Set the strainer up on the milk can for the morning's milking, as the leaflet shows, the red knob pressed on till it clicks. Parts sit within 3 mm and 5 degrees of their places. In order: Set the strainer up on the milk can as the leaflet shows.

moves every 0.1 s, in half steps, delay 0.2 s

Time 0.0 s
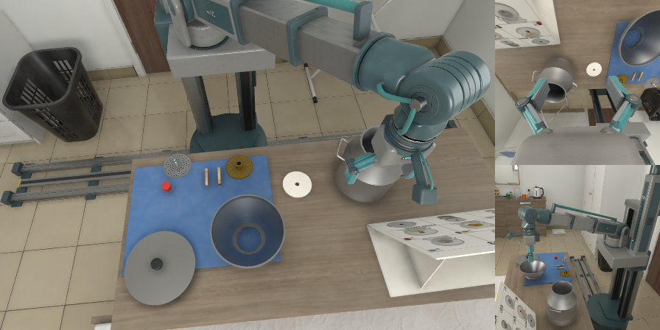C560 R556626313500600500400500491096e543576334

hold
R500496500
R500484500e500484500
R500466500e500466500
R500446500e500446500
R500432500e502434500
R500430500e502432500
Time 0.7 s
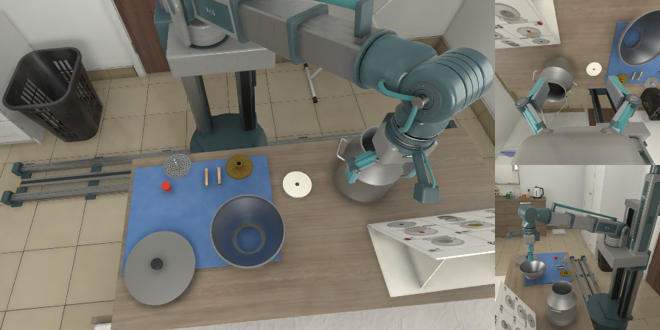C560 R556624313500600500400500491096e543574334

R500436500e500436500
R500438500e500438500
R500440500e500440500
R500442500e500442500
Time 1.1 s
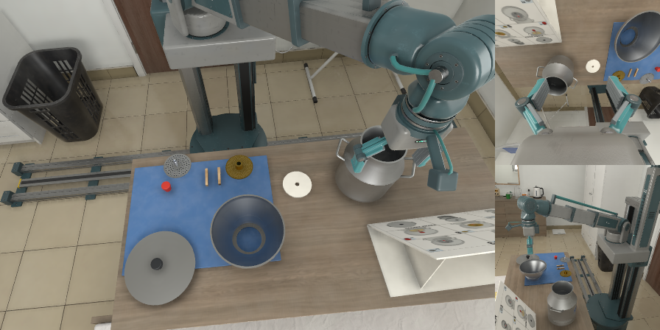C560 R556613313500600500400500491096e543564334

R500446500e500446500
R500452500e500450500
R500462500e500460500
R500478500
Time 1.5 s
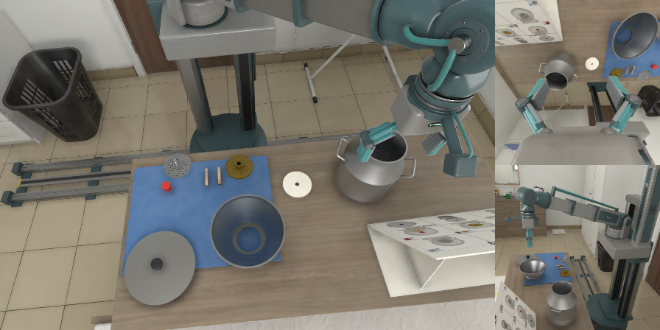C560 R556604313500600500400500491096e543555333

hold
hold
hold
hold
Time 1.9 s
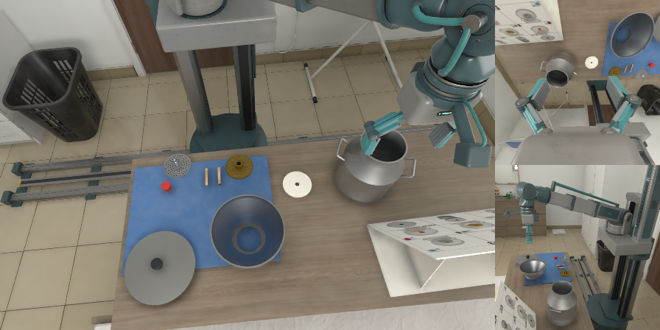C560 R556600313500600500400500491096e543550334

B500499500
B500493500
B500483500
B500473500
B500464500
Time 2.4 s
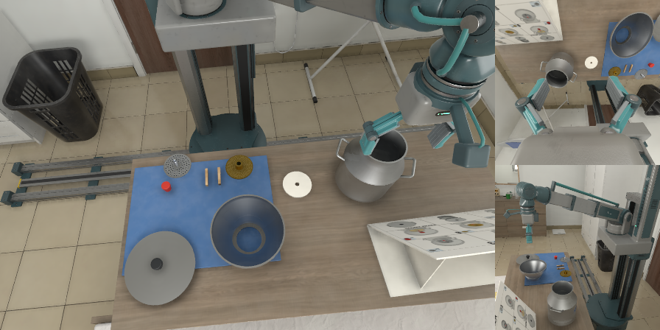C560 R555600313500600500400500491096e542550333

B500455500
B500448501
B500441501
B500436500
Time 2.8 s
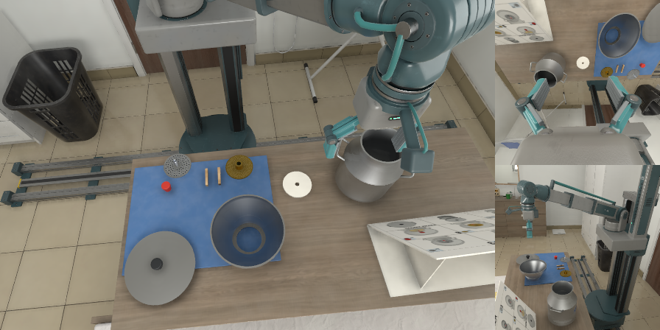C560 R538600312500600500400500491096e528550332

B500433500
B500431500
B500430501
B500430501
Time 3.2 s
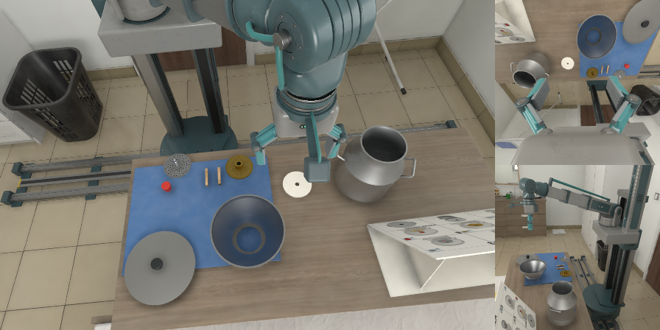C560 R511599310500600500400500491096e501550330

B500432501
B500436500
B500441500
B500447500
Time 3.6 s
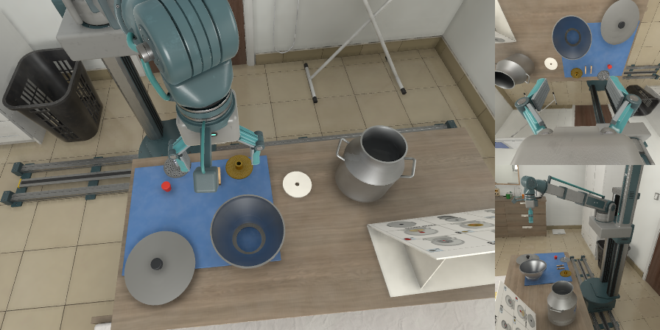C560 R481599307500600500400500491096e472550328

B500454500
B500462500
B500471500
B500480500
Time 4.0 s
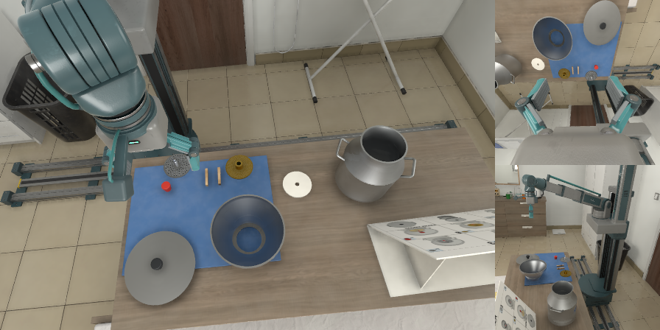C560 R460599305500600500400500491096e449550326

B500490500
hold
hold
hold
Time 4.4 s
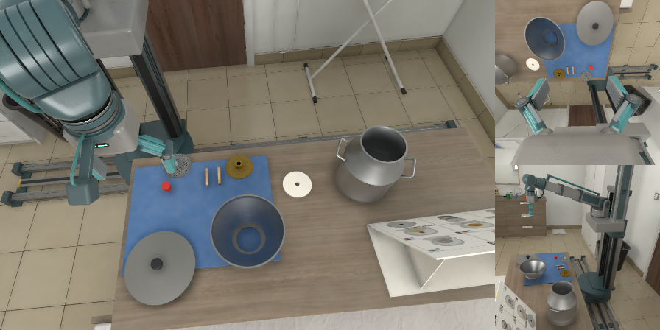C560 R452599305500600500400500491096e440550325

hold
R504520502500500500460
R512546504500500498460
R520584506500500498460
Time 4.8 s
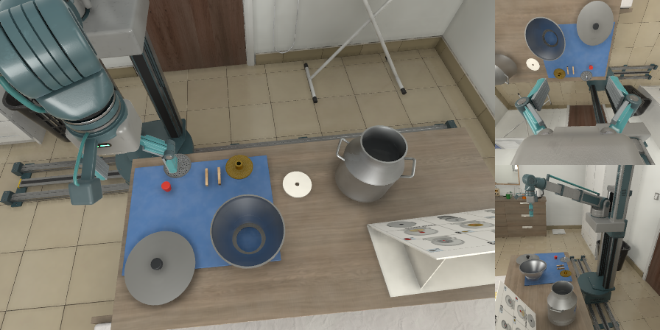C560 R453599305500600500400500491096e440550325

R526614506500500496500
R532634508500500494460
R534646510500500494460
R534652512500500494470
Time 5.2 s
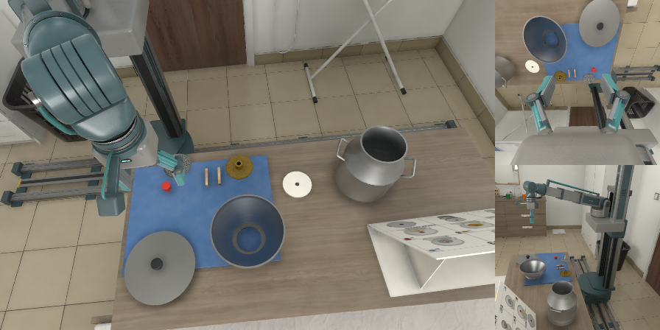C560 R456612305501600500400501491073e441559325

R534654512
R536652512500500494500
R536650512500500494500
R534648512500500494500
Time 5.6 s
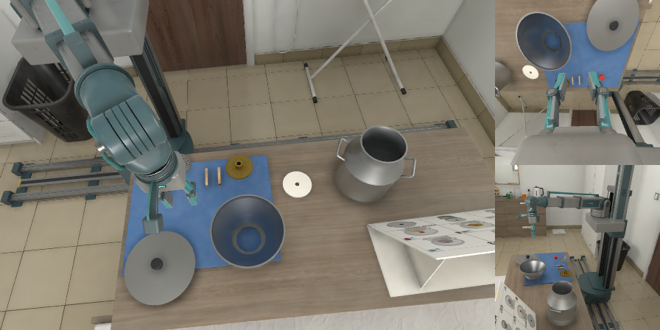C560 R461636307504600500400504491036e444579327

R528642514
R522618512500500496500
R518592508
R512560506500500496500
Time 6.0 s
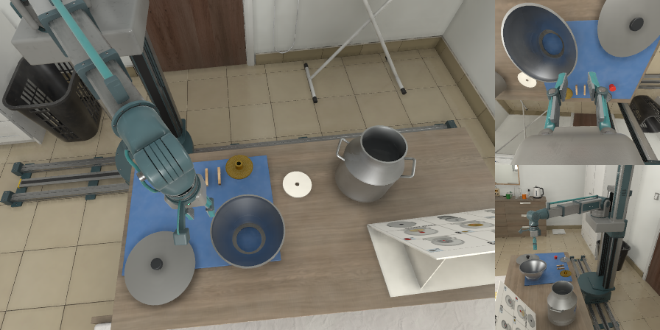C560 R467659309507600500401507491036e448599328

R510540504
R506524502
R504514502
hold
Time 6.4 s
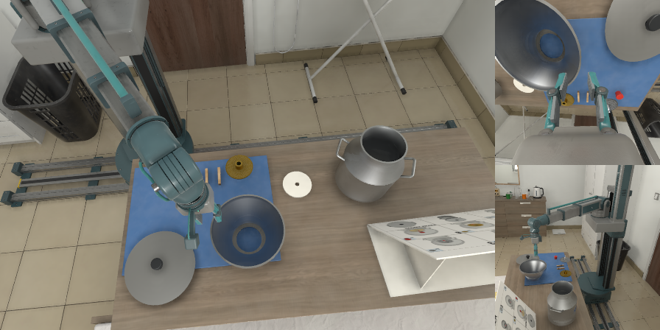C560 R469669310508600500401508491036e449609329

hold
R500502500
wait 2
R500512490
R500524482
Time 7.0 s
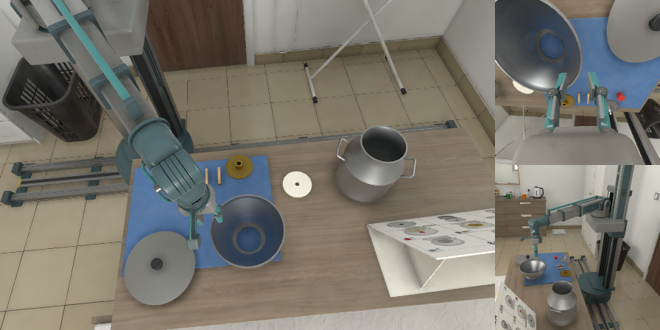C560 R469670310509600500401509491036e449611330

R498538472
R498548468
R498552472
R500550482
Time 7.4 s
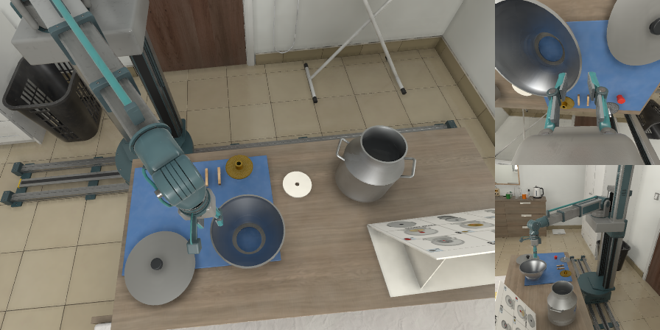C560 R469673308509600500401508491036e449614328

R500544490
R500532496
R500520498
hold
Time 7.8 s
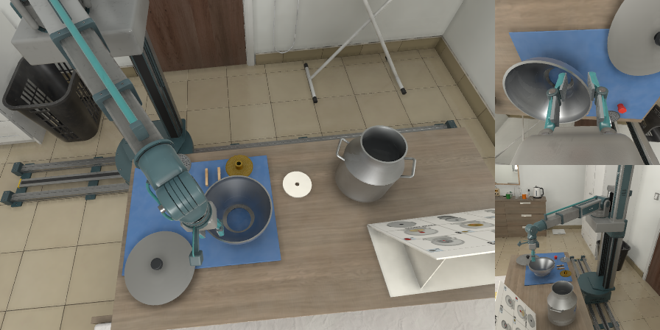C560 R469681304509600500401509491036e450620324

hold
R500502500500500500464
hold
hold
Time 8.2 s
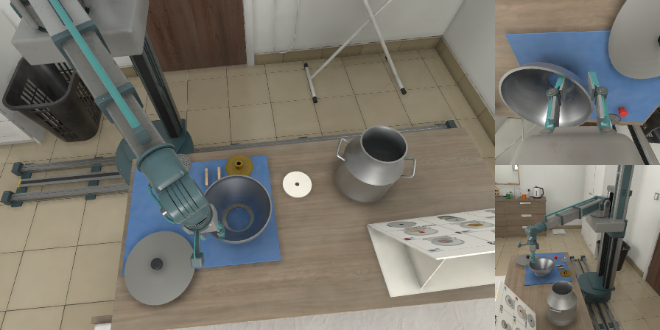C560 R469684304509600500401509491036e450623324

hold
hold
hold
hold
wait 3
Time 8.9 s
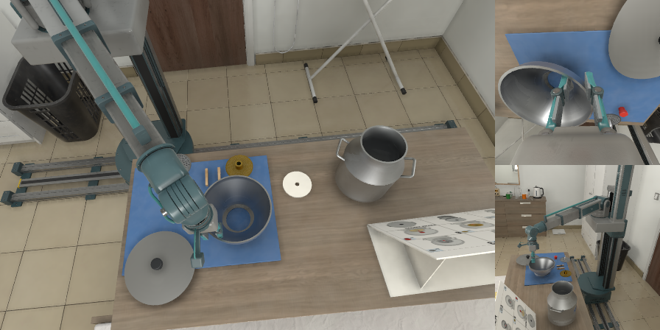C560 R469684304509600500401509491022e450623324

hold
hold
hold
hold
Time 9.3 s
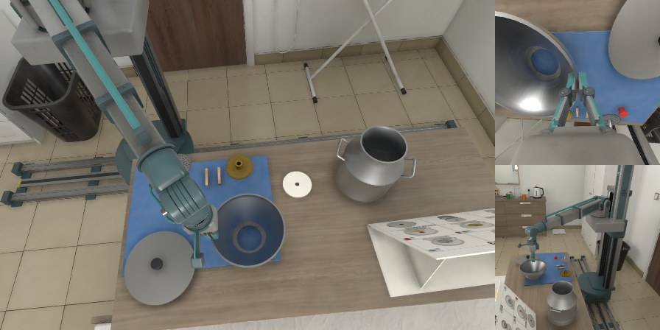C560 R469684304508600500401508491004e450623324

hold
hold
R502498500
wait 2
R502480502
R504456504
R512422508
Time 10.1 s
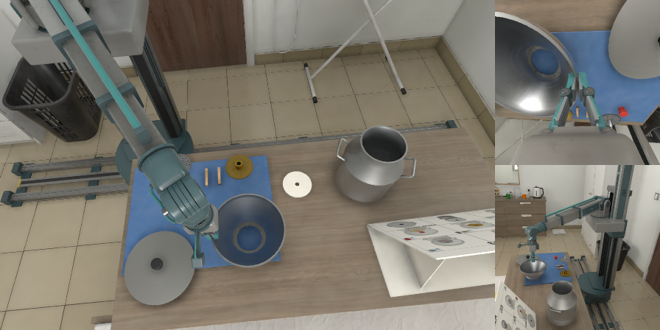C560 R469684304508600500401508491004e450623324

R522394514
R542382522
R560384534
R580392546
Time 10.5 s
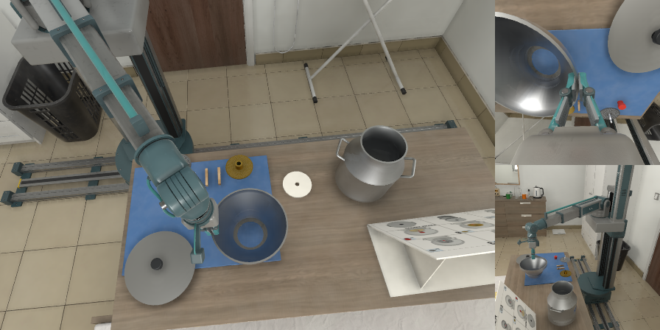C560 R470674305508600500401508491004e451615325

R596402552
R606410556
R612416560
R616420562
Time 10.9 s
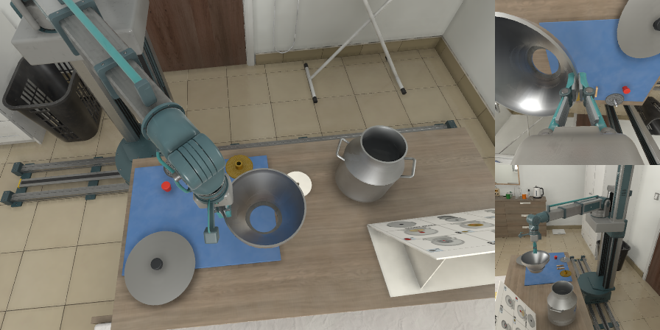C560 R481657311508600500401508491004e461600330

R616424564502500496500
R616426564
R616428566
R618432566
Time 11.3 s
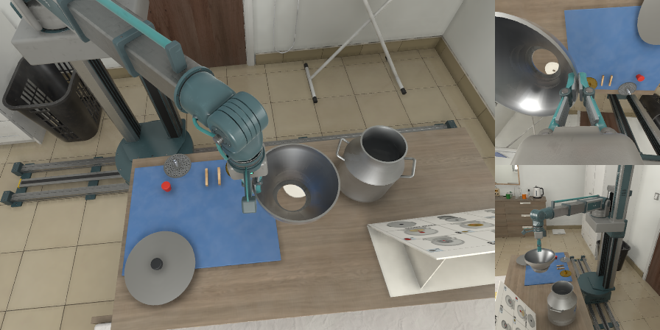C560 R499644320508600500401508491004e477589337

R620440568
R622450568
R624460568
R628470568
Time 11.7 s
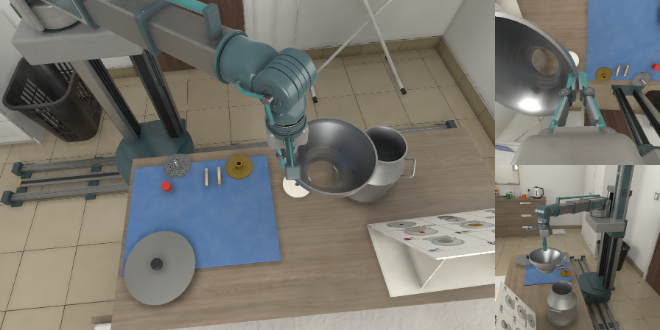C560 R517634330508600500401508491004e493579345

R630478568
R624490568
R614498564
R592506552
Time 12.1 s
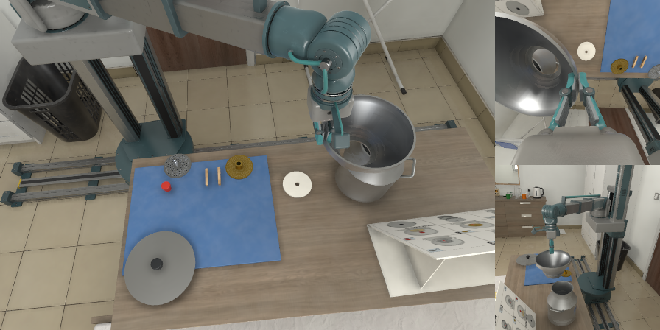C560 R537629341508600500401508491004e511575354

R572508540
R546510526
R528510516
R514508506
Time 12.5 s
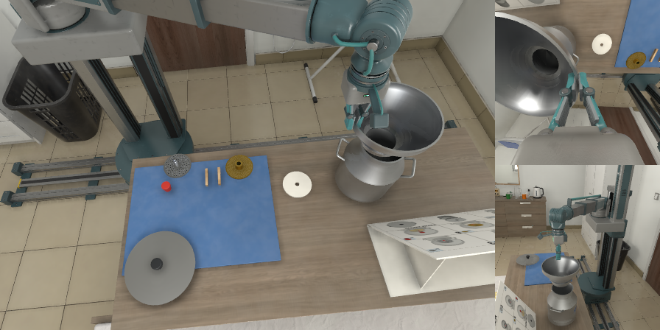C560 R553629349508600500401508491004e526575361

R508506502
hold
hold
hold
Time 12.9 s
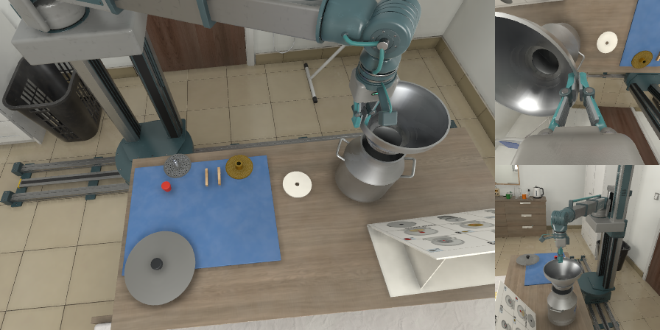C560 R556631351509600501401509491004e530576362

hold
R498514500498500498500
R498526498496500498500
R498536498
R500538500
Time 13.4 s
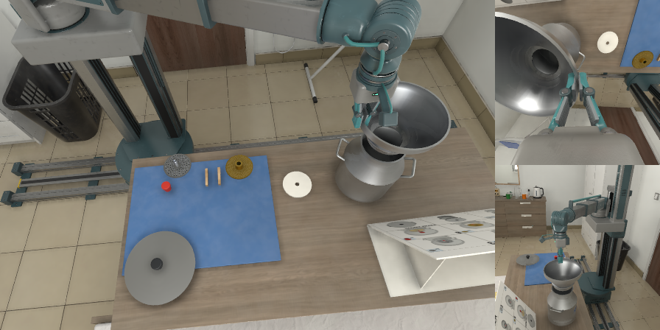C560 R557631351509600500401509491004e530577362

R502538500
R502536502
R500530500
R500524500
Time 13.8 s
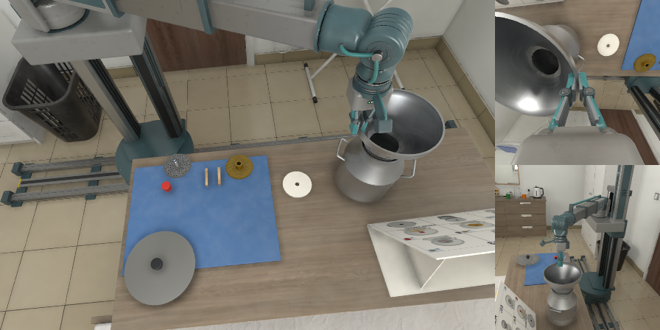C560 R557637351509600499401509491004e530582363

hold
R500506500
hold
hold
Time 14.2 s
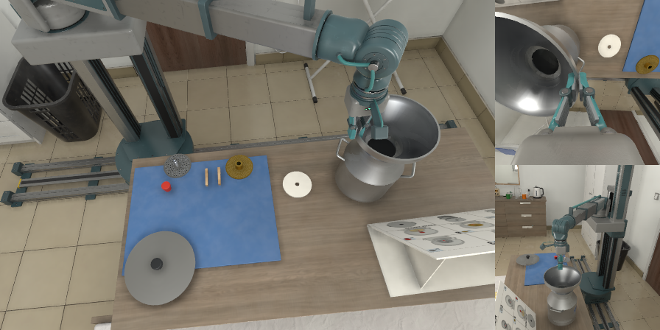C560 R557642351509600499401509491004e530586363

hold
R500502500500500500528
hold
hold
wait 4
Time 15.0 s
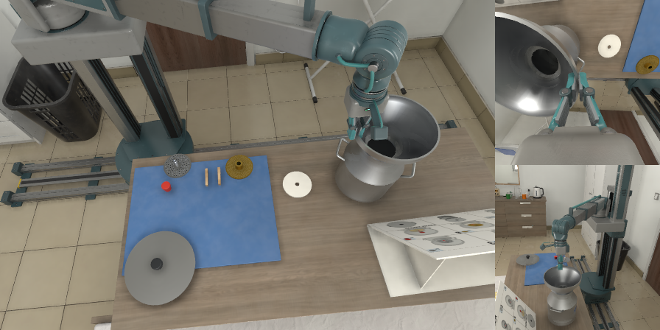C560 R557642351509600499401509491004e530587363

hold
hold
hold
hold
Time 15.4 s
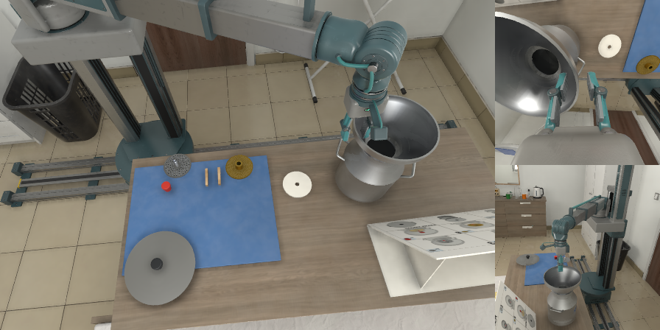C560 R557642351509600499401509491034e530587363

hold
R500478500
R498458504500500502500
R482432510
R460424518
R424444530500500502500
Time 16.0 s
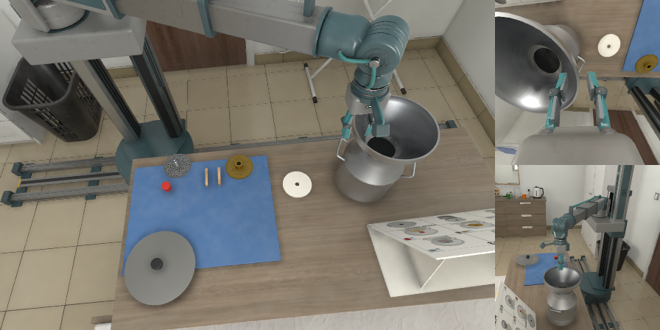C560 R557639351509600499401509491034e530585363

R392474540500500504505
R368506542
R358526538
R356540530500500504500
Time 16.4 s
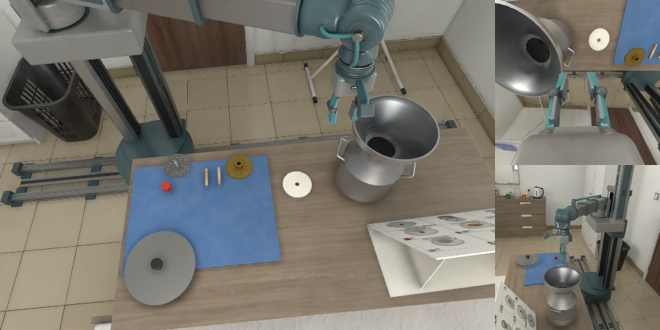C560 R545631356507600499401507491034e521576367

R356550524502500504497
R358554522
R358556520
R358556520500500504500
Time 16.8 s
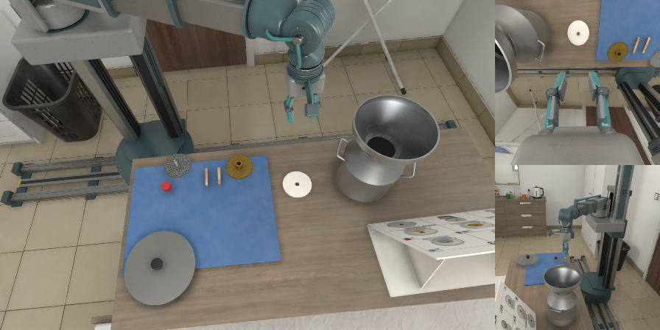C560 R523637361506600499401506491039e500581373

R356556520
R356556522500500504500
R356554524500500504500
R354554524500500504500
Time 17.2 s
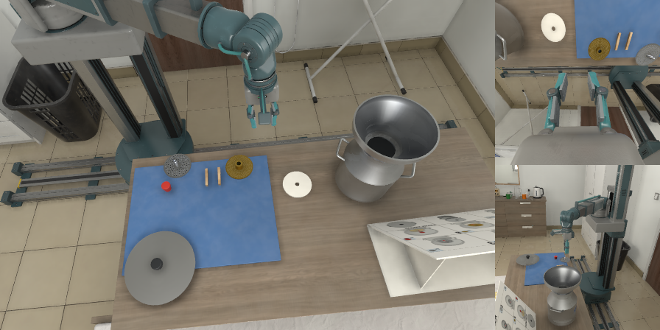C560 R500646364505600499401504491036e480589377

R354554522500500504500
R354554520500500504500
R354556520500500504500
R354560520500500504500
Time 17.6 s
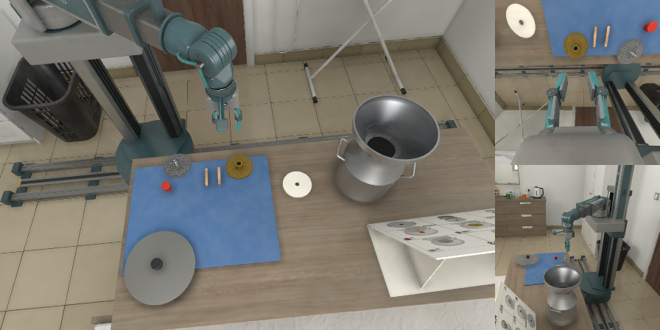C560 R478654368503600499400503491036e459596382

R354564518500500504500
R358570514
R362576512
R376586512500500502500
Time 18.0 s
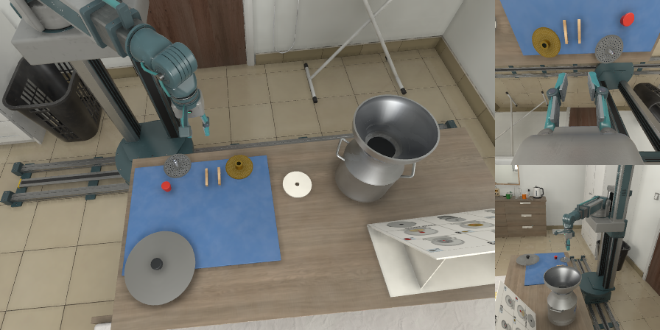C560 R455664370501600500400501491036e438604386

R396594512
R426588510500500502500
R454576506
R478554504
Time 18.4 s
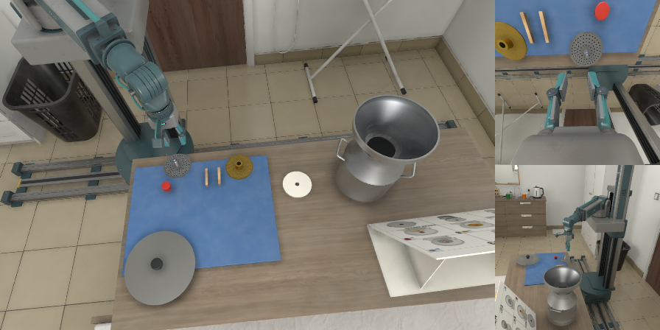C560 R436677372501600500400501491036e420614389

R492538502
R498522500
R500514500
hold
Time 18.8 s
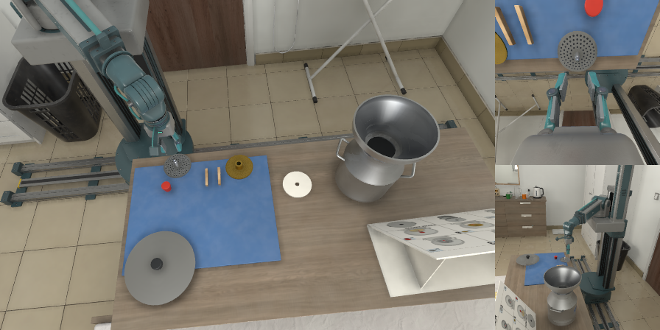C560 R432686373500600500400500491036e416622390

hold
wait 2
R502510490
R504522478
R504538470
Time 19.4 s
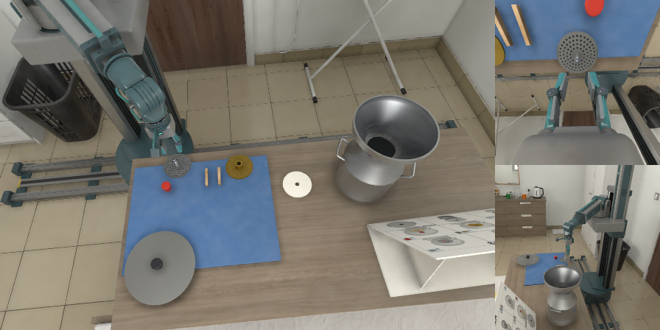C560 R432687373500600500400500491036e416623390

R504550468
R502556476
R502556486
R500548494
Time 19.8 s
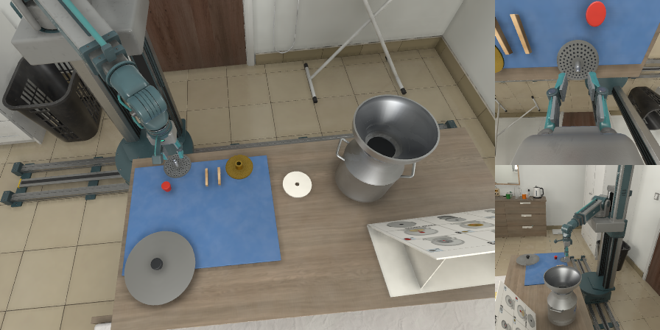C560 R433692369500600500400500491036e417627387

R500536498
R500522500
hold
hold
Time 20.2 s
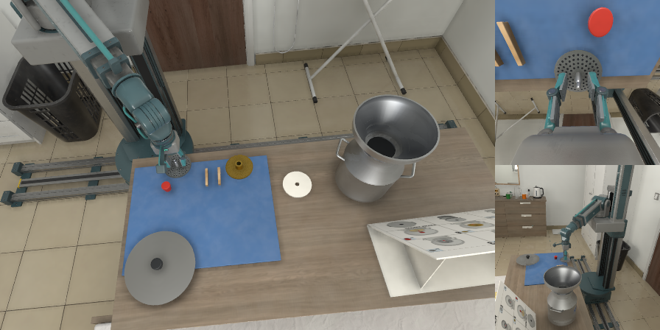C560 R433700367500600500400500491036e418634385

R500500500500500500464
hold
hold
hold
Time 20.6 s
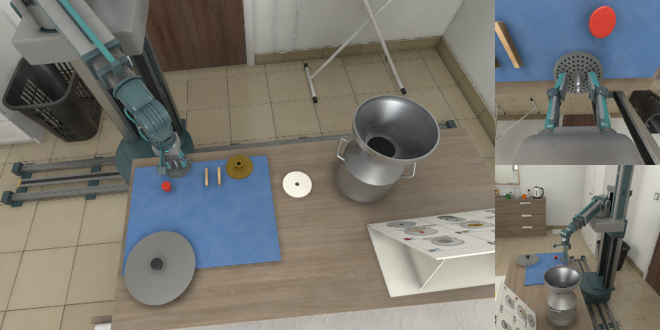C560 R433701367500600500400500491036e418635385

hold
hold
hold
hold
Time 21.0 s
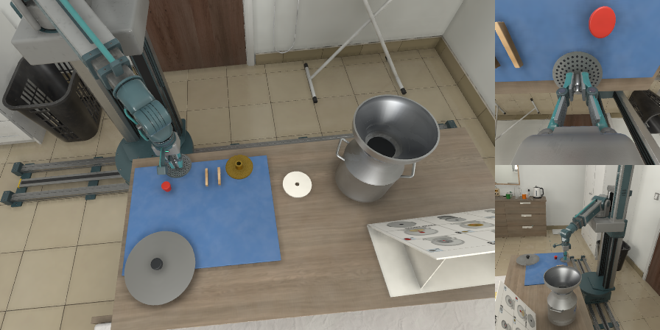C560 R433701367500600500400500491011e418635385

R500480500
R502456500
R514420500
R530396498
R556382498
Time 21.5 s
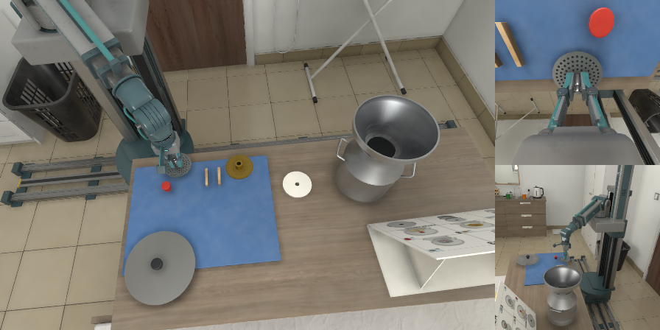C560 R433699367500600500400500491011e418633385

R580384496
R602390494
R618400490
R628410488
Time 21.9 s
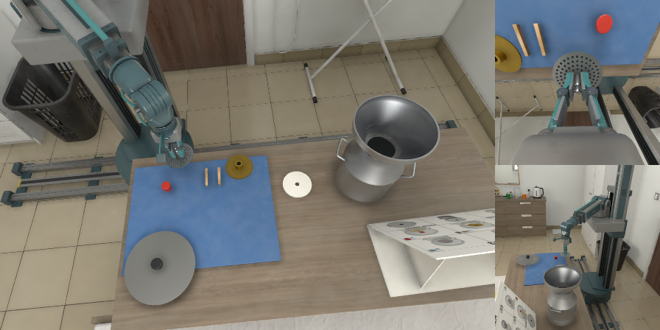C560 R440682367500600500400500491011e423619384

R634420486
R638426488
R640430490
R642432490
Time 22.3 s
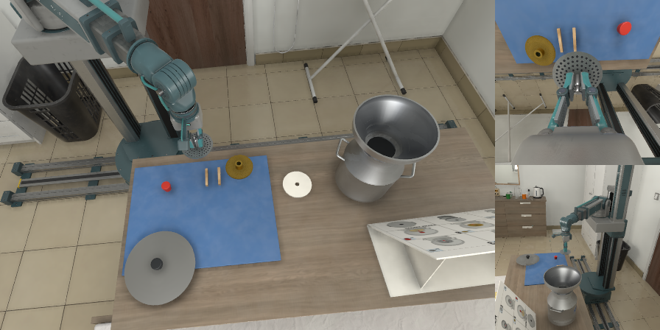C560 R458668365500600500400500491011e440608382

R640434488
R640432488
R638432488
R638430486
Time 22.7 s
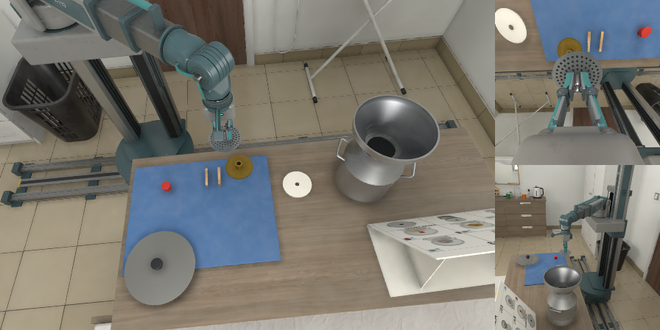C560 R480657363500600500400500491011e460599378

R638430484
R638430484
R638432486
R636432486
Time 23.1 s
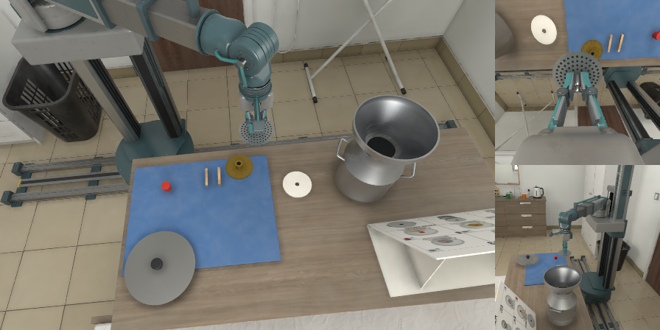C560 R501646361500600500400500491011e481590375

R638436486
R642442486
R646450488
R650458490
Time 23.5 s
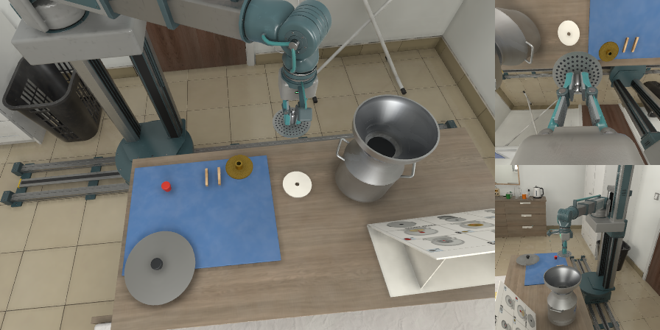C560 R523636359500600500400500491011e502581371

R650464490
R650476488
R648488486
R646500486
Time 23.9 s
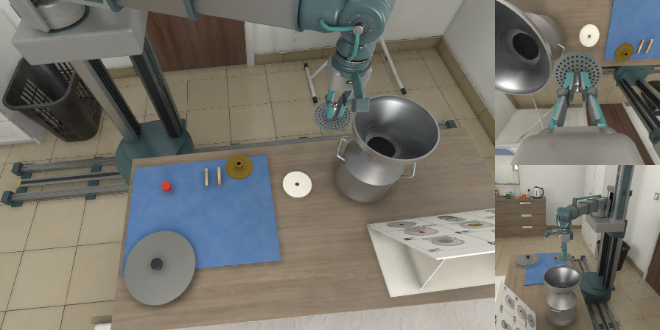C560 R546628357500600500400500491011e524574368

R638508486
R614514490
R584520494
R550522496
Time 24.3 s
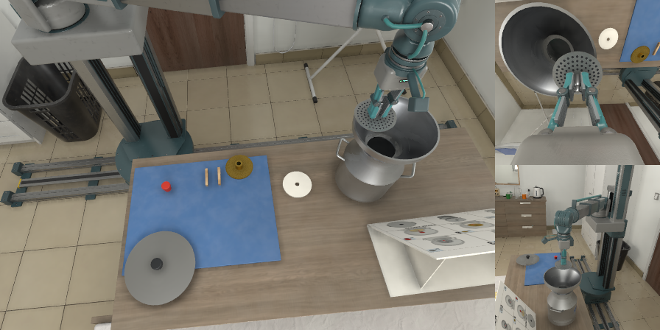C560 R568627355500600500400500491011e546573365

R528522498
R512518498
R504512500
R502508500
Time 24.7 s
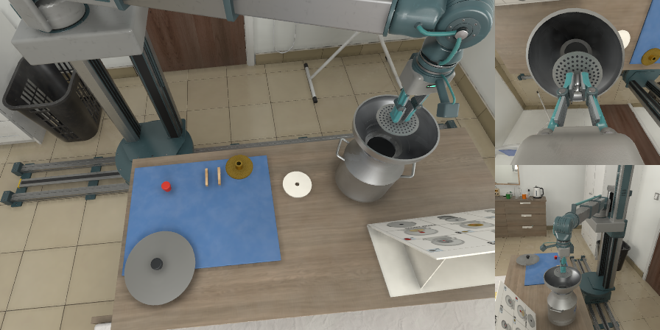C560 R579630354500600500400500491011e557576364

hold
hold
R500500500
hold
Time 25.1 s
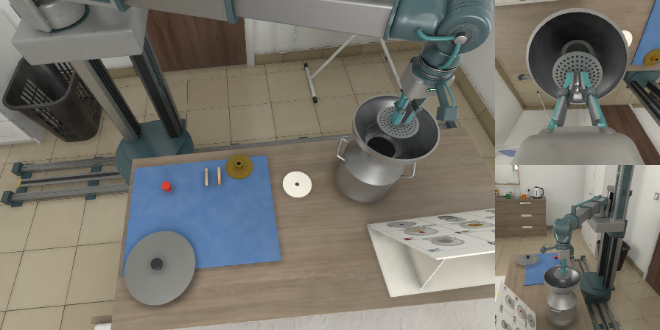C560 R580632354500600500400500491011e557577364

hold
R500518500
R500538500
R500566500
R500582500
R500584498
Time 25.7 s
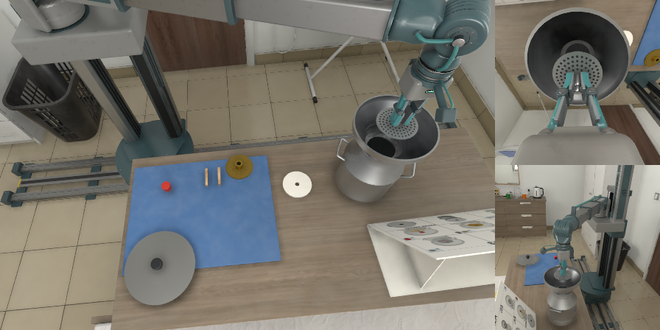C560 R580634354500600500400500491011e557579364

R500576498
R500562498
R500554498
R498548498
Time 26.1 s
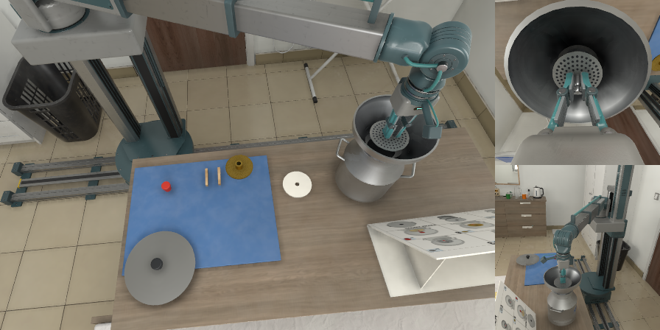C560 R580647353500600500400500491011e557590364

R498544498
R498538500
R500528500
hold
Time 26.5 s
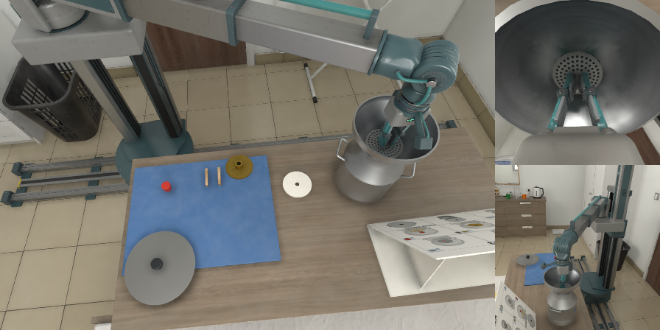C560 R580655353500600500400500491011e557598363

R500506500
hold
hold
R500500500500500500519
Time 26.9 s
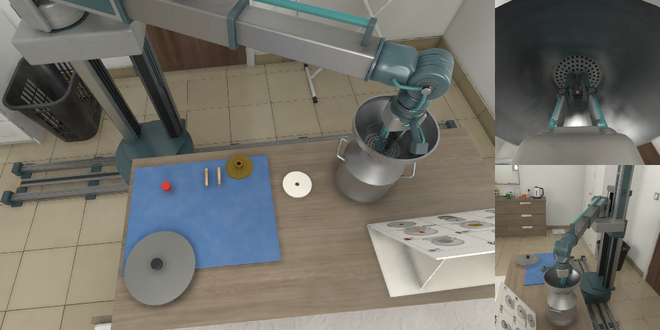C560 R580658353500600500400500491011e557601363

hold
hold
hold
hold
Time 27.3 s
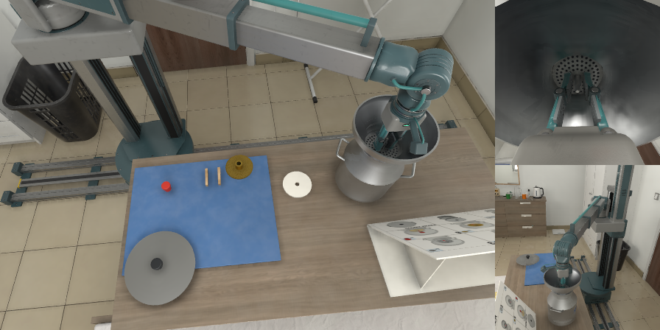C560 R580658353500600500400500491024e557601363

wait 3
R500482500
R500460500
R500424498
R496396498
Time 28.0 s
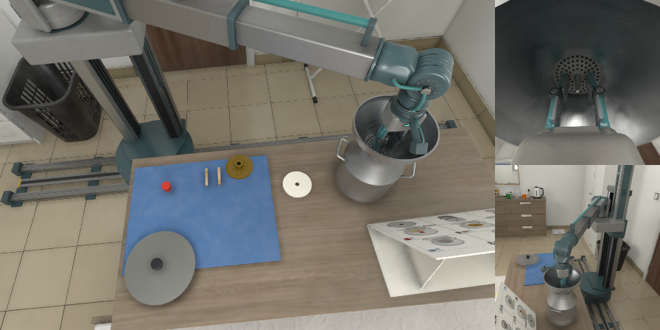C560 R580658353500600500400500491030e557601363

R486378496
R468374498
R434396500
R402426502
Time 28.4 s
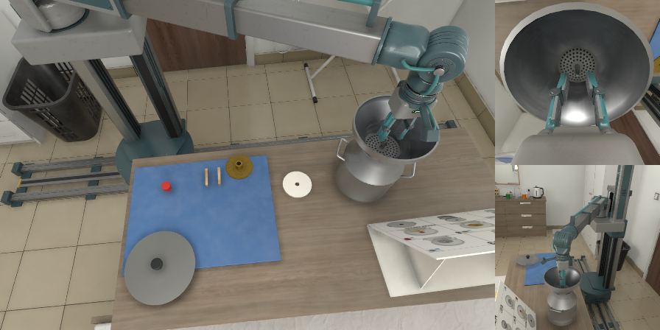C560 R579644353500600500400500491030e557588363

R376458502
R362480502500500500540
R358494504500500500540
R356506504500500500540
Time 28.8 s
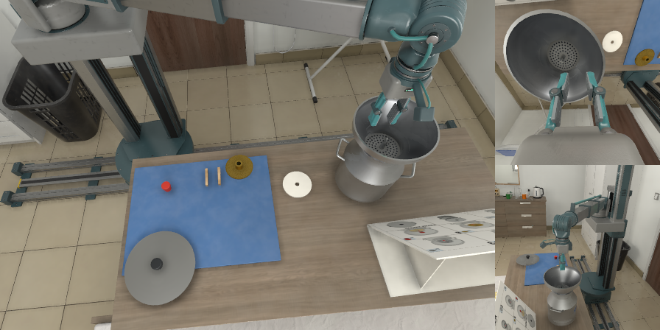C560 R567630353500600500400500491030e544576364

R366524504500500500540
R380546504500500502540
R406582504500500502540
R432612502500500502536
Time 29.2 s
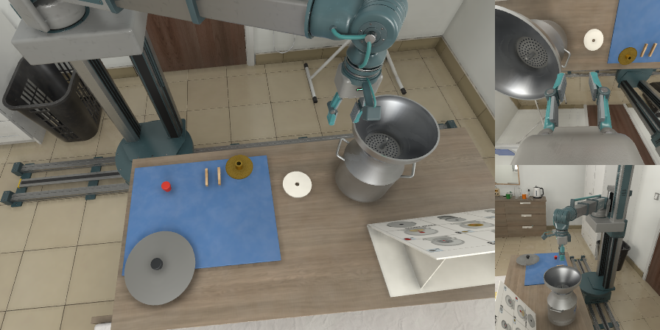C560 R545631353501600500400501491047e523576365

R456634500
R472644500
R482646502
R488648502
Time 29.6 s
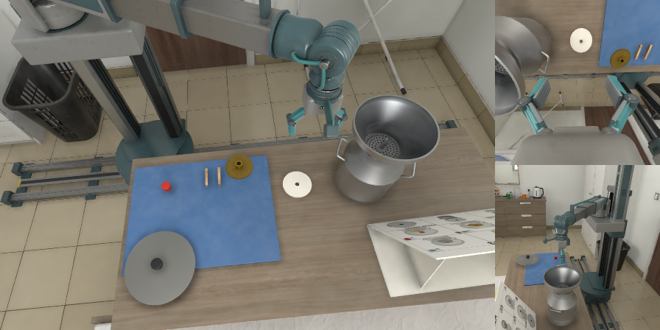C560 R532646354500600500400500491096e511590366

R492648502
R496648500
R498640500
R500626500
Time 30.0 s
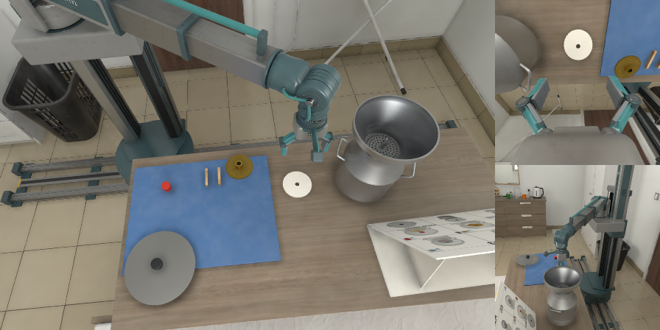C560 R530669354500600500400500491096e509610366

R500602502
R500576502
R500550502
R500534500
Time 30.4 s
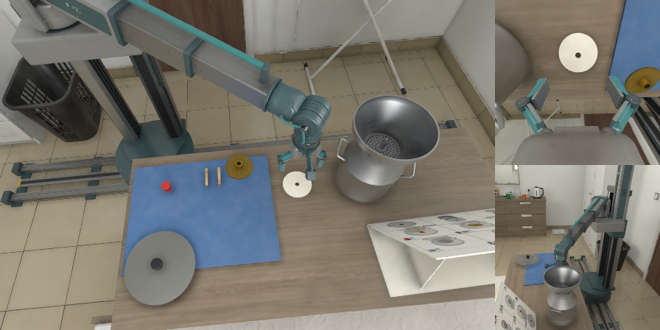C560 R530689354500600500400500491096e509628366

R500520500
R500512498
hold
hold
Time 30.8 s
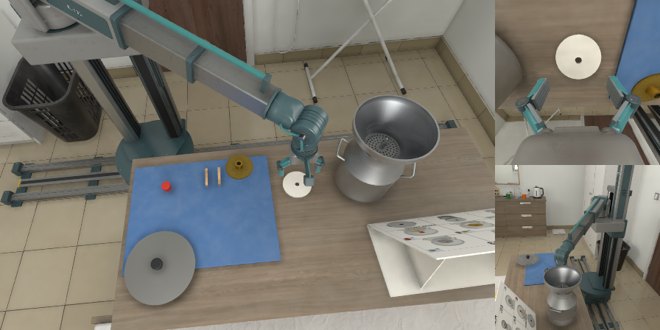C560 R530696354500600500400500491096e509634366

hold
hold
R498516492
R498532482
R498546476
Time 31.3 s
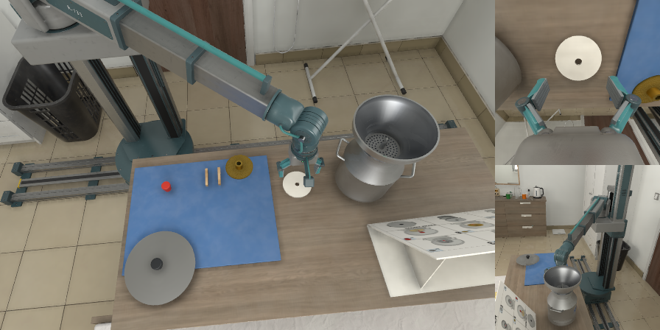C560 R530697354500600500400500491096e509634366

R498550474
R498546480
R498540488
R500532494
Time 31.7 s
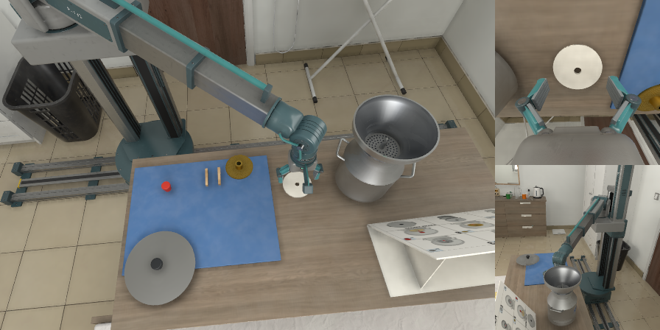C560 R529702351500600500400500491096e509640363

R500524498
R500514500
hold
hold
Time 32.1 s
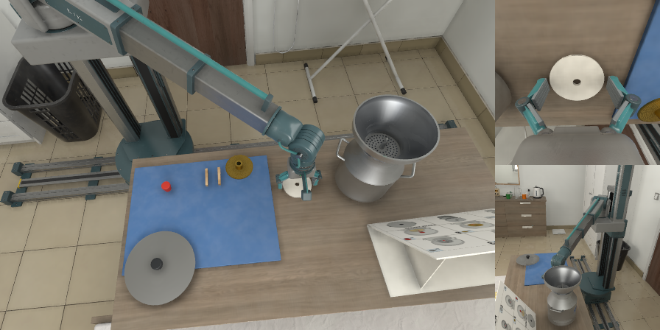C560 R529708349500600500400500491096e509644362

R500500500500500500460
R500500500500500500460
R500500500500500500460
R500500500500500500460
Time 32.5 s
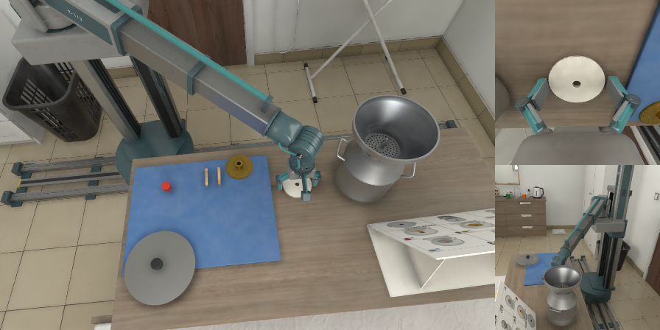C560 R529709349500600500400500491096e509645362

R500504500500500500490
R500504500500500500490
R500504500500500500490
hold
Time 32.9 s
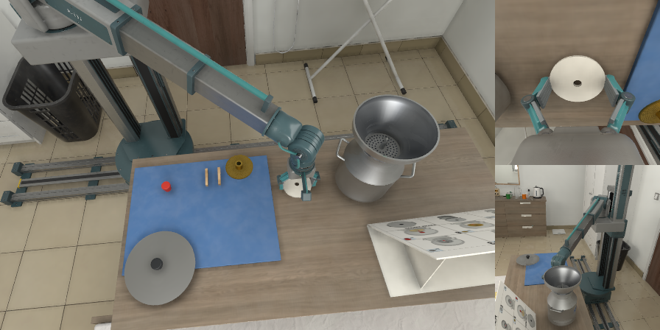C560 R529708350500600500400500491087e509645362

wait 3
R500484500
R500460500
R500422500
R498392502
R498372502
R500358502
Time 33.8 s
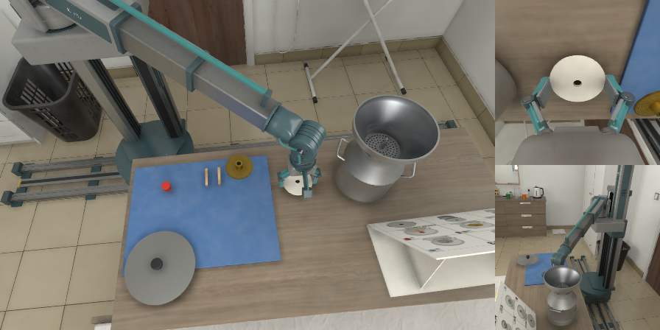C560 R529701350500600500400500491087e509640362

R500352500
R502348500
R504350500
R508350500
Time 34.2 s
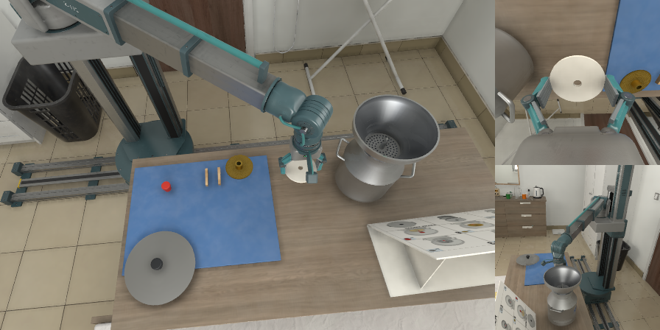C560 R529680350500600500400500491087e508622363

R512350498
R516350498
R522352498
R534358502
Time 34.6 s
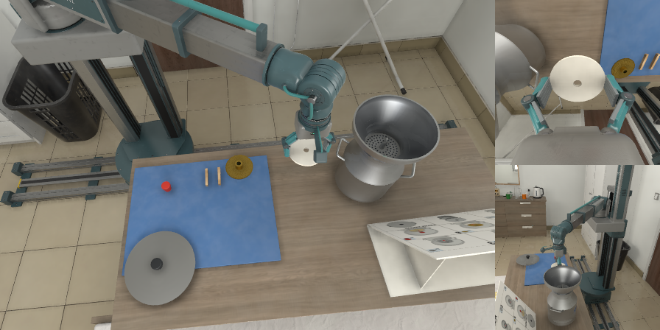C560 R530656350500600500400500491087e509601363

R560382506
R590412510
R618446512
R638470512
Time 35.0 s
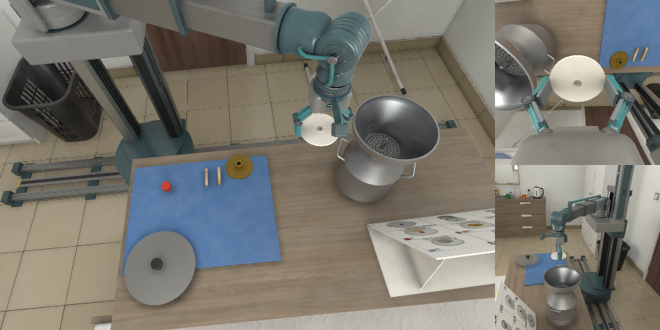C560 R536635350500600500400500491087e513582362

R648486514
R648496512
R642510512
R630524510
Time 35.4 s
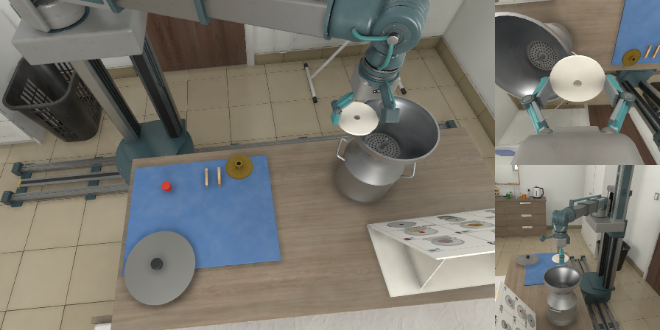C560 R557630352500600500400500491087e533575363

R600534508
R570538506
R536532502
R516526502
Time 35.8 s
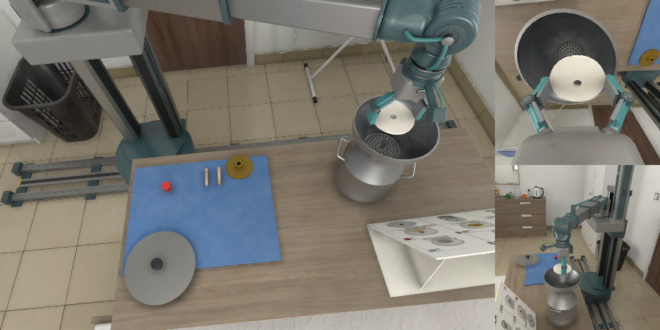C560 R576633353500600500400500491087e553577364

R506518502
R504512502
R502508500
hold
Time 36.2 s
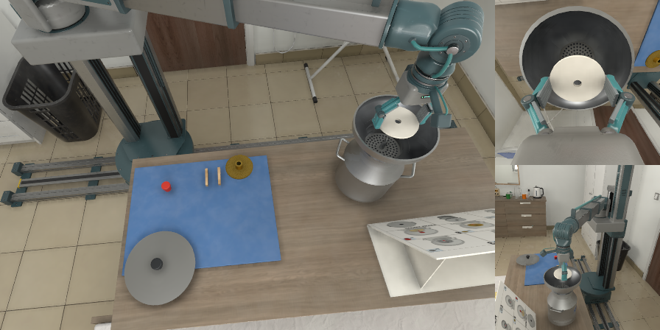C560 R580637354500600500400500491087e557581364

hold
hold
hold
R500518500
R500538500
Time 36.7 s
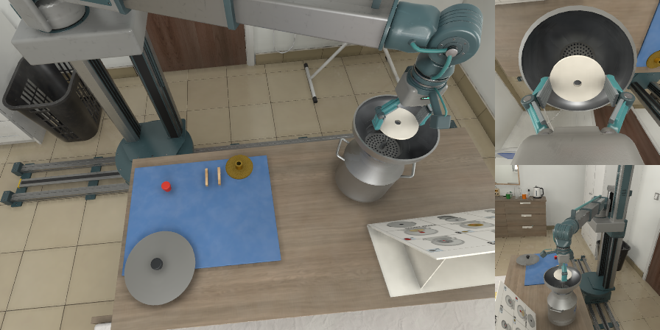C560 R580638354500600500400500491087e557582364

R500562500
R500572498
R500566498
R498556498
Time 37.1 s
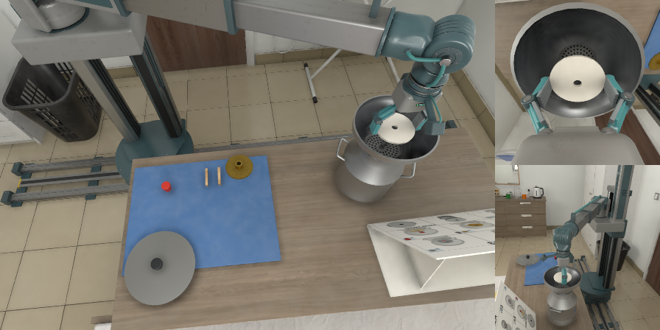C560 R580644353500600500400500491087e557587364

R498540500
R500528500
R500518500
hold
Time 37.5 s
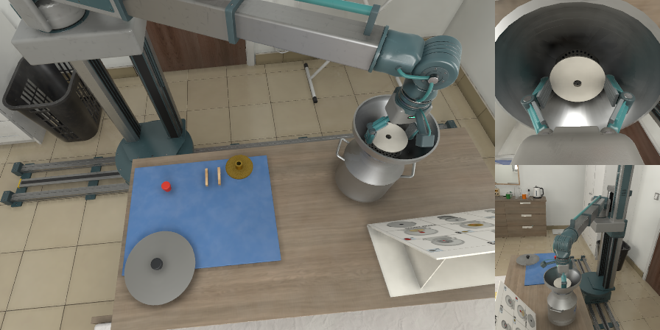C560 R580652353500600500400500491087e557595364

hold
hold
hold
R500500500500500500514
hold
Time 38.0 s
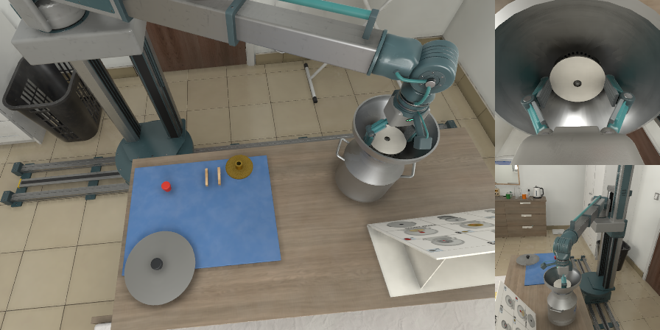C560 R580654353500600500400500491087e557597364

hold
hold
hold
hold
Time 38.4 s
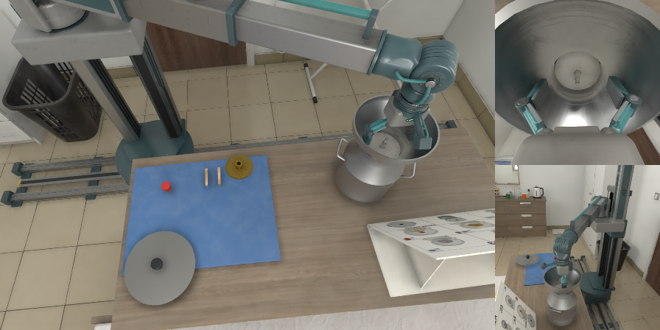C560 R580654353500600500400500491096e557597364

R500480500
R502456500
R500418502
R492390504
R464380508
R428392514
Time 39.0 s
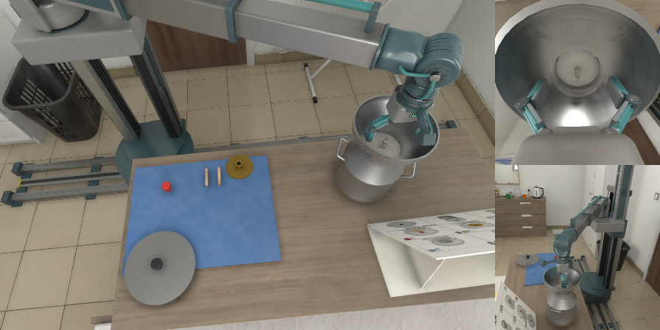C560 R580649353500600500400500491096e557592364

R392426518
R366462522
R352494524
R348514524500500500460
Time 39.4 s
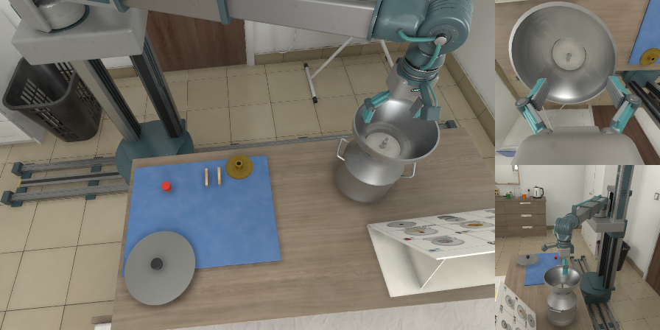C560 R571632355500600500400500491096e549577365

R352528526500500500460
R356540526500500502460
R360556524500500502460
R362568520500500502463
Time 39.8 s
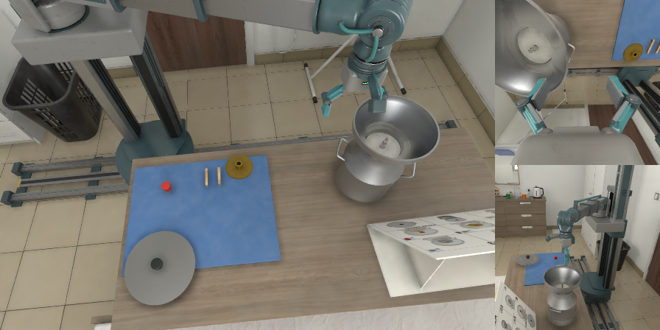C560 R548632359501600500400501491095e526577370

R368578522
R374584524
R378590524
R380592520
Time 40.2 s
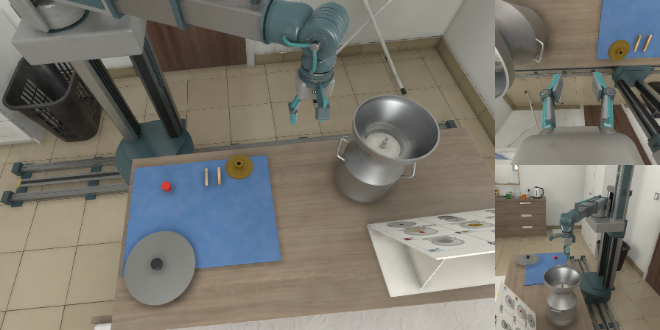C560 R527642362500600500400500491050e505586374

R380594520
R384596520
R388602518
R396608518
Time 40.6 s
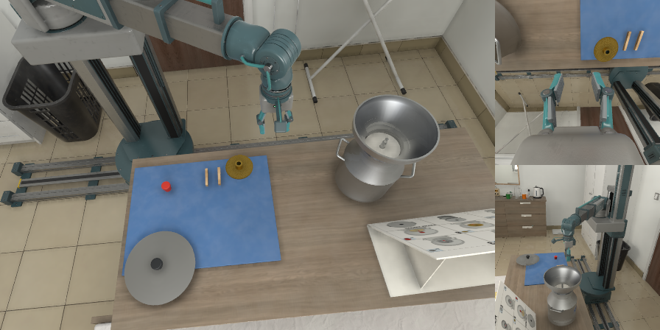C560 R508656366500600500400500491050e487599378

R410614514
R424614512
R446600506
R466580504
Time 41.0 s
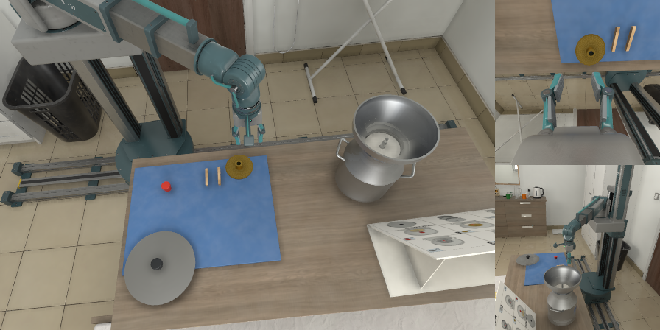C560 R491673369500600500400500491050e471613382

R482556504
R492536502
R498520502
R498512500
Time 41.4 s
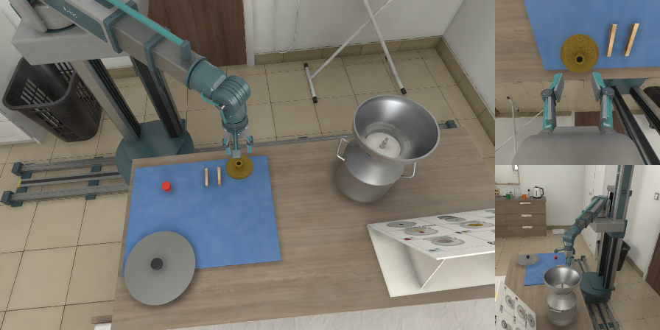C560 R484687370500600500400500491050e464624383

hold
hold
hold
hold
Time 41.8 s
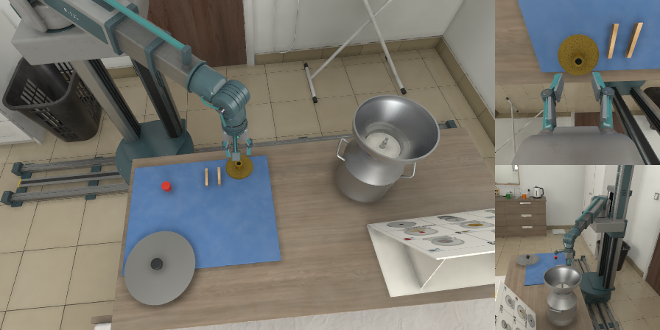C560 R484689370500600500400500491050e464627383

R500516490
R498534480
R498552474
R496562476
R496556484
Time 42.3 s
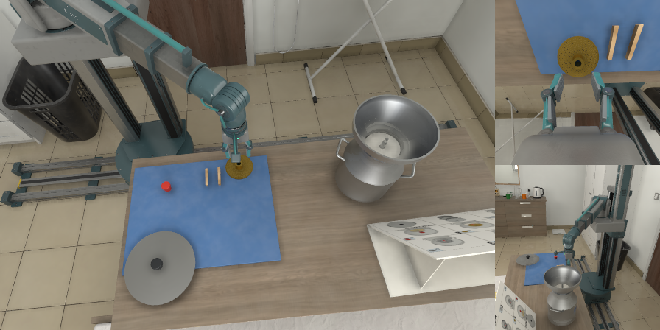C560 R484691369500600500400500491050e464628382

R498546492
R500528498
hold
hold
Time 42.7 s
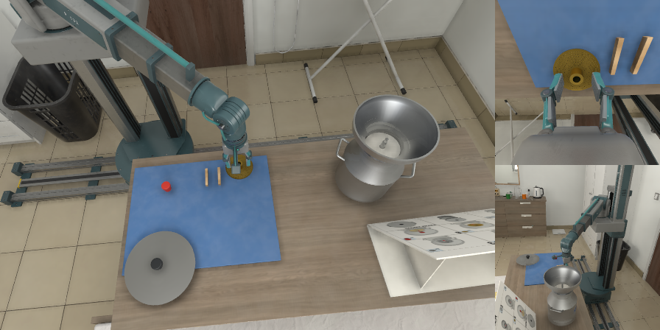C560 R483700366500600500400500491050e464636379

R500502500500500500460
R500500500500500500460
R500500500500500500460
R500500500500500500460
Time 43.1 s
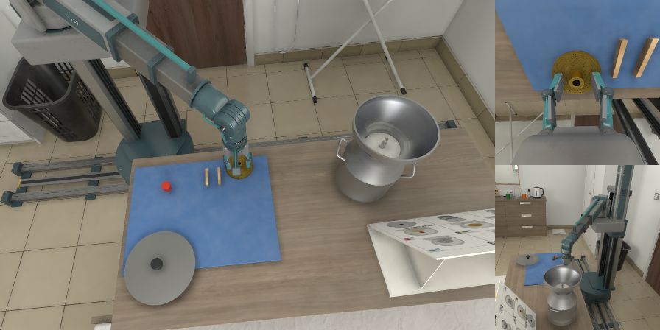C560 R483702366500600500400500491050e464637379

R500500500500500500462
hold
hold
hold
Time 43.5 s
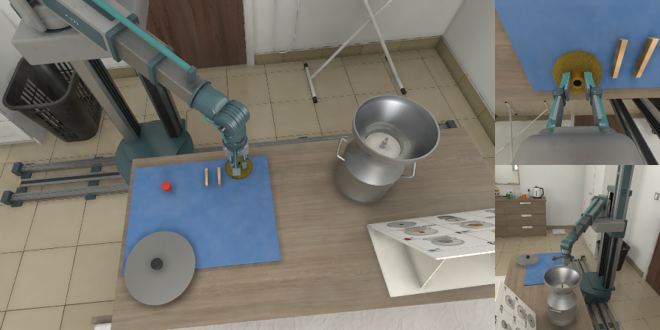C560 R483702366500600500400500491023e464637379

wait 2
R500482500
R502458500
R508422498
R518394498
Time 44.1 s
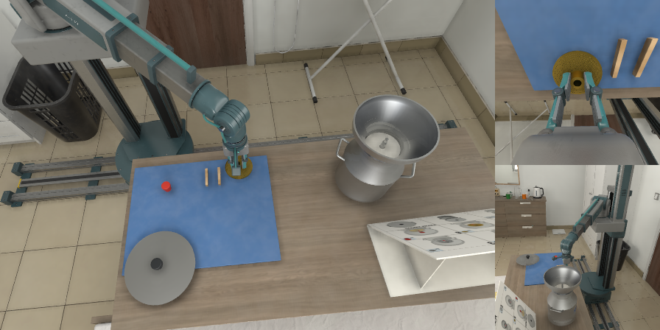C560 R483701366500600500400500491022e464637379

R538378496
R556374494
R574378492
R586382490
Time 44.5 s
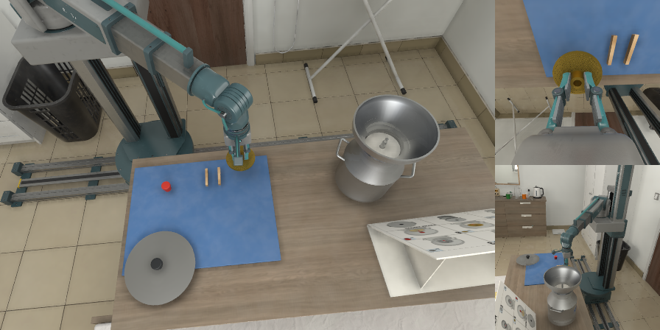C560 R487685365500600499400500491022e466625379

R596386490
R600388488
R604392488
R606394486
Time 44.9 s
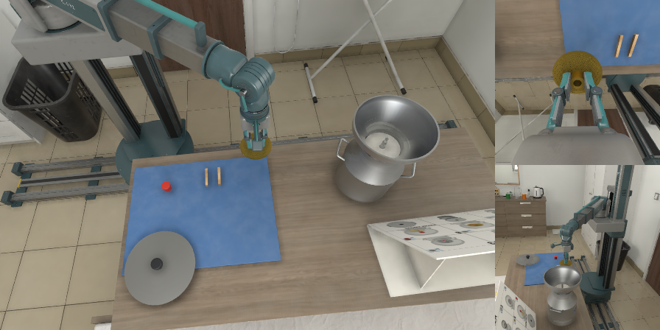C560 R500666364500600499400500491022e477609377

R610394486
R612394486
R614400484
R616406484
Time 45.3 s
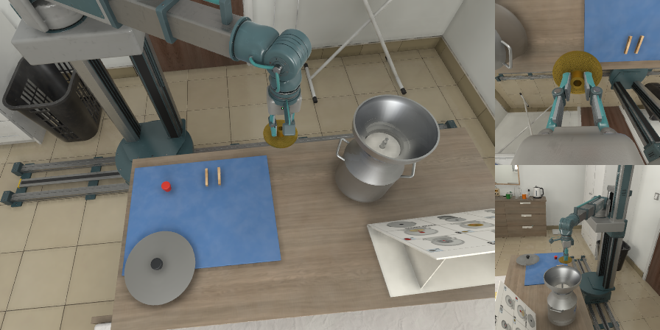C560 R516650362500600500400500491022e493595375

R622418486
R628428484
R634442484
R640454482
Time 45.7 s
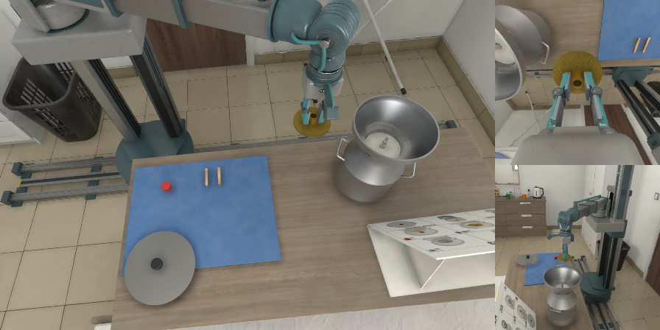C560 R535635359500600500400500491022e511582371

R644470484
R646480484
R640496484
R630506486
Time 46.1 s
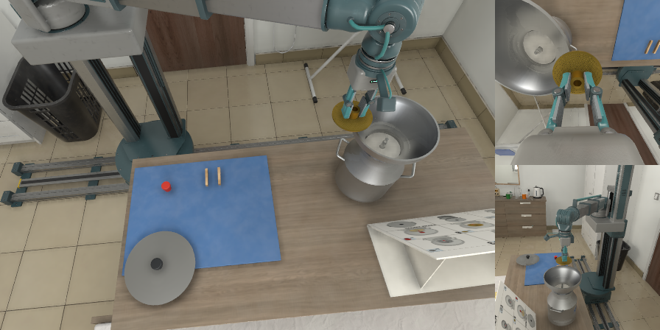C560 R556628356499600500400499491022e532575368

R604516488
R574522490
R542522494
R522520496
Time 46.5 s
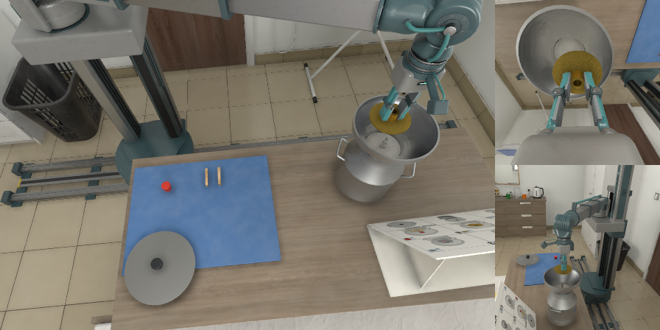C560 R576629354499600500400499491022e552574365

R508514500
R502510500
hold
R500502500
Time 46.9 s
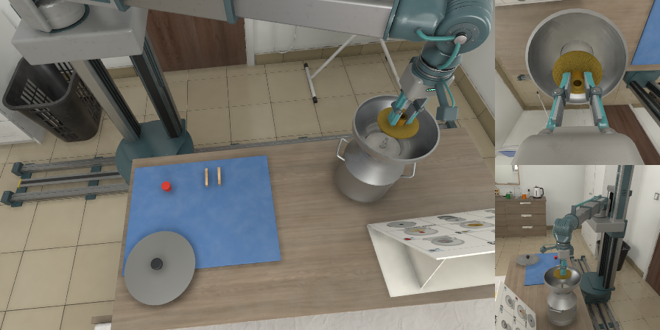C560 R580632353500600500400500491022e557577364

hold
hold
R500516500
R500536500
R500564502
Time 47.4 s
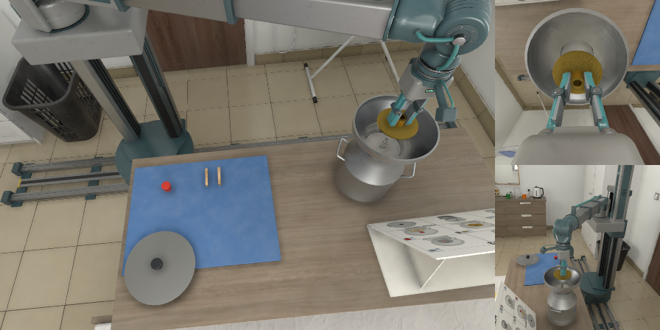C560 R580633354500600500400500491022e557578364

R502580504
R500578504
R500568502
R500554500
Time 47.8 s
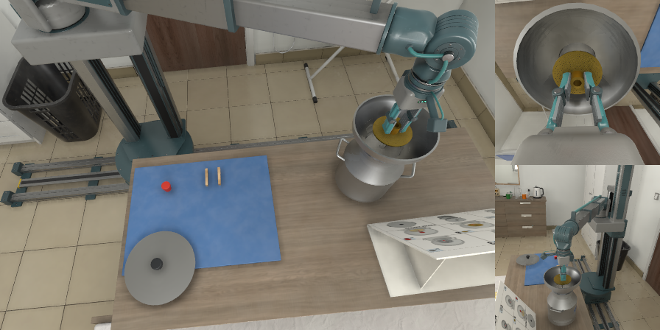C560 R580642354500600500400500491022e557585364

R500550500
R500544500
R500540500
R500534500
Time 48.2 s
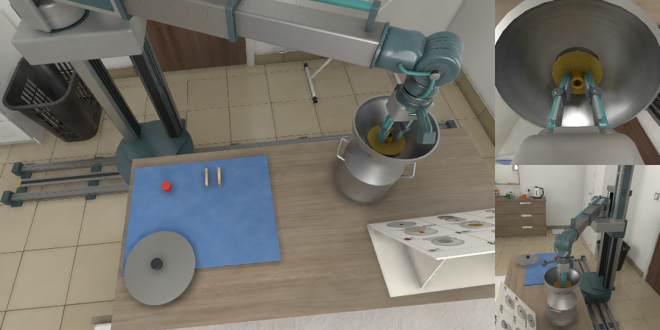C560 R580651354500600500400500491022e557594364

R500528500
hold
R500508500
hold
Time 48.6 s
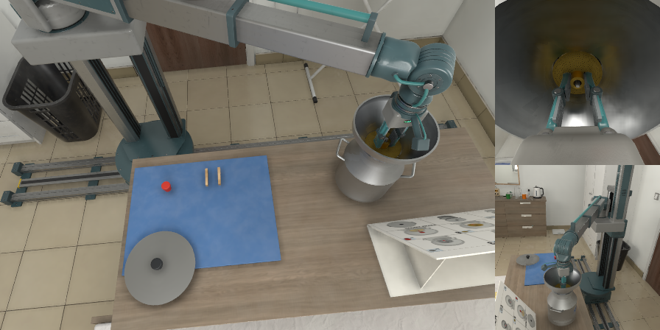C560 R580657354500600500400500491022e557599364

hold
hold
R500502500500500500519
hold
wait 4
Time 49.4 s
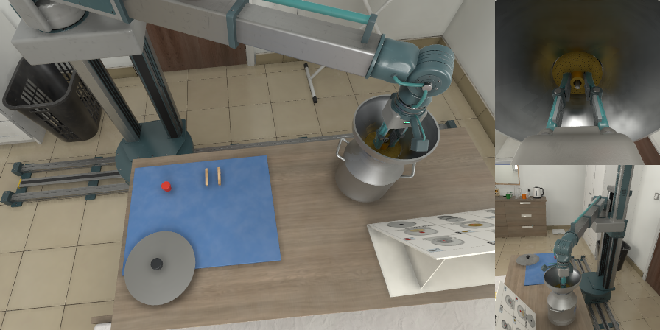C560 R580657354500600500400500491022e557600364

hold
hold
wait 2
R500478500
R500454500
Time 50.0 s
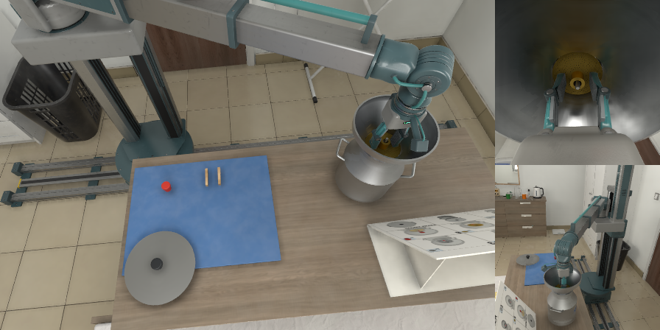C560 R580657354500600500400500491041e557600364

R500416500
R494388500
R472374498
R442376496
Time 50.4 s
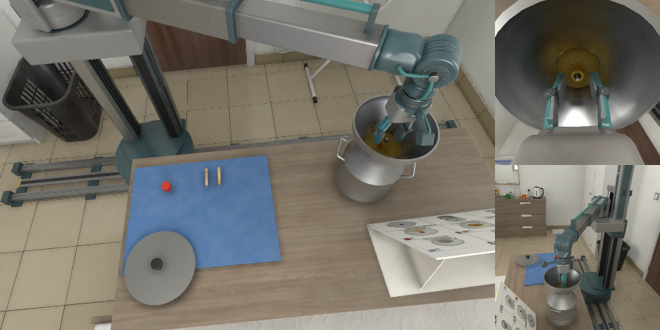C560 R580650354500600500400500491041e557595364

R406406494
R378442494
R358476496
R348498498
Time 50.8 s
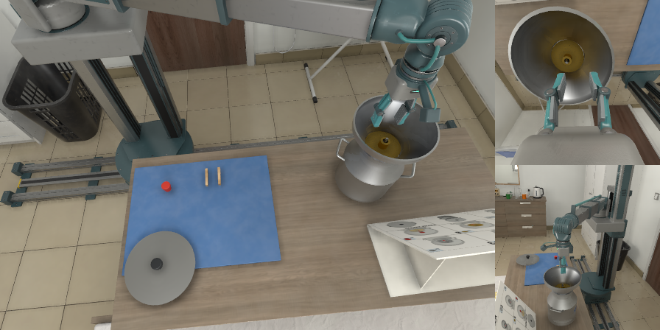C560 R571632353500600499400500491041e551578364

R344510498
R344518496500500500513
R348528496
R352536498
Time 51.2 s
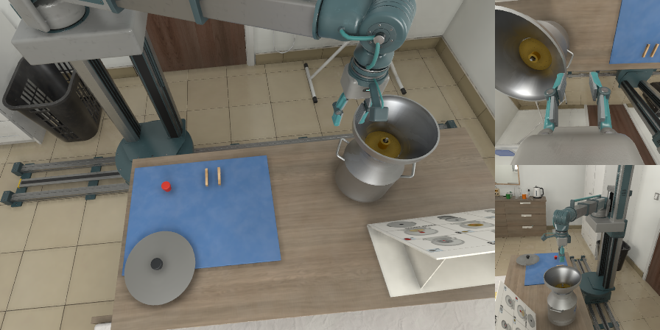C560 R547631353500600500400500491041e528576364

R354544500
R354550502
R352554500
R354556500
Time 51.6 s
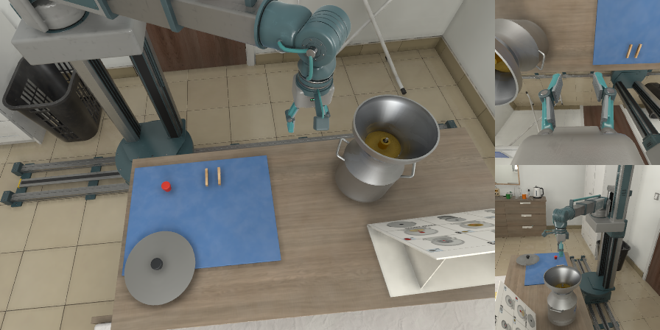C560 R524636353501600500400500491054e505581365

R354556498
R354558498
R354558498
R354558498
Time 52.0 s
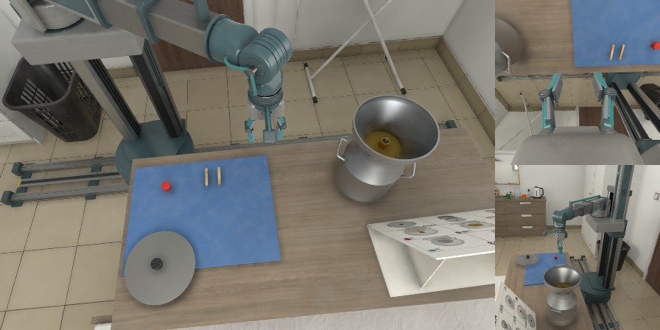C560 R501645353500600500400500491054e483588367

R352558500
R352556500
R352554502
R352552504
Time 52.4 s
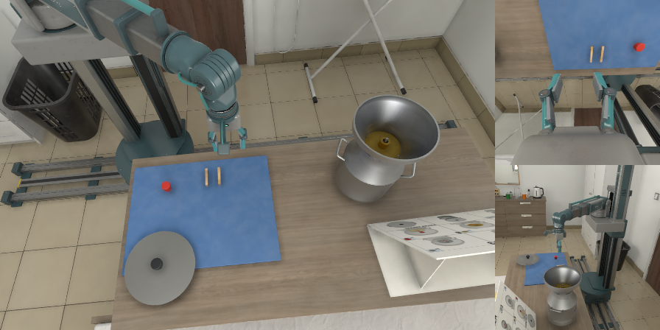C560 R478654352501600500400501491054e462596368

R354554500
R356558496
R360564496
R364572498
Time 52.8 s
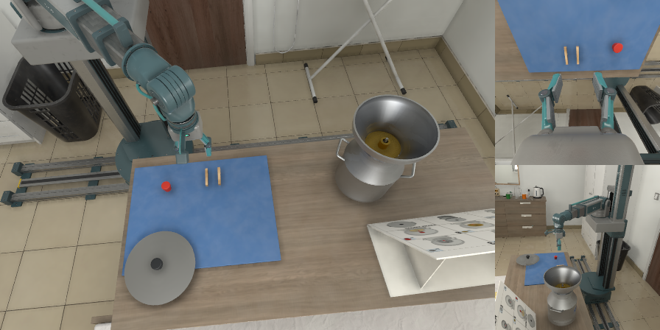C560 R455663352501600500400501491054e440603370

R378582500
R396586500
R426582500
R454572500
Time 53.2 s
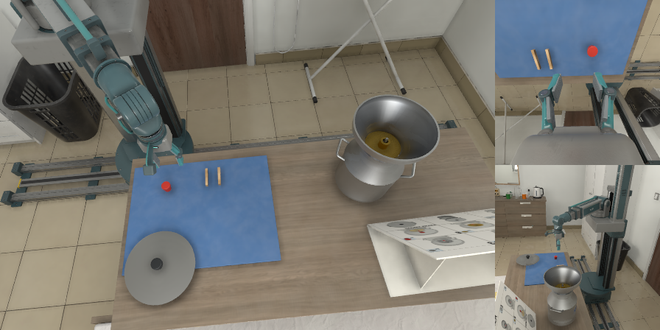C560 R435674352501600500400501491054e421612371

R476554500
R490540500
R498526500
R500518500
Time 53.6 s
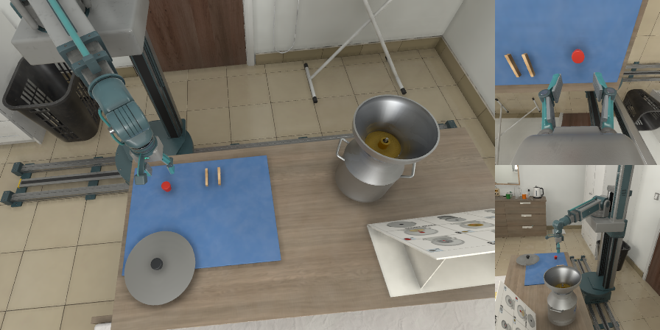C560 R427685352500600500400500491054e413622372

hold
hold
hold
hold
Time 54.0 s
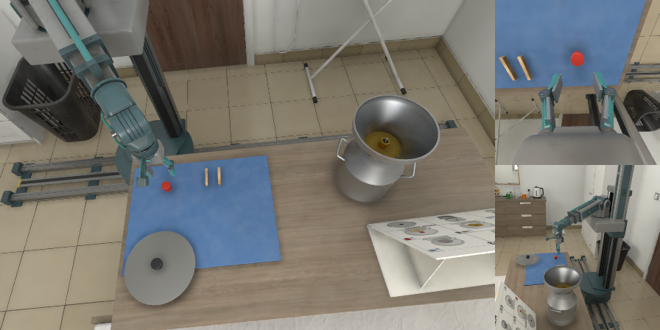C560 R427688352500600500400500491054e413624372

R500518488
R500536476
R500556470
R500566470
R502560478
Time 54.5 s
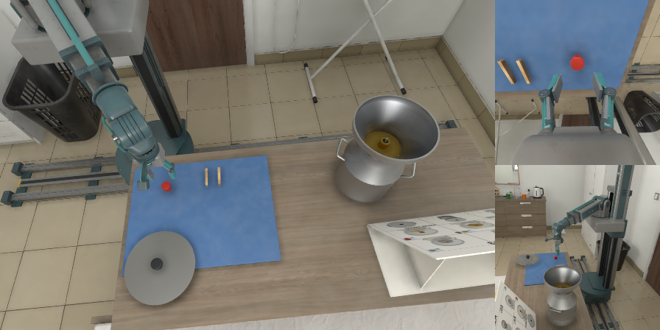C560 R427691350500600500400500491054e414626370

R502548488
R502528494
hold
R500506500
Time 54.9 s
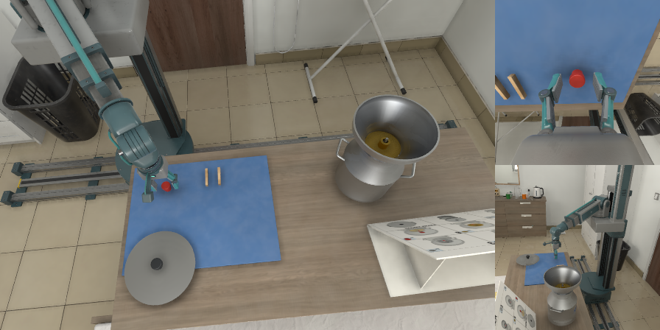C560 R427700347500600500400500491054e414634366

R500502500500500500460
R500500500500500500460
R500500500500500500460
hold
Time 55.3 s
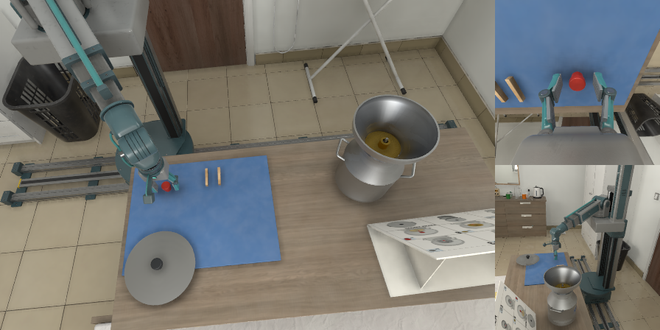C560 R427701346500600500400500491054e414636366

R500500500500500500460
R500500500500500500466
hold
hold
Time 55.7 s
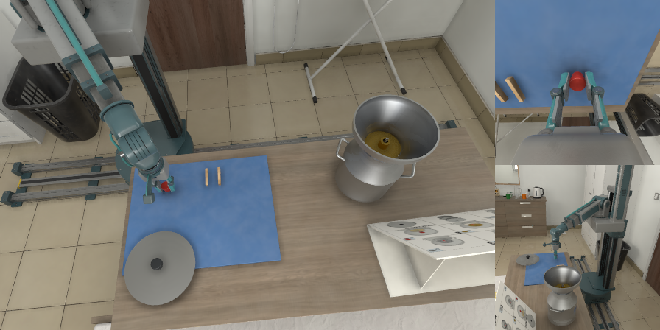C560 R427701346500600500400500491026e414636366

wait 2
R500480500
R502458500
R514424502
R532398502
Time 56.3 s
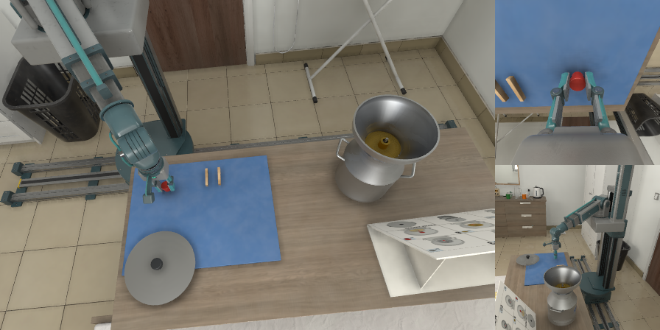C560 R427700346500600500400500491026e414635366

R558384502
R582384504
R604394506
R620406508
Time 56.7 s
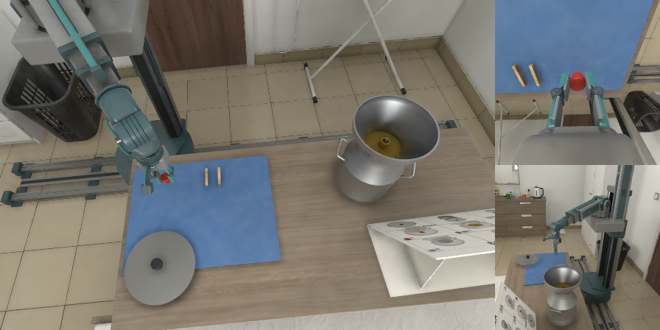C560 R433685347500600499400500491026e417624367

R630418508
R636428508
R640430506
R640430506
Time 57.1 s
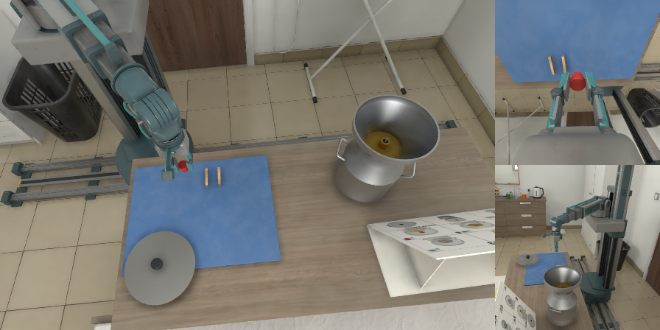C560 R451670348500600499400500491026e432612366

R640430506
R640432506
R642434508
R644436510
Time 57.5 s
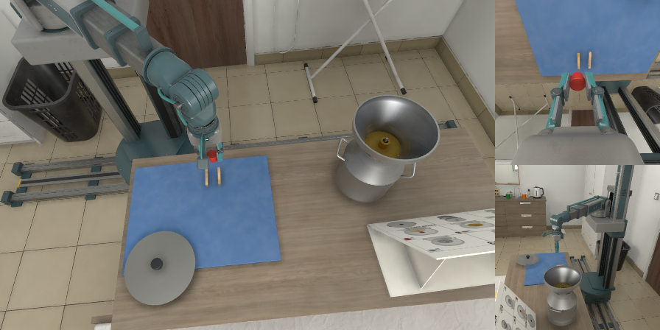C560 R472659349500600499400500491026e452603366

R644434510
R644434508
R644434506
R644434506
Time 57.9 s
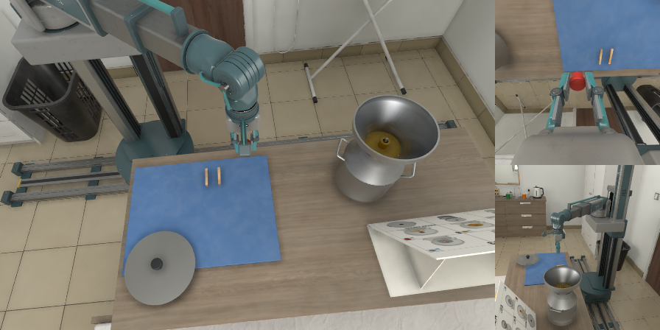C560 R495649350500600499400500491026e472594365

R642438506
R640440508
R638444508
R640446508
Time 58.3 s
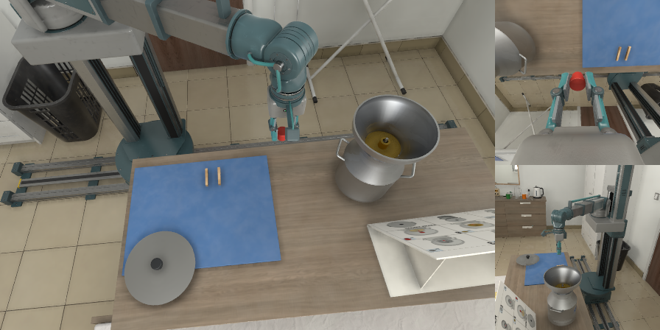C560 R517639351500600499400500491026e494585364

R644450506
R650456506
R654466506
R654478508
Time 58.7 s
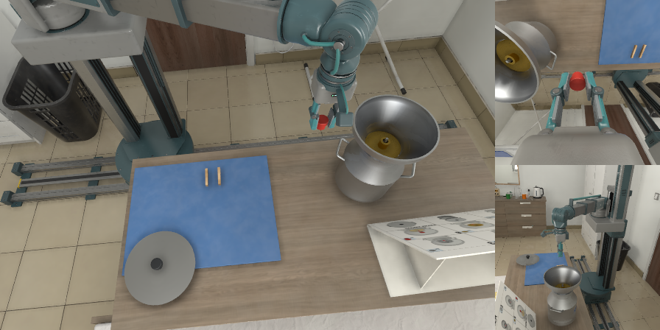C560 R539631352500600500400500491026e515577364

R654492508
R650506506
R632536504
R608562502
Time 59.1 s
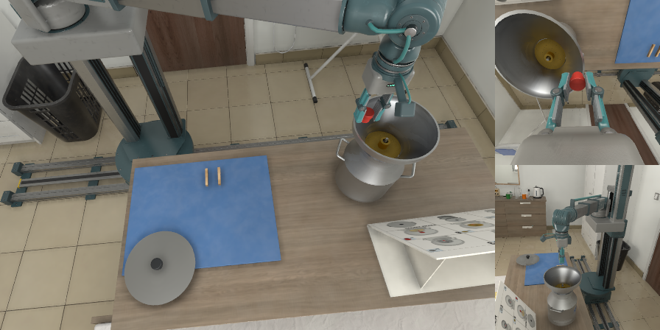C560 R563628353500600500400500491026e538573364

R572574504
R540570502
R516552502
R504538502
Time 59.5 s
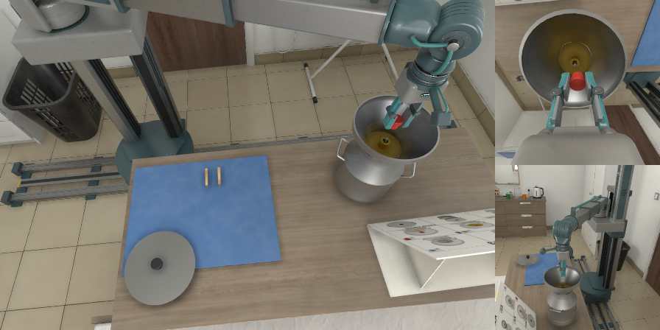C560 R579636353500600500400500491026e556580363

R500524502
R500514500
hold
hold
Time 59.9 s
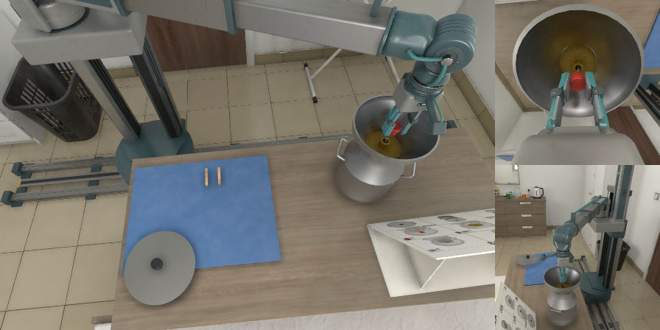C560 R580642353500600500400500491026e558586364

R500502500
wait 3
R498502500
R498506500
R498510500
R498512498
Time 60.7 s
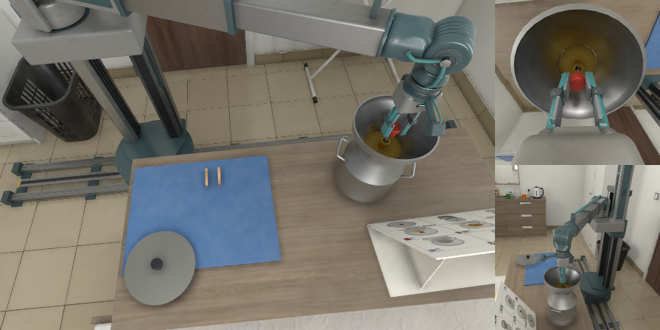C560 R580643353500600500400500491026e557587364

R498514498
R498514498
R500516500
R500516500
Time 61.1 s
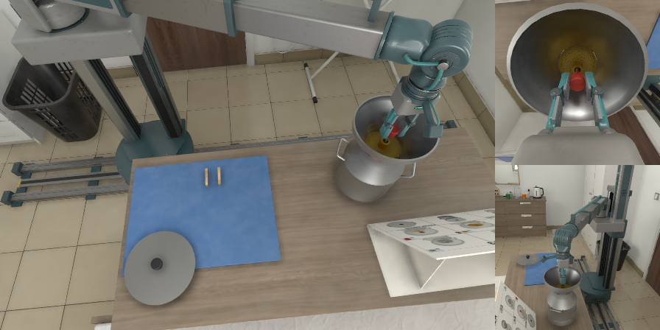C560 R580645353500600500400500491026e557588363

R500516500
R500516500
R498516500
R498516500
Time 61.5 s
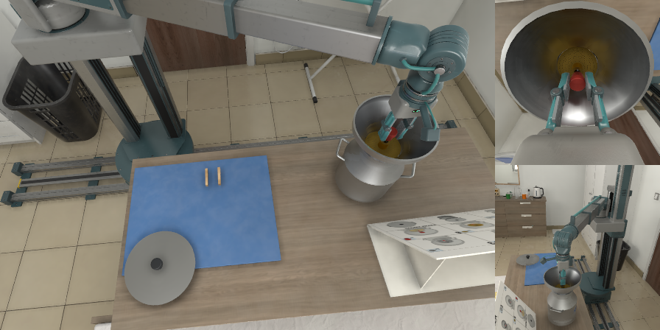C560 R580647353500600500400500491026e557591363

R498516500
R500516500
R500514498
hold
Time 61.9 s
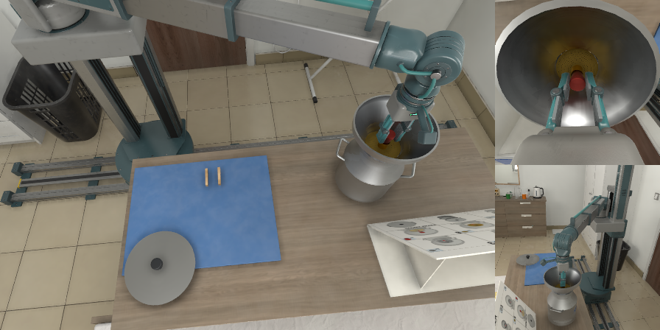C560 R579650353500600500400500491026e557593363

R500506500
R500500500
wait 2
R500498500500500500520
hold
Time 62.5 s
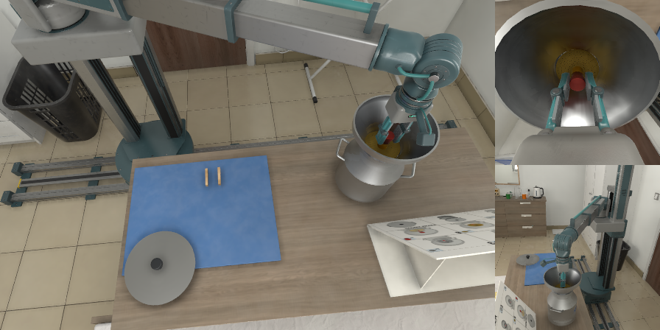C560 R579651353500600500400500491026e557594363

hold
hold
hold
hold
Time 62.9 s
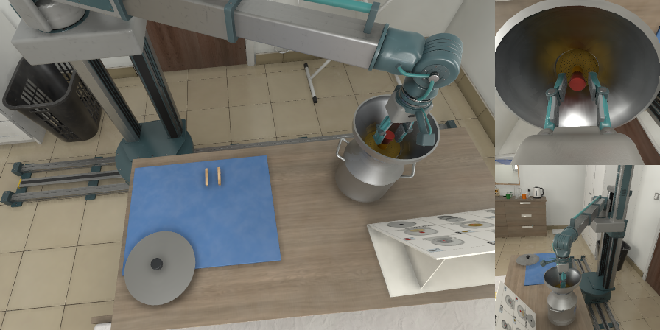C560 R579650353500600500400500491044e557594363

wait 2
R498480500
R498456500
R492420496
R482396492
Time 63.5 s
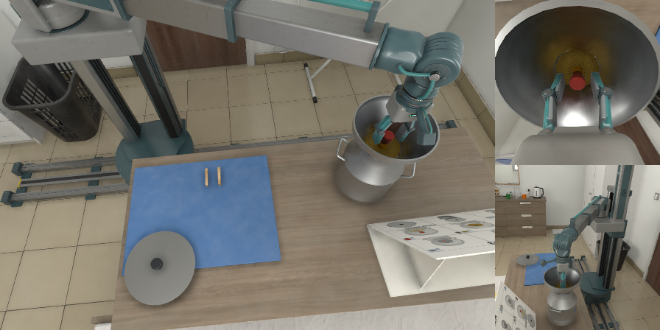C560 R579649353500600500400500491046e557593363

R450398478
R416418466
R384450454
R366476446
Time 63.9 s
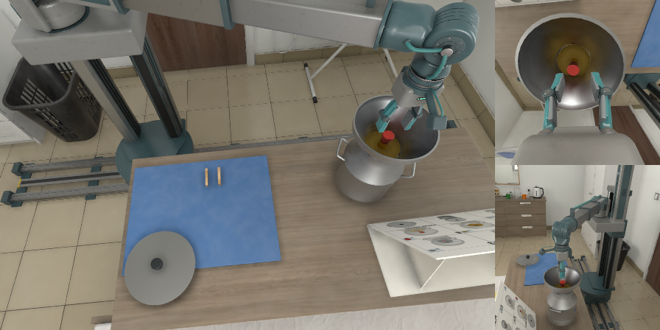C560 R575635351500600500400500491046e554581362

R358496444
R356510440500500502510
R356518442
R356524444
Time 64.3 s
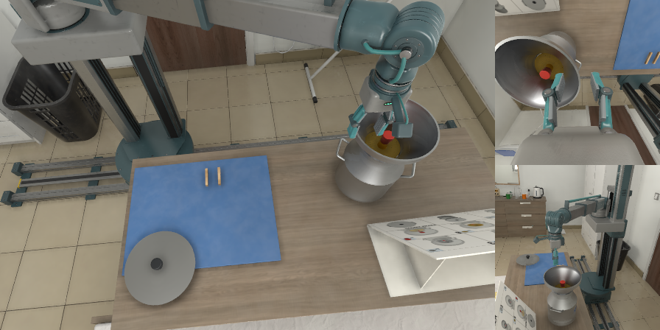C560 R555630343501600500400501491046e536576356

R356532444
R358536442
R360542442
R364546442
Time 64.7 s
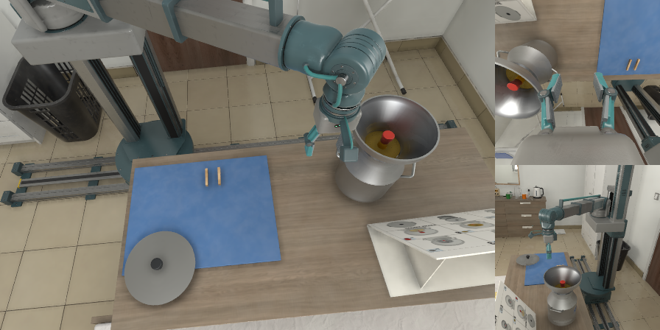C560 R533634334500600500400500491056e515579349

R364548444
R364552444
R364554444
R364554444
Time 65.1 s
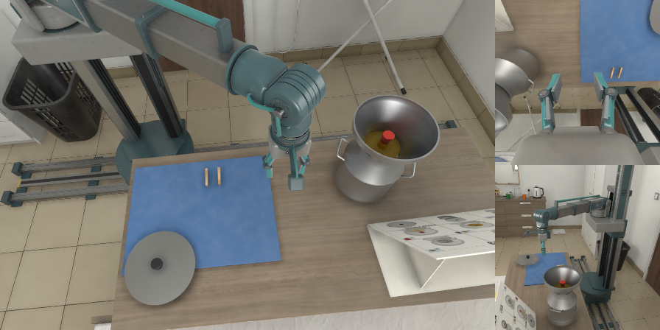C560 R511641325500600500400500491056e495585342

R364552444
R362552446
R362550446
R362548444
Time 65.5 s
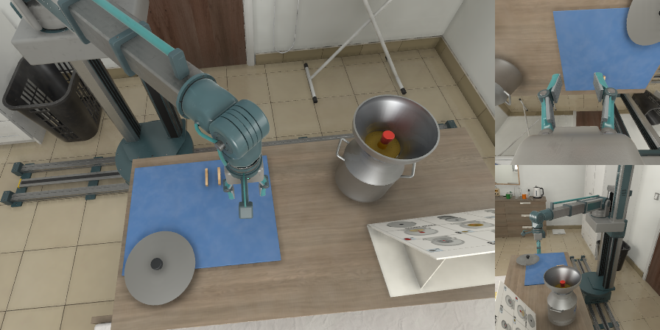C560 R490650317500600500400500491056e475592335

R362548444
R362550444
R362552446
R362556448
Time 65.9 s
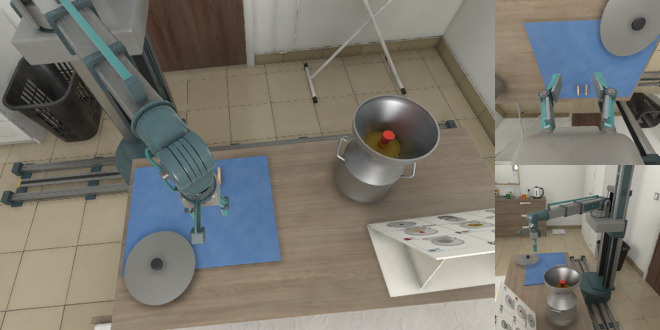C560 R469658308500600500400500491056e456599328

R364564448
R370570448
R384582452
R402588460
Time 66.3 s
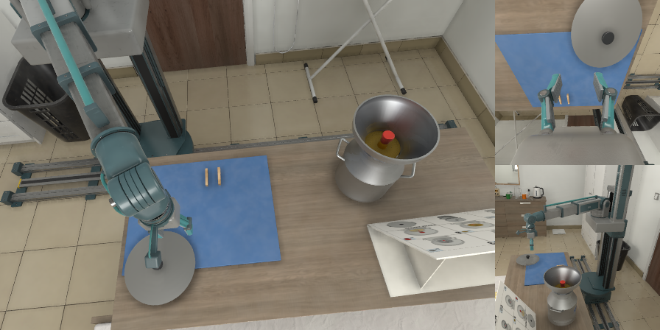C560 R447667300500600500400500491056e437606322

R430586472
R456572482
R478554492
R490538496
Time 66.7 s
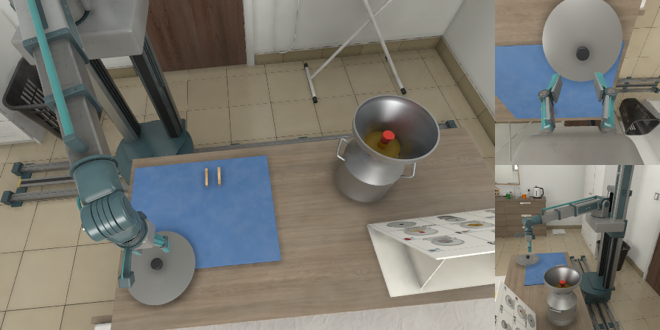C560 R432680294500600500400500491056e423618316

R496524498
R498514498
hold
hold
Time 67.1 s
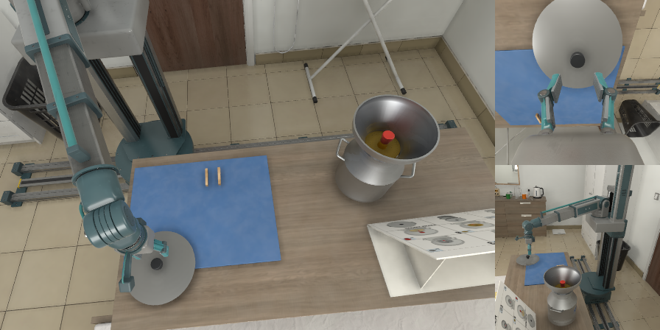C560 R431686293500600500400500491056e420624315

hold
hold
R502514488
R502526476
R502544470
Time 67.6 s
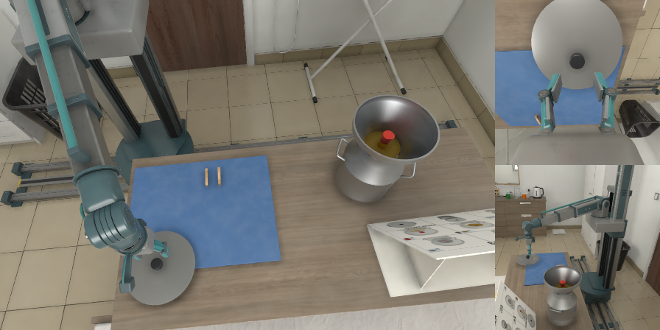C560 R430686293500600500400500491056e420625315

R502554472
R502552482
R502540490
R500526498
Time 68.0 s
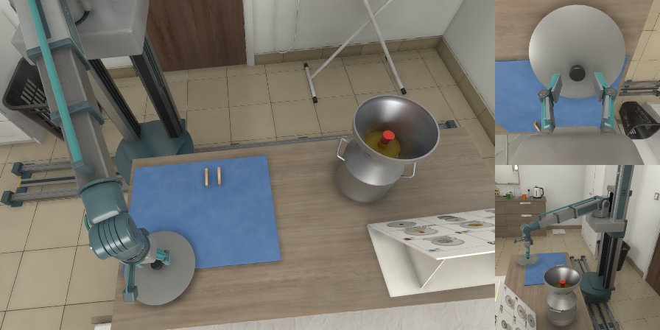C560 R431693289500600500400500491056e421630311

hold
hold
R500502500500500498460
R500500500500500500460
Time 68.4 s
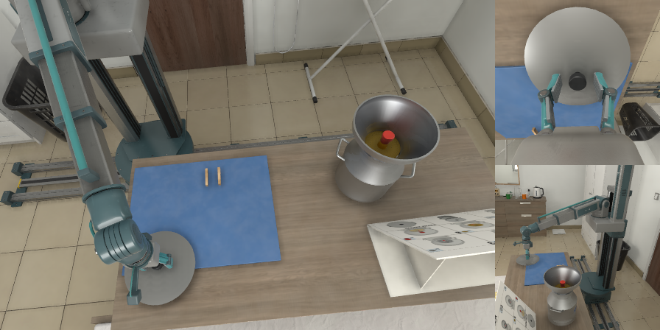C560 R431697288500600500400500491056e421634310

R500500500500500500460
R500500500500500500460
R500500500500500500460
hold
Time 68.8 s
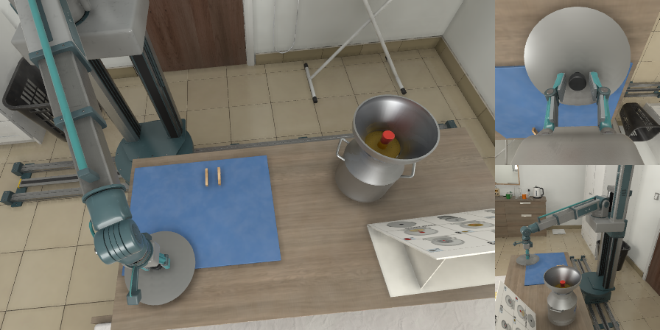C560 R431697288500600500400500491034e421634310

hold
hold
R500478500
R502454500
R512418504
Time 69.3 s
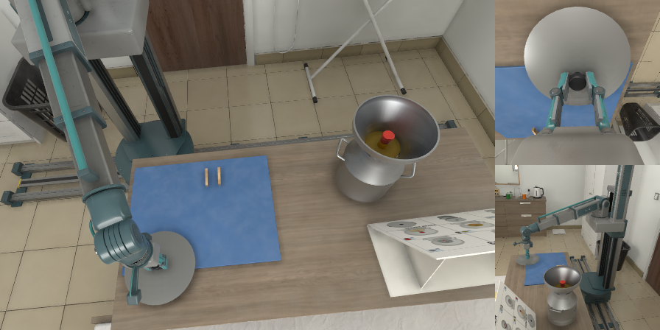C560 R431697288500600500400500491029e421634310

R526392512
R552382524
R574386534
R594396542
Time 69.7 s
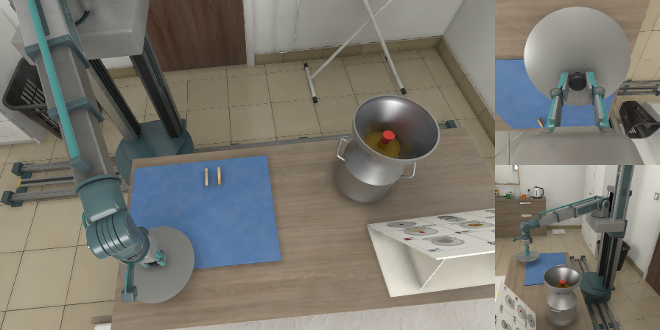C560 R433685289500600500400500491029e422626311

R610406548
R620416552
R626422556
R630424556
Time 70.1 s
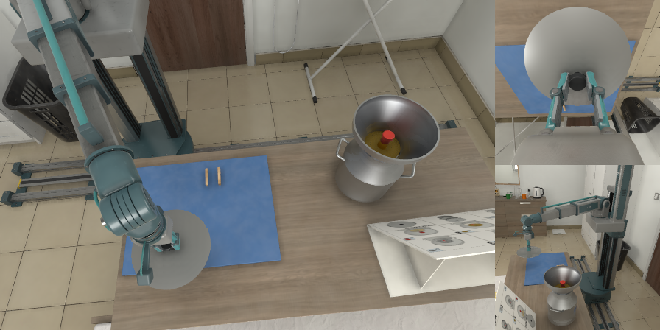C560 R447669295500600500400500491029e433611316

R630426556
R628428556
R628430558
R628430558
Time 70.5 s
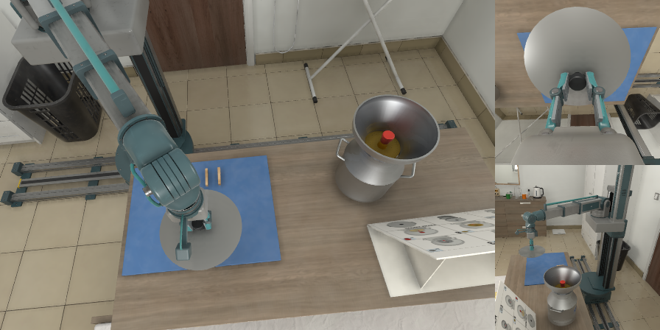C560 R468657304500600499400500491029e451601323

R628430558
R628428558
R628428560
R628430558
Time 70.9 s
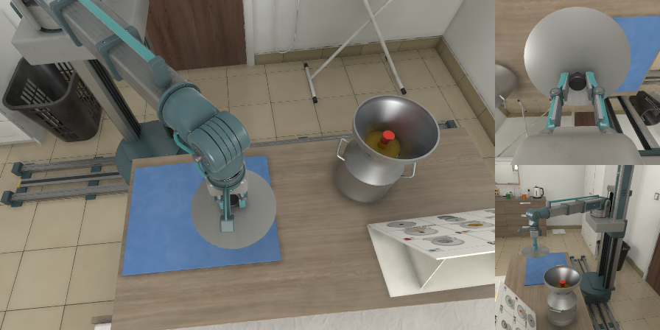C560 R487646312500600499400500491029e469591330

R628432558
R628434558
R628436558
R628442558
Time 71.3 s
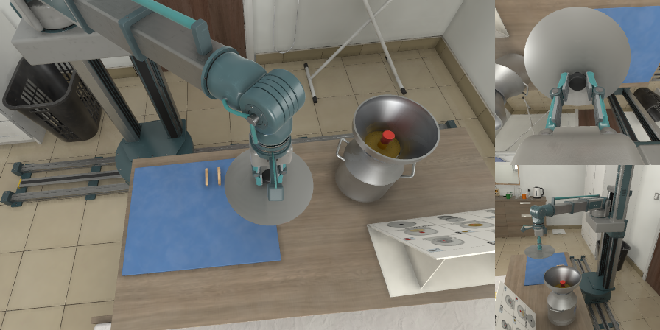C560 R507636321500600499400500491029e487582337

R632448560
R636456562
R640466562
R642476562
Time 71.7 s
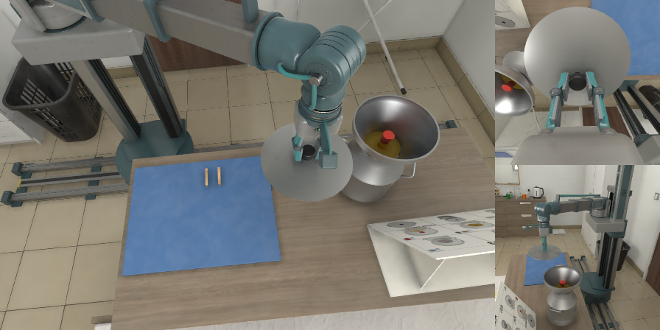C560 R528627330500600500400500491029e505574344

R644484562
R644488562
R642492562
R638498562
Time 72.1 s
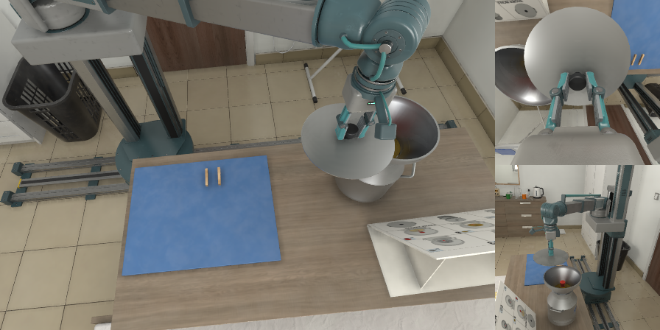C560 R550623340500600500400499491029e526569352

R630506560
R606512550
R580516536
R550518524
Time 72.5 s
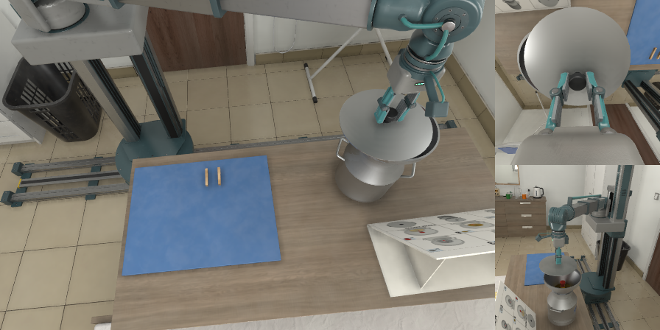C560 R571623349500600500400500491029e547569359

R528516514
R514512508
R506508504
hold
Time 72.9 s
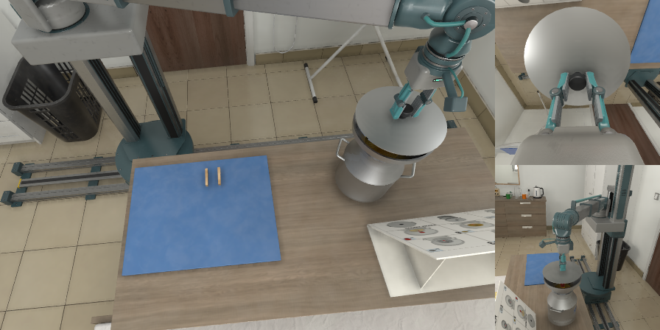C560 R579626353500600500400500491029e557571363

R500502500
hold
hold
hold
R500510502
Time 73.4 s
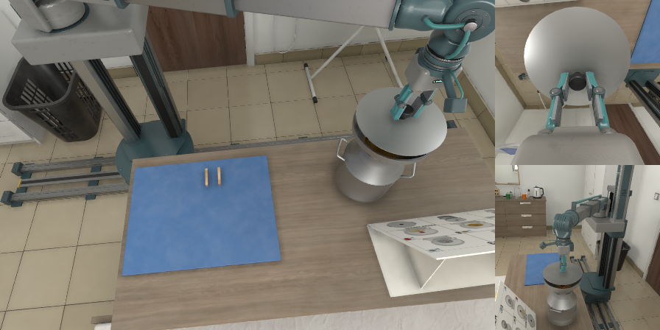C560 R580627353500600500400500491029e557572364

R500520502
R500528502
R500528502
R500524502
R500518500
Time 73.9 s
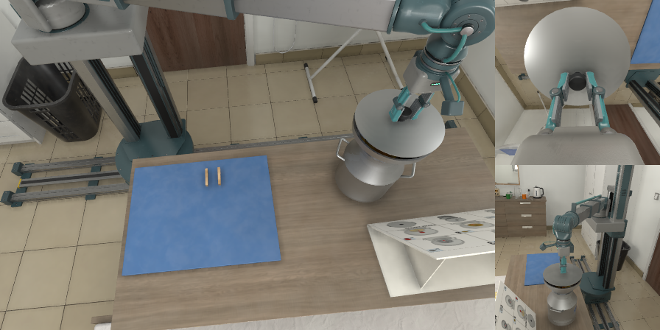C560 R580629354500600500400500491029e557575364

R500512500
hold
hold
R500502500500500500519
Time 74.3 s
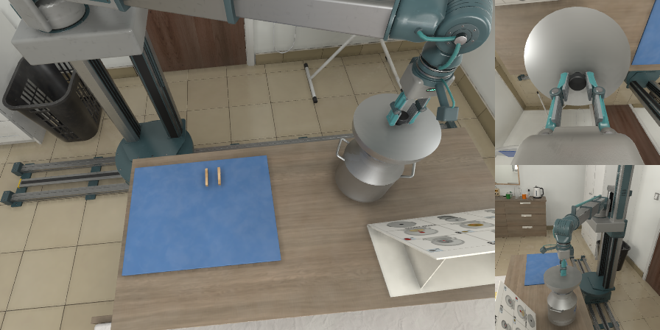C560 R580633354500600500400500491029e557578364

hold
hold
hold
hold
hold
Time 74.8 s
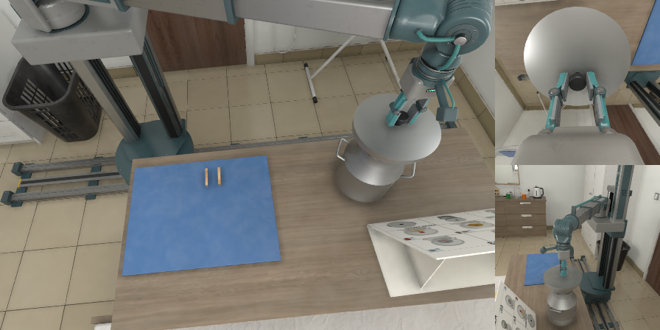C560 R580633354500600500400500491036e558578364

hold
hold
R498478500500500500540
R492456496500500500540
R466436484500500500540
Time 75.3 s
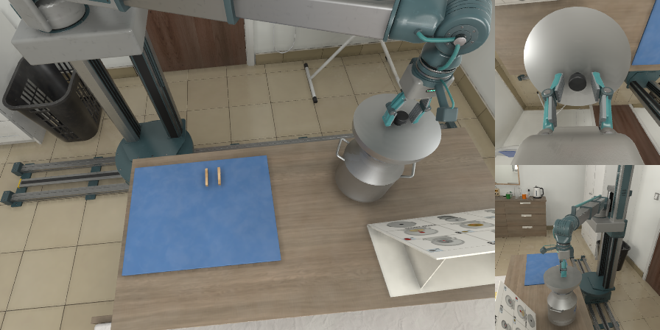C560 R580633354500600500400500491048e557578364

R434428470500500500540
R402432456500500500533
R380438448
R374450448
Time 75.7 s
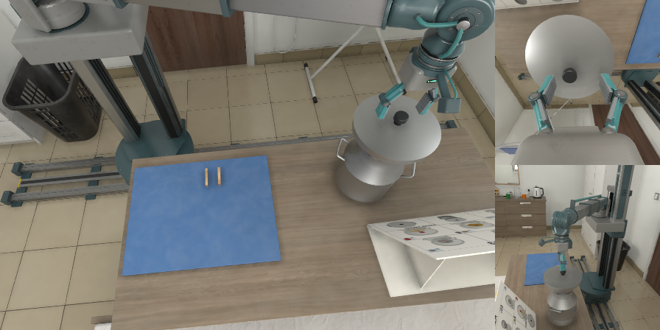C560 R574624351500600500400500491082e554571362

R380456448
R400464458
R424474466
R454484480
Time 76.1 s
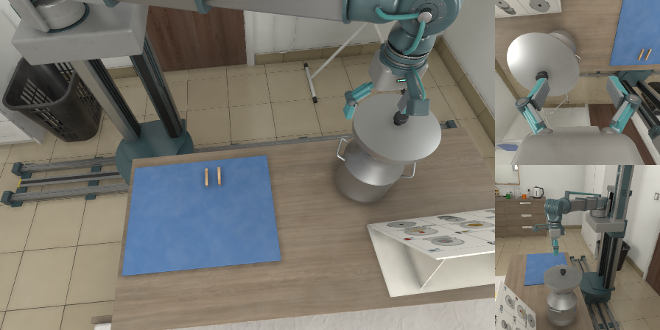C560 R555615343500600500400500491096e536563356

hold
hold
hold
hold
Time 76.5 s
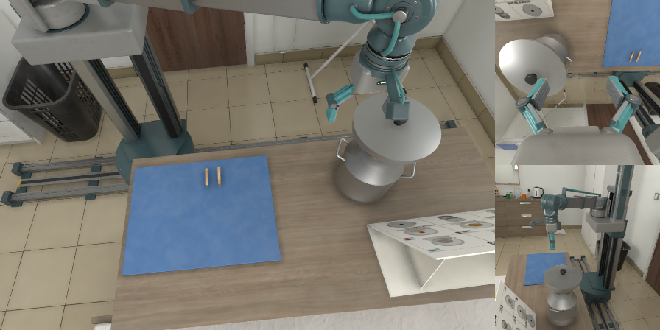C560 R548613340500600500400500491096e527560352

hold
hold
R500500500
hold
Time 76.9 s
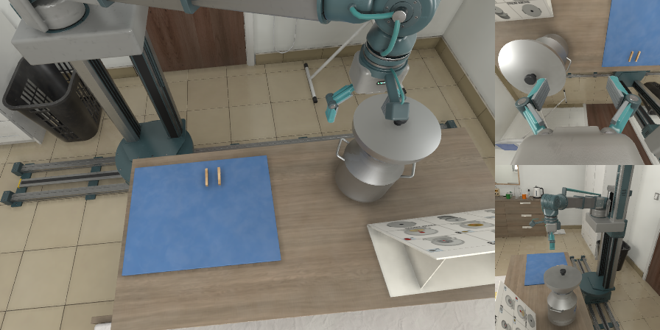C560 R548613340500600500400500491096e527560352

hold
hold
hold
hold
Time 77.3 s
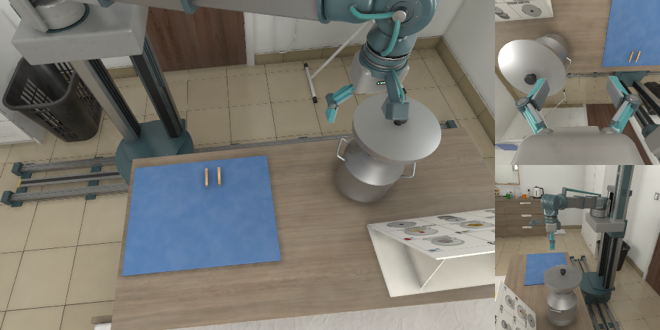C560 R548613340500600500400500491096e527560352

done
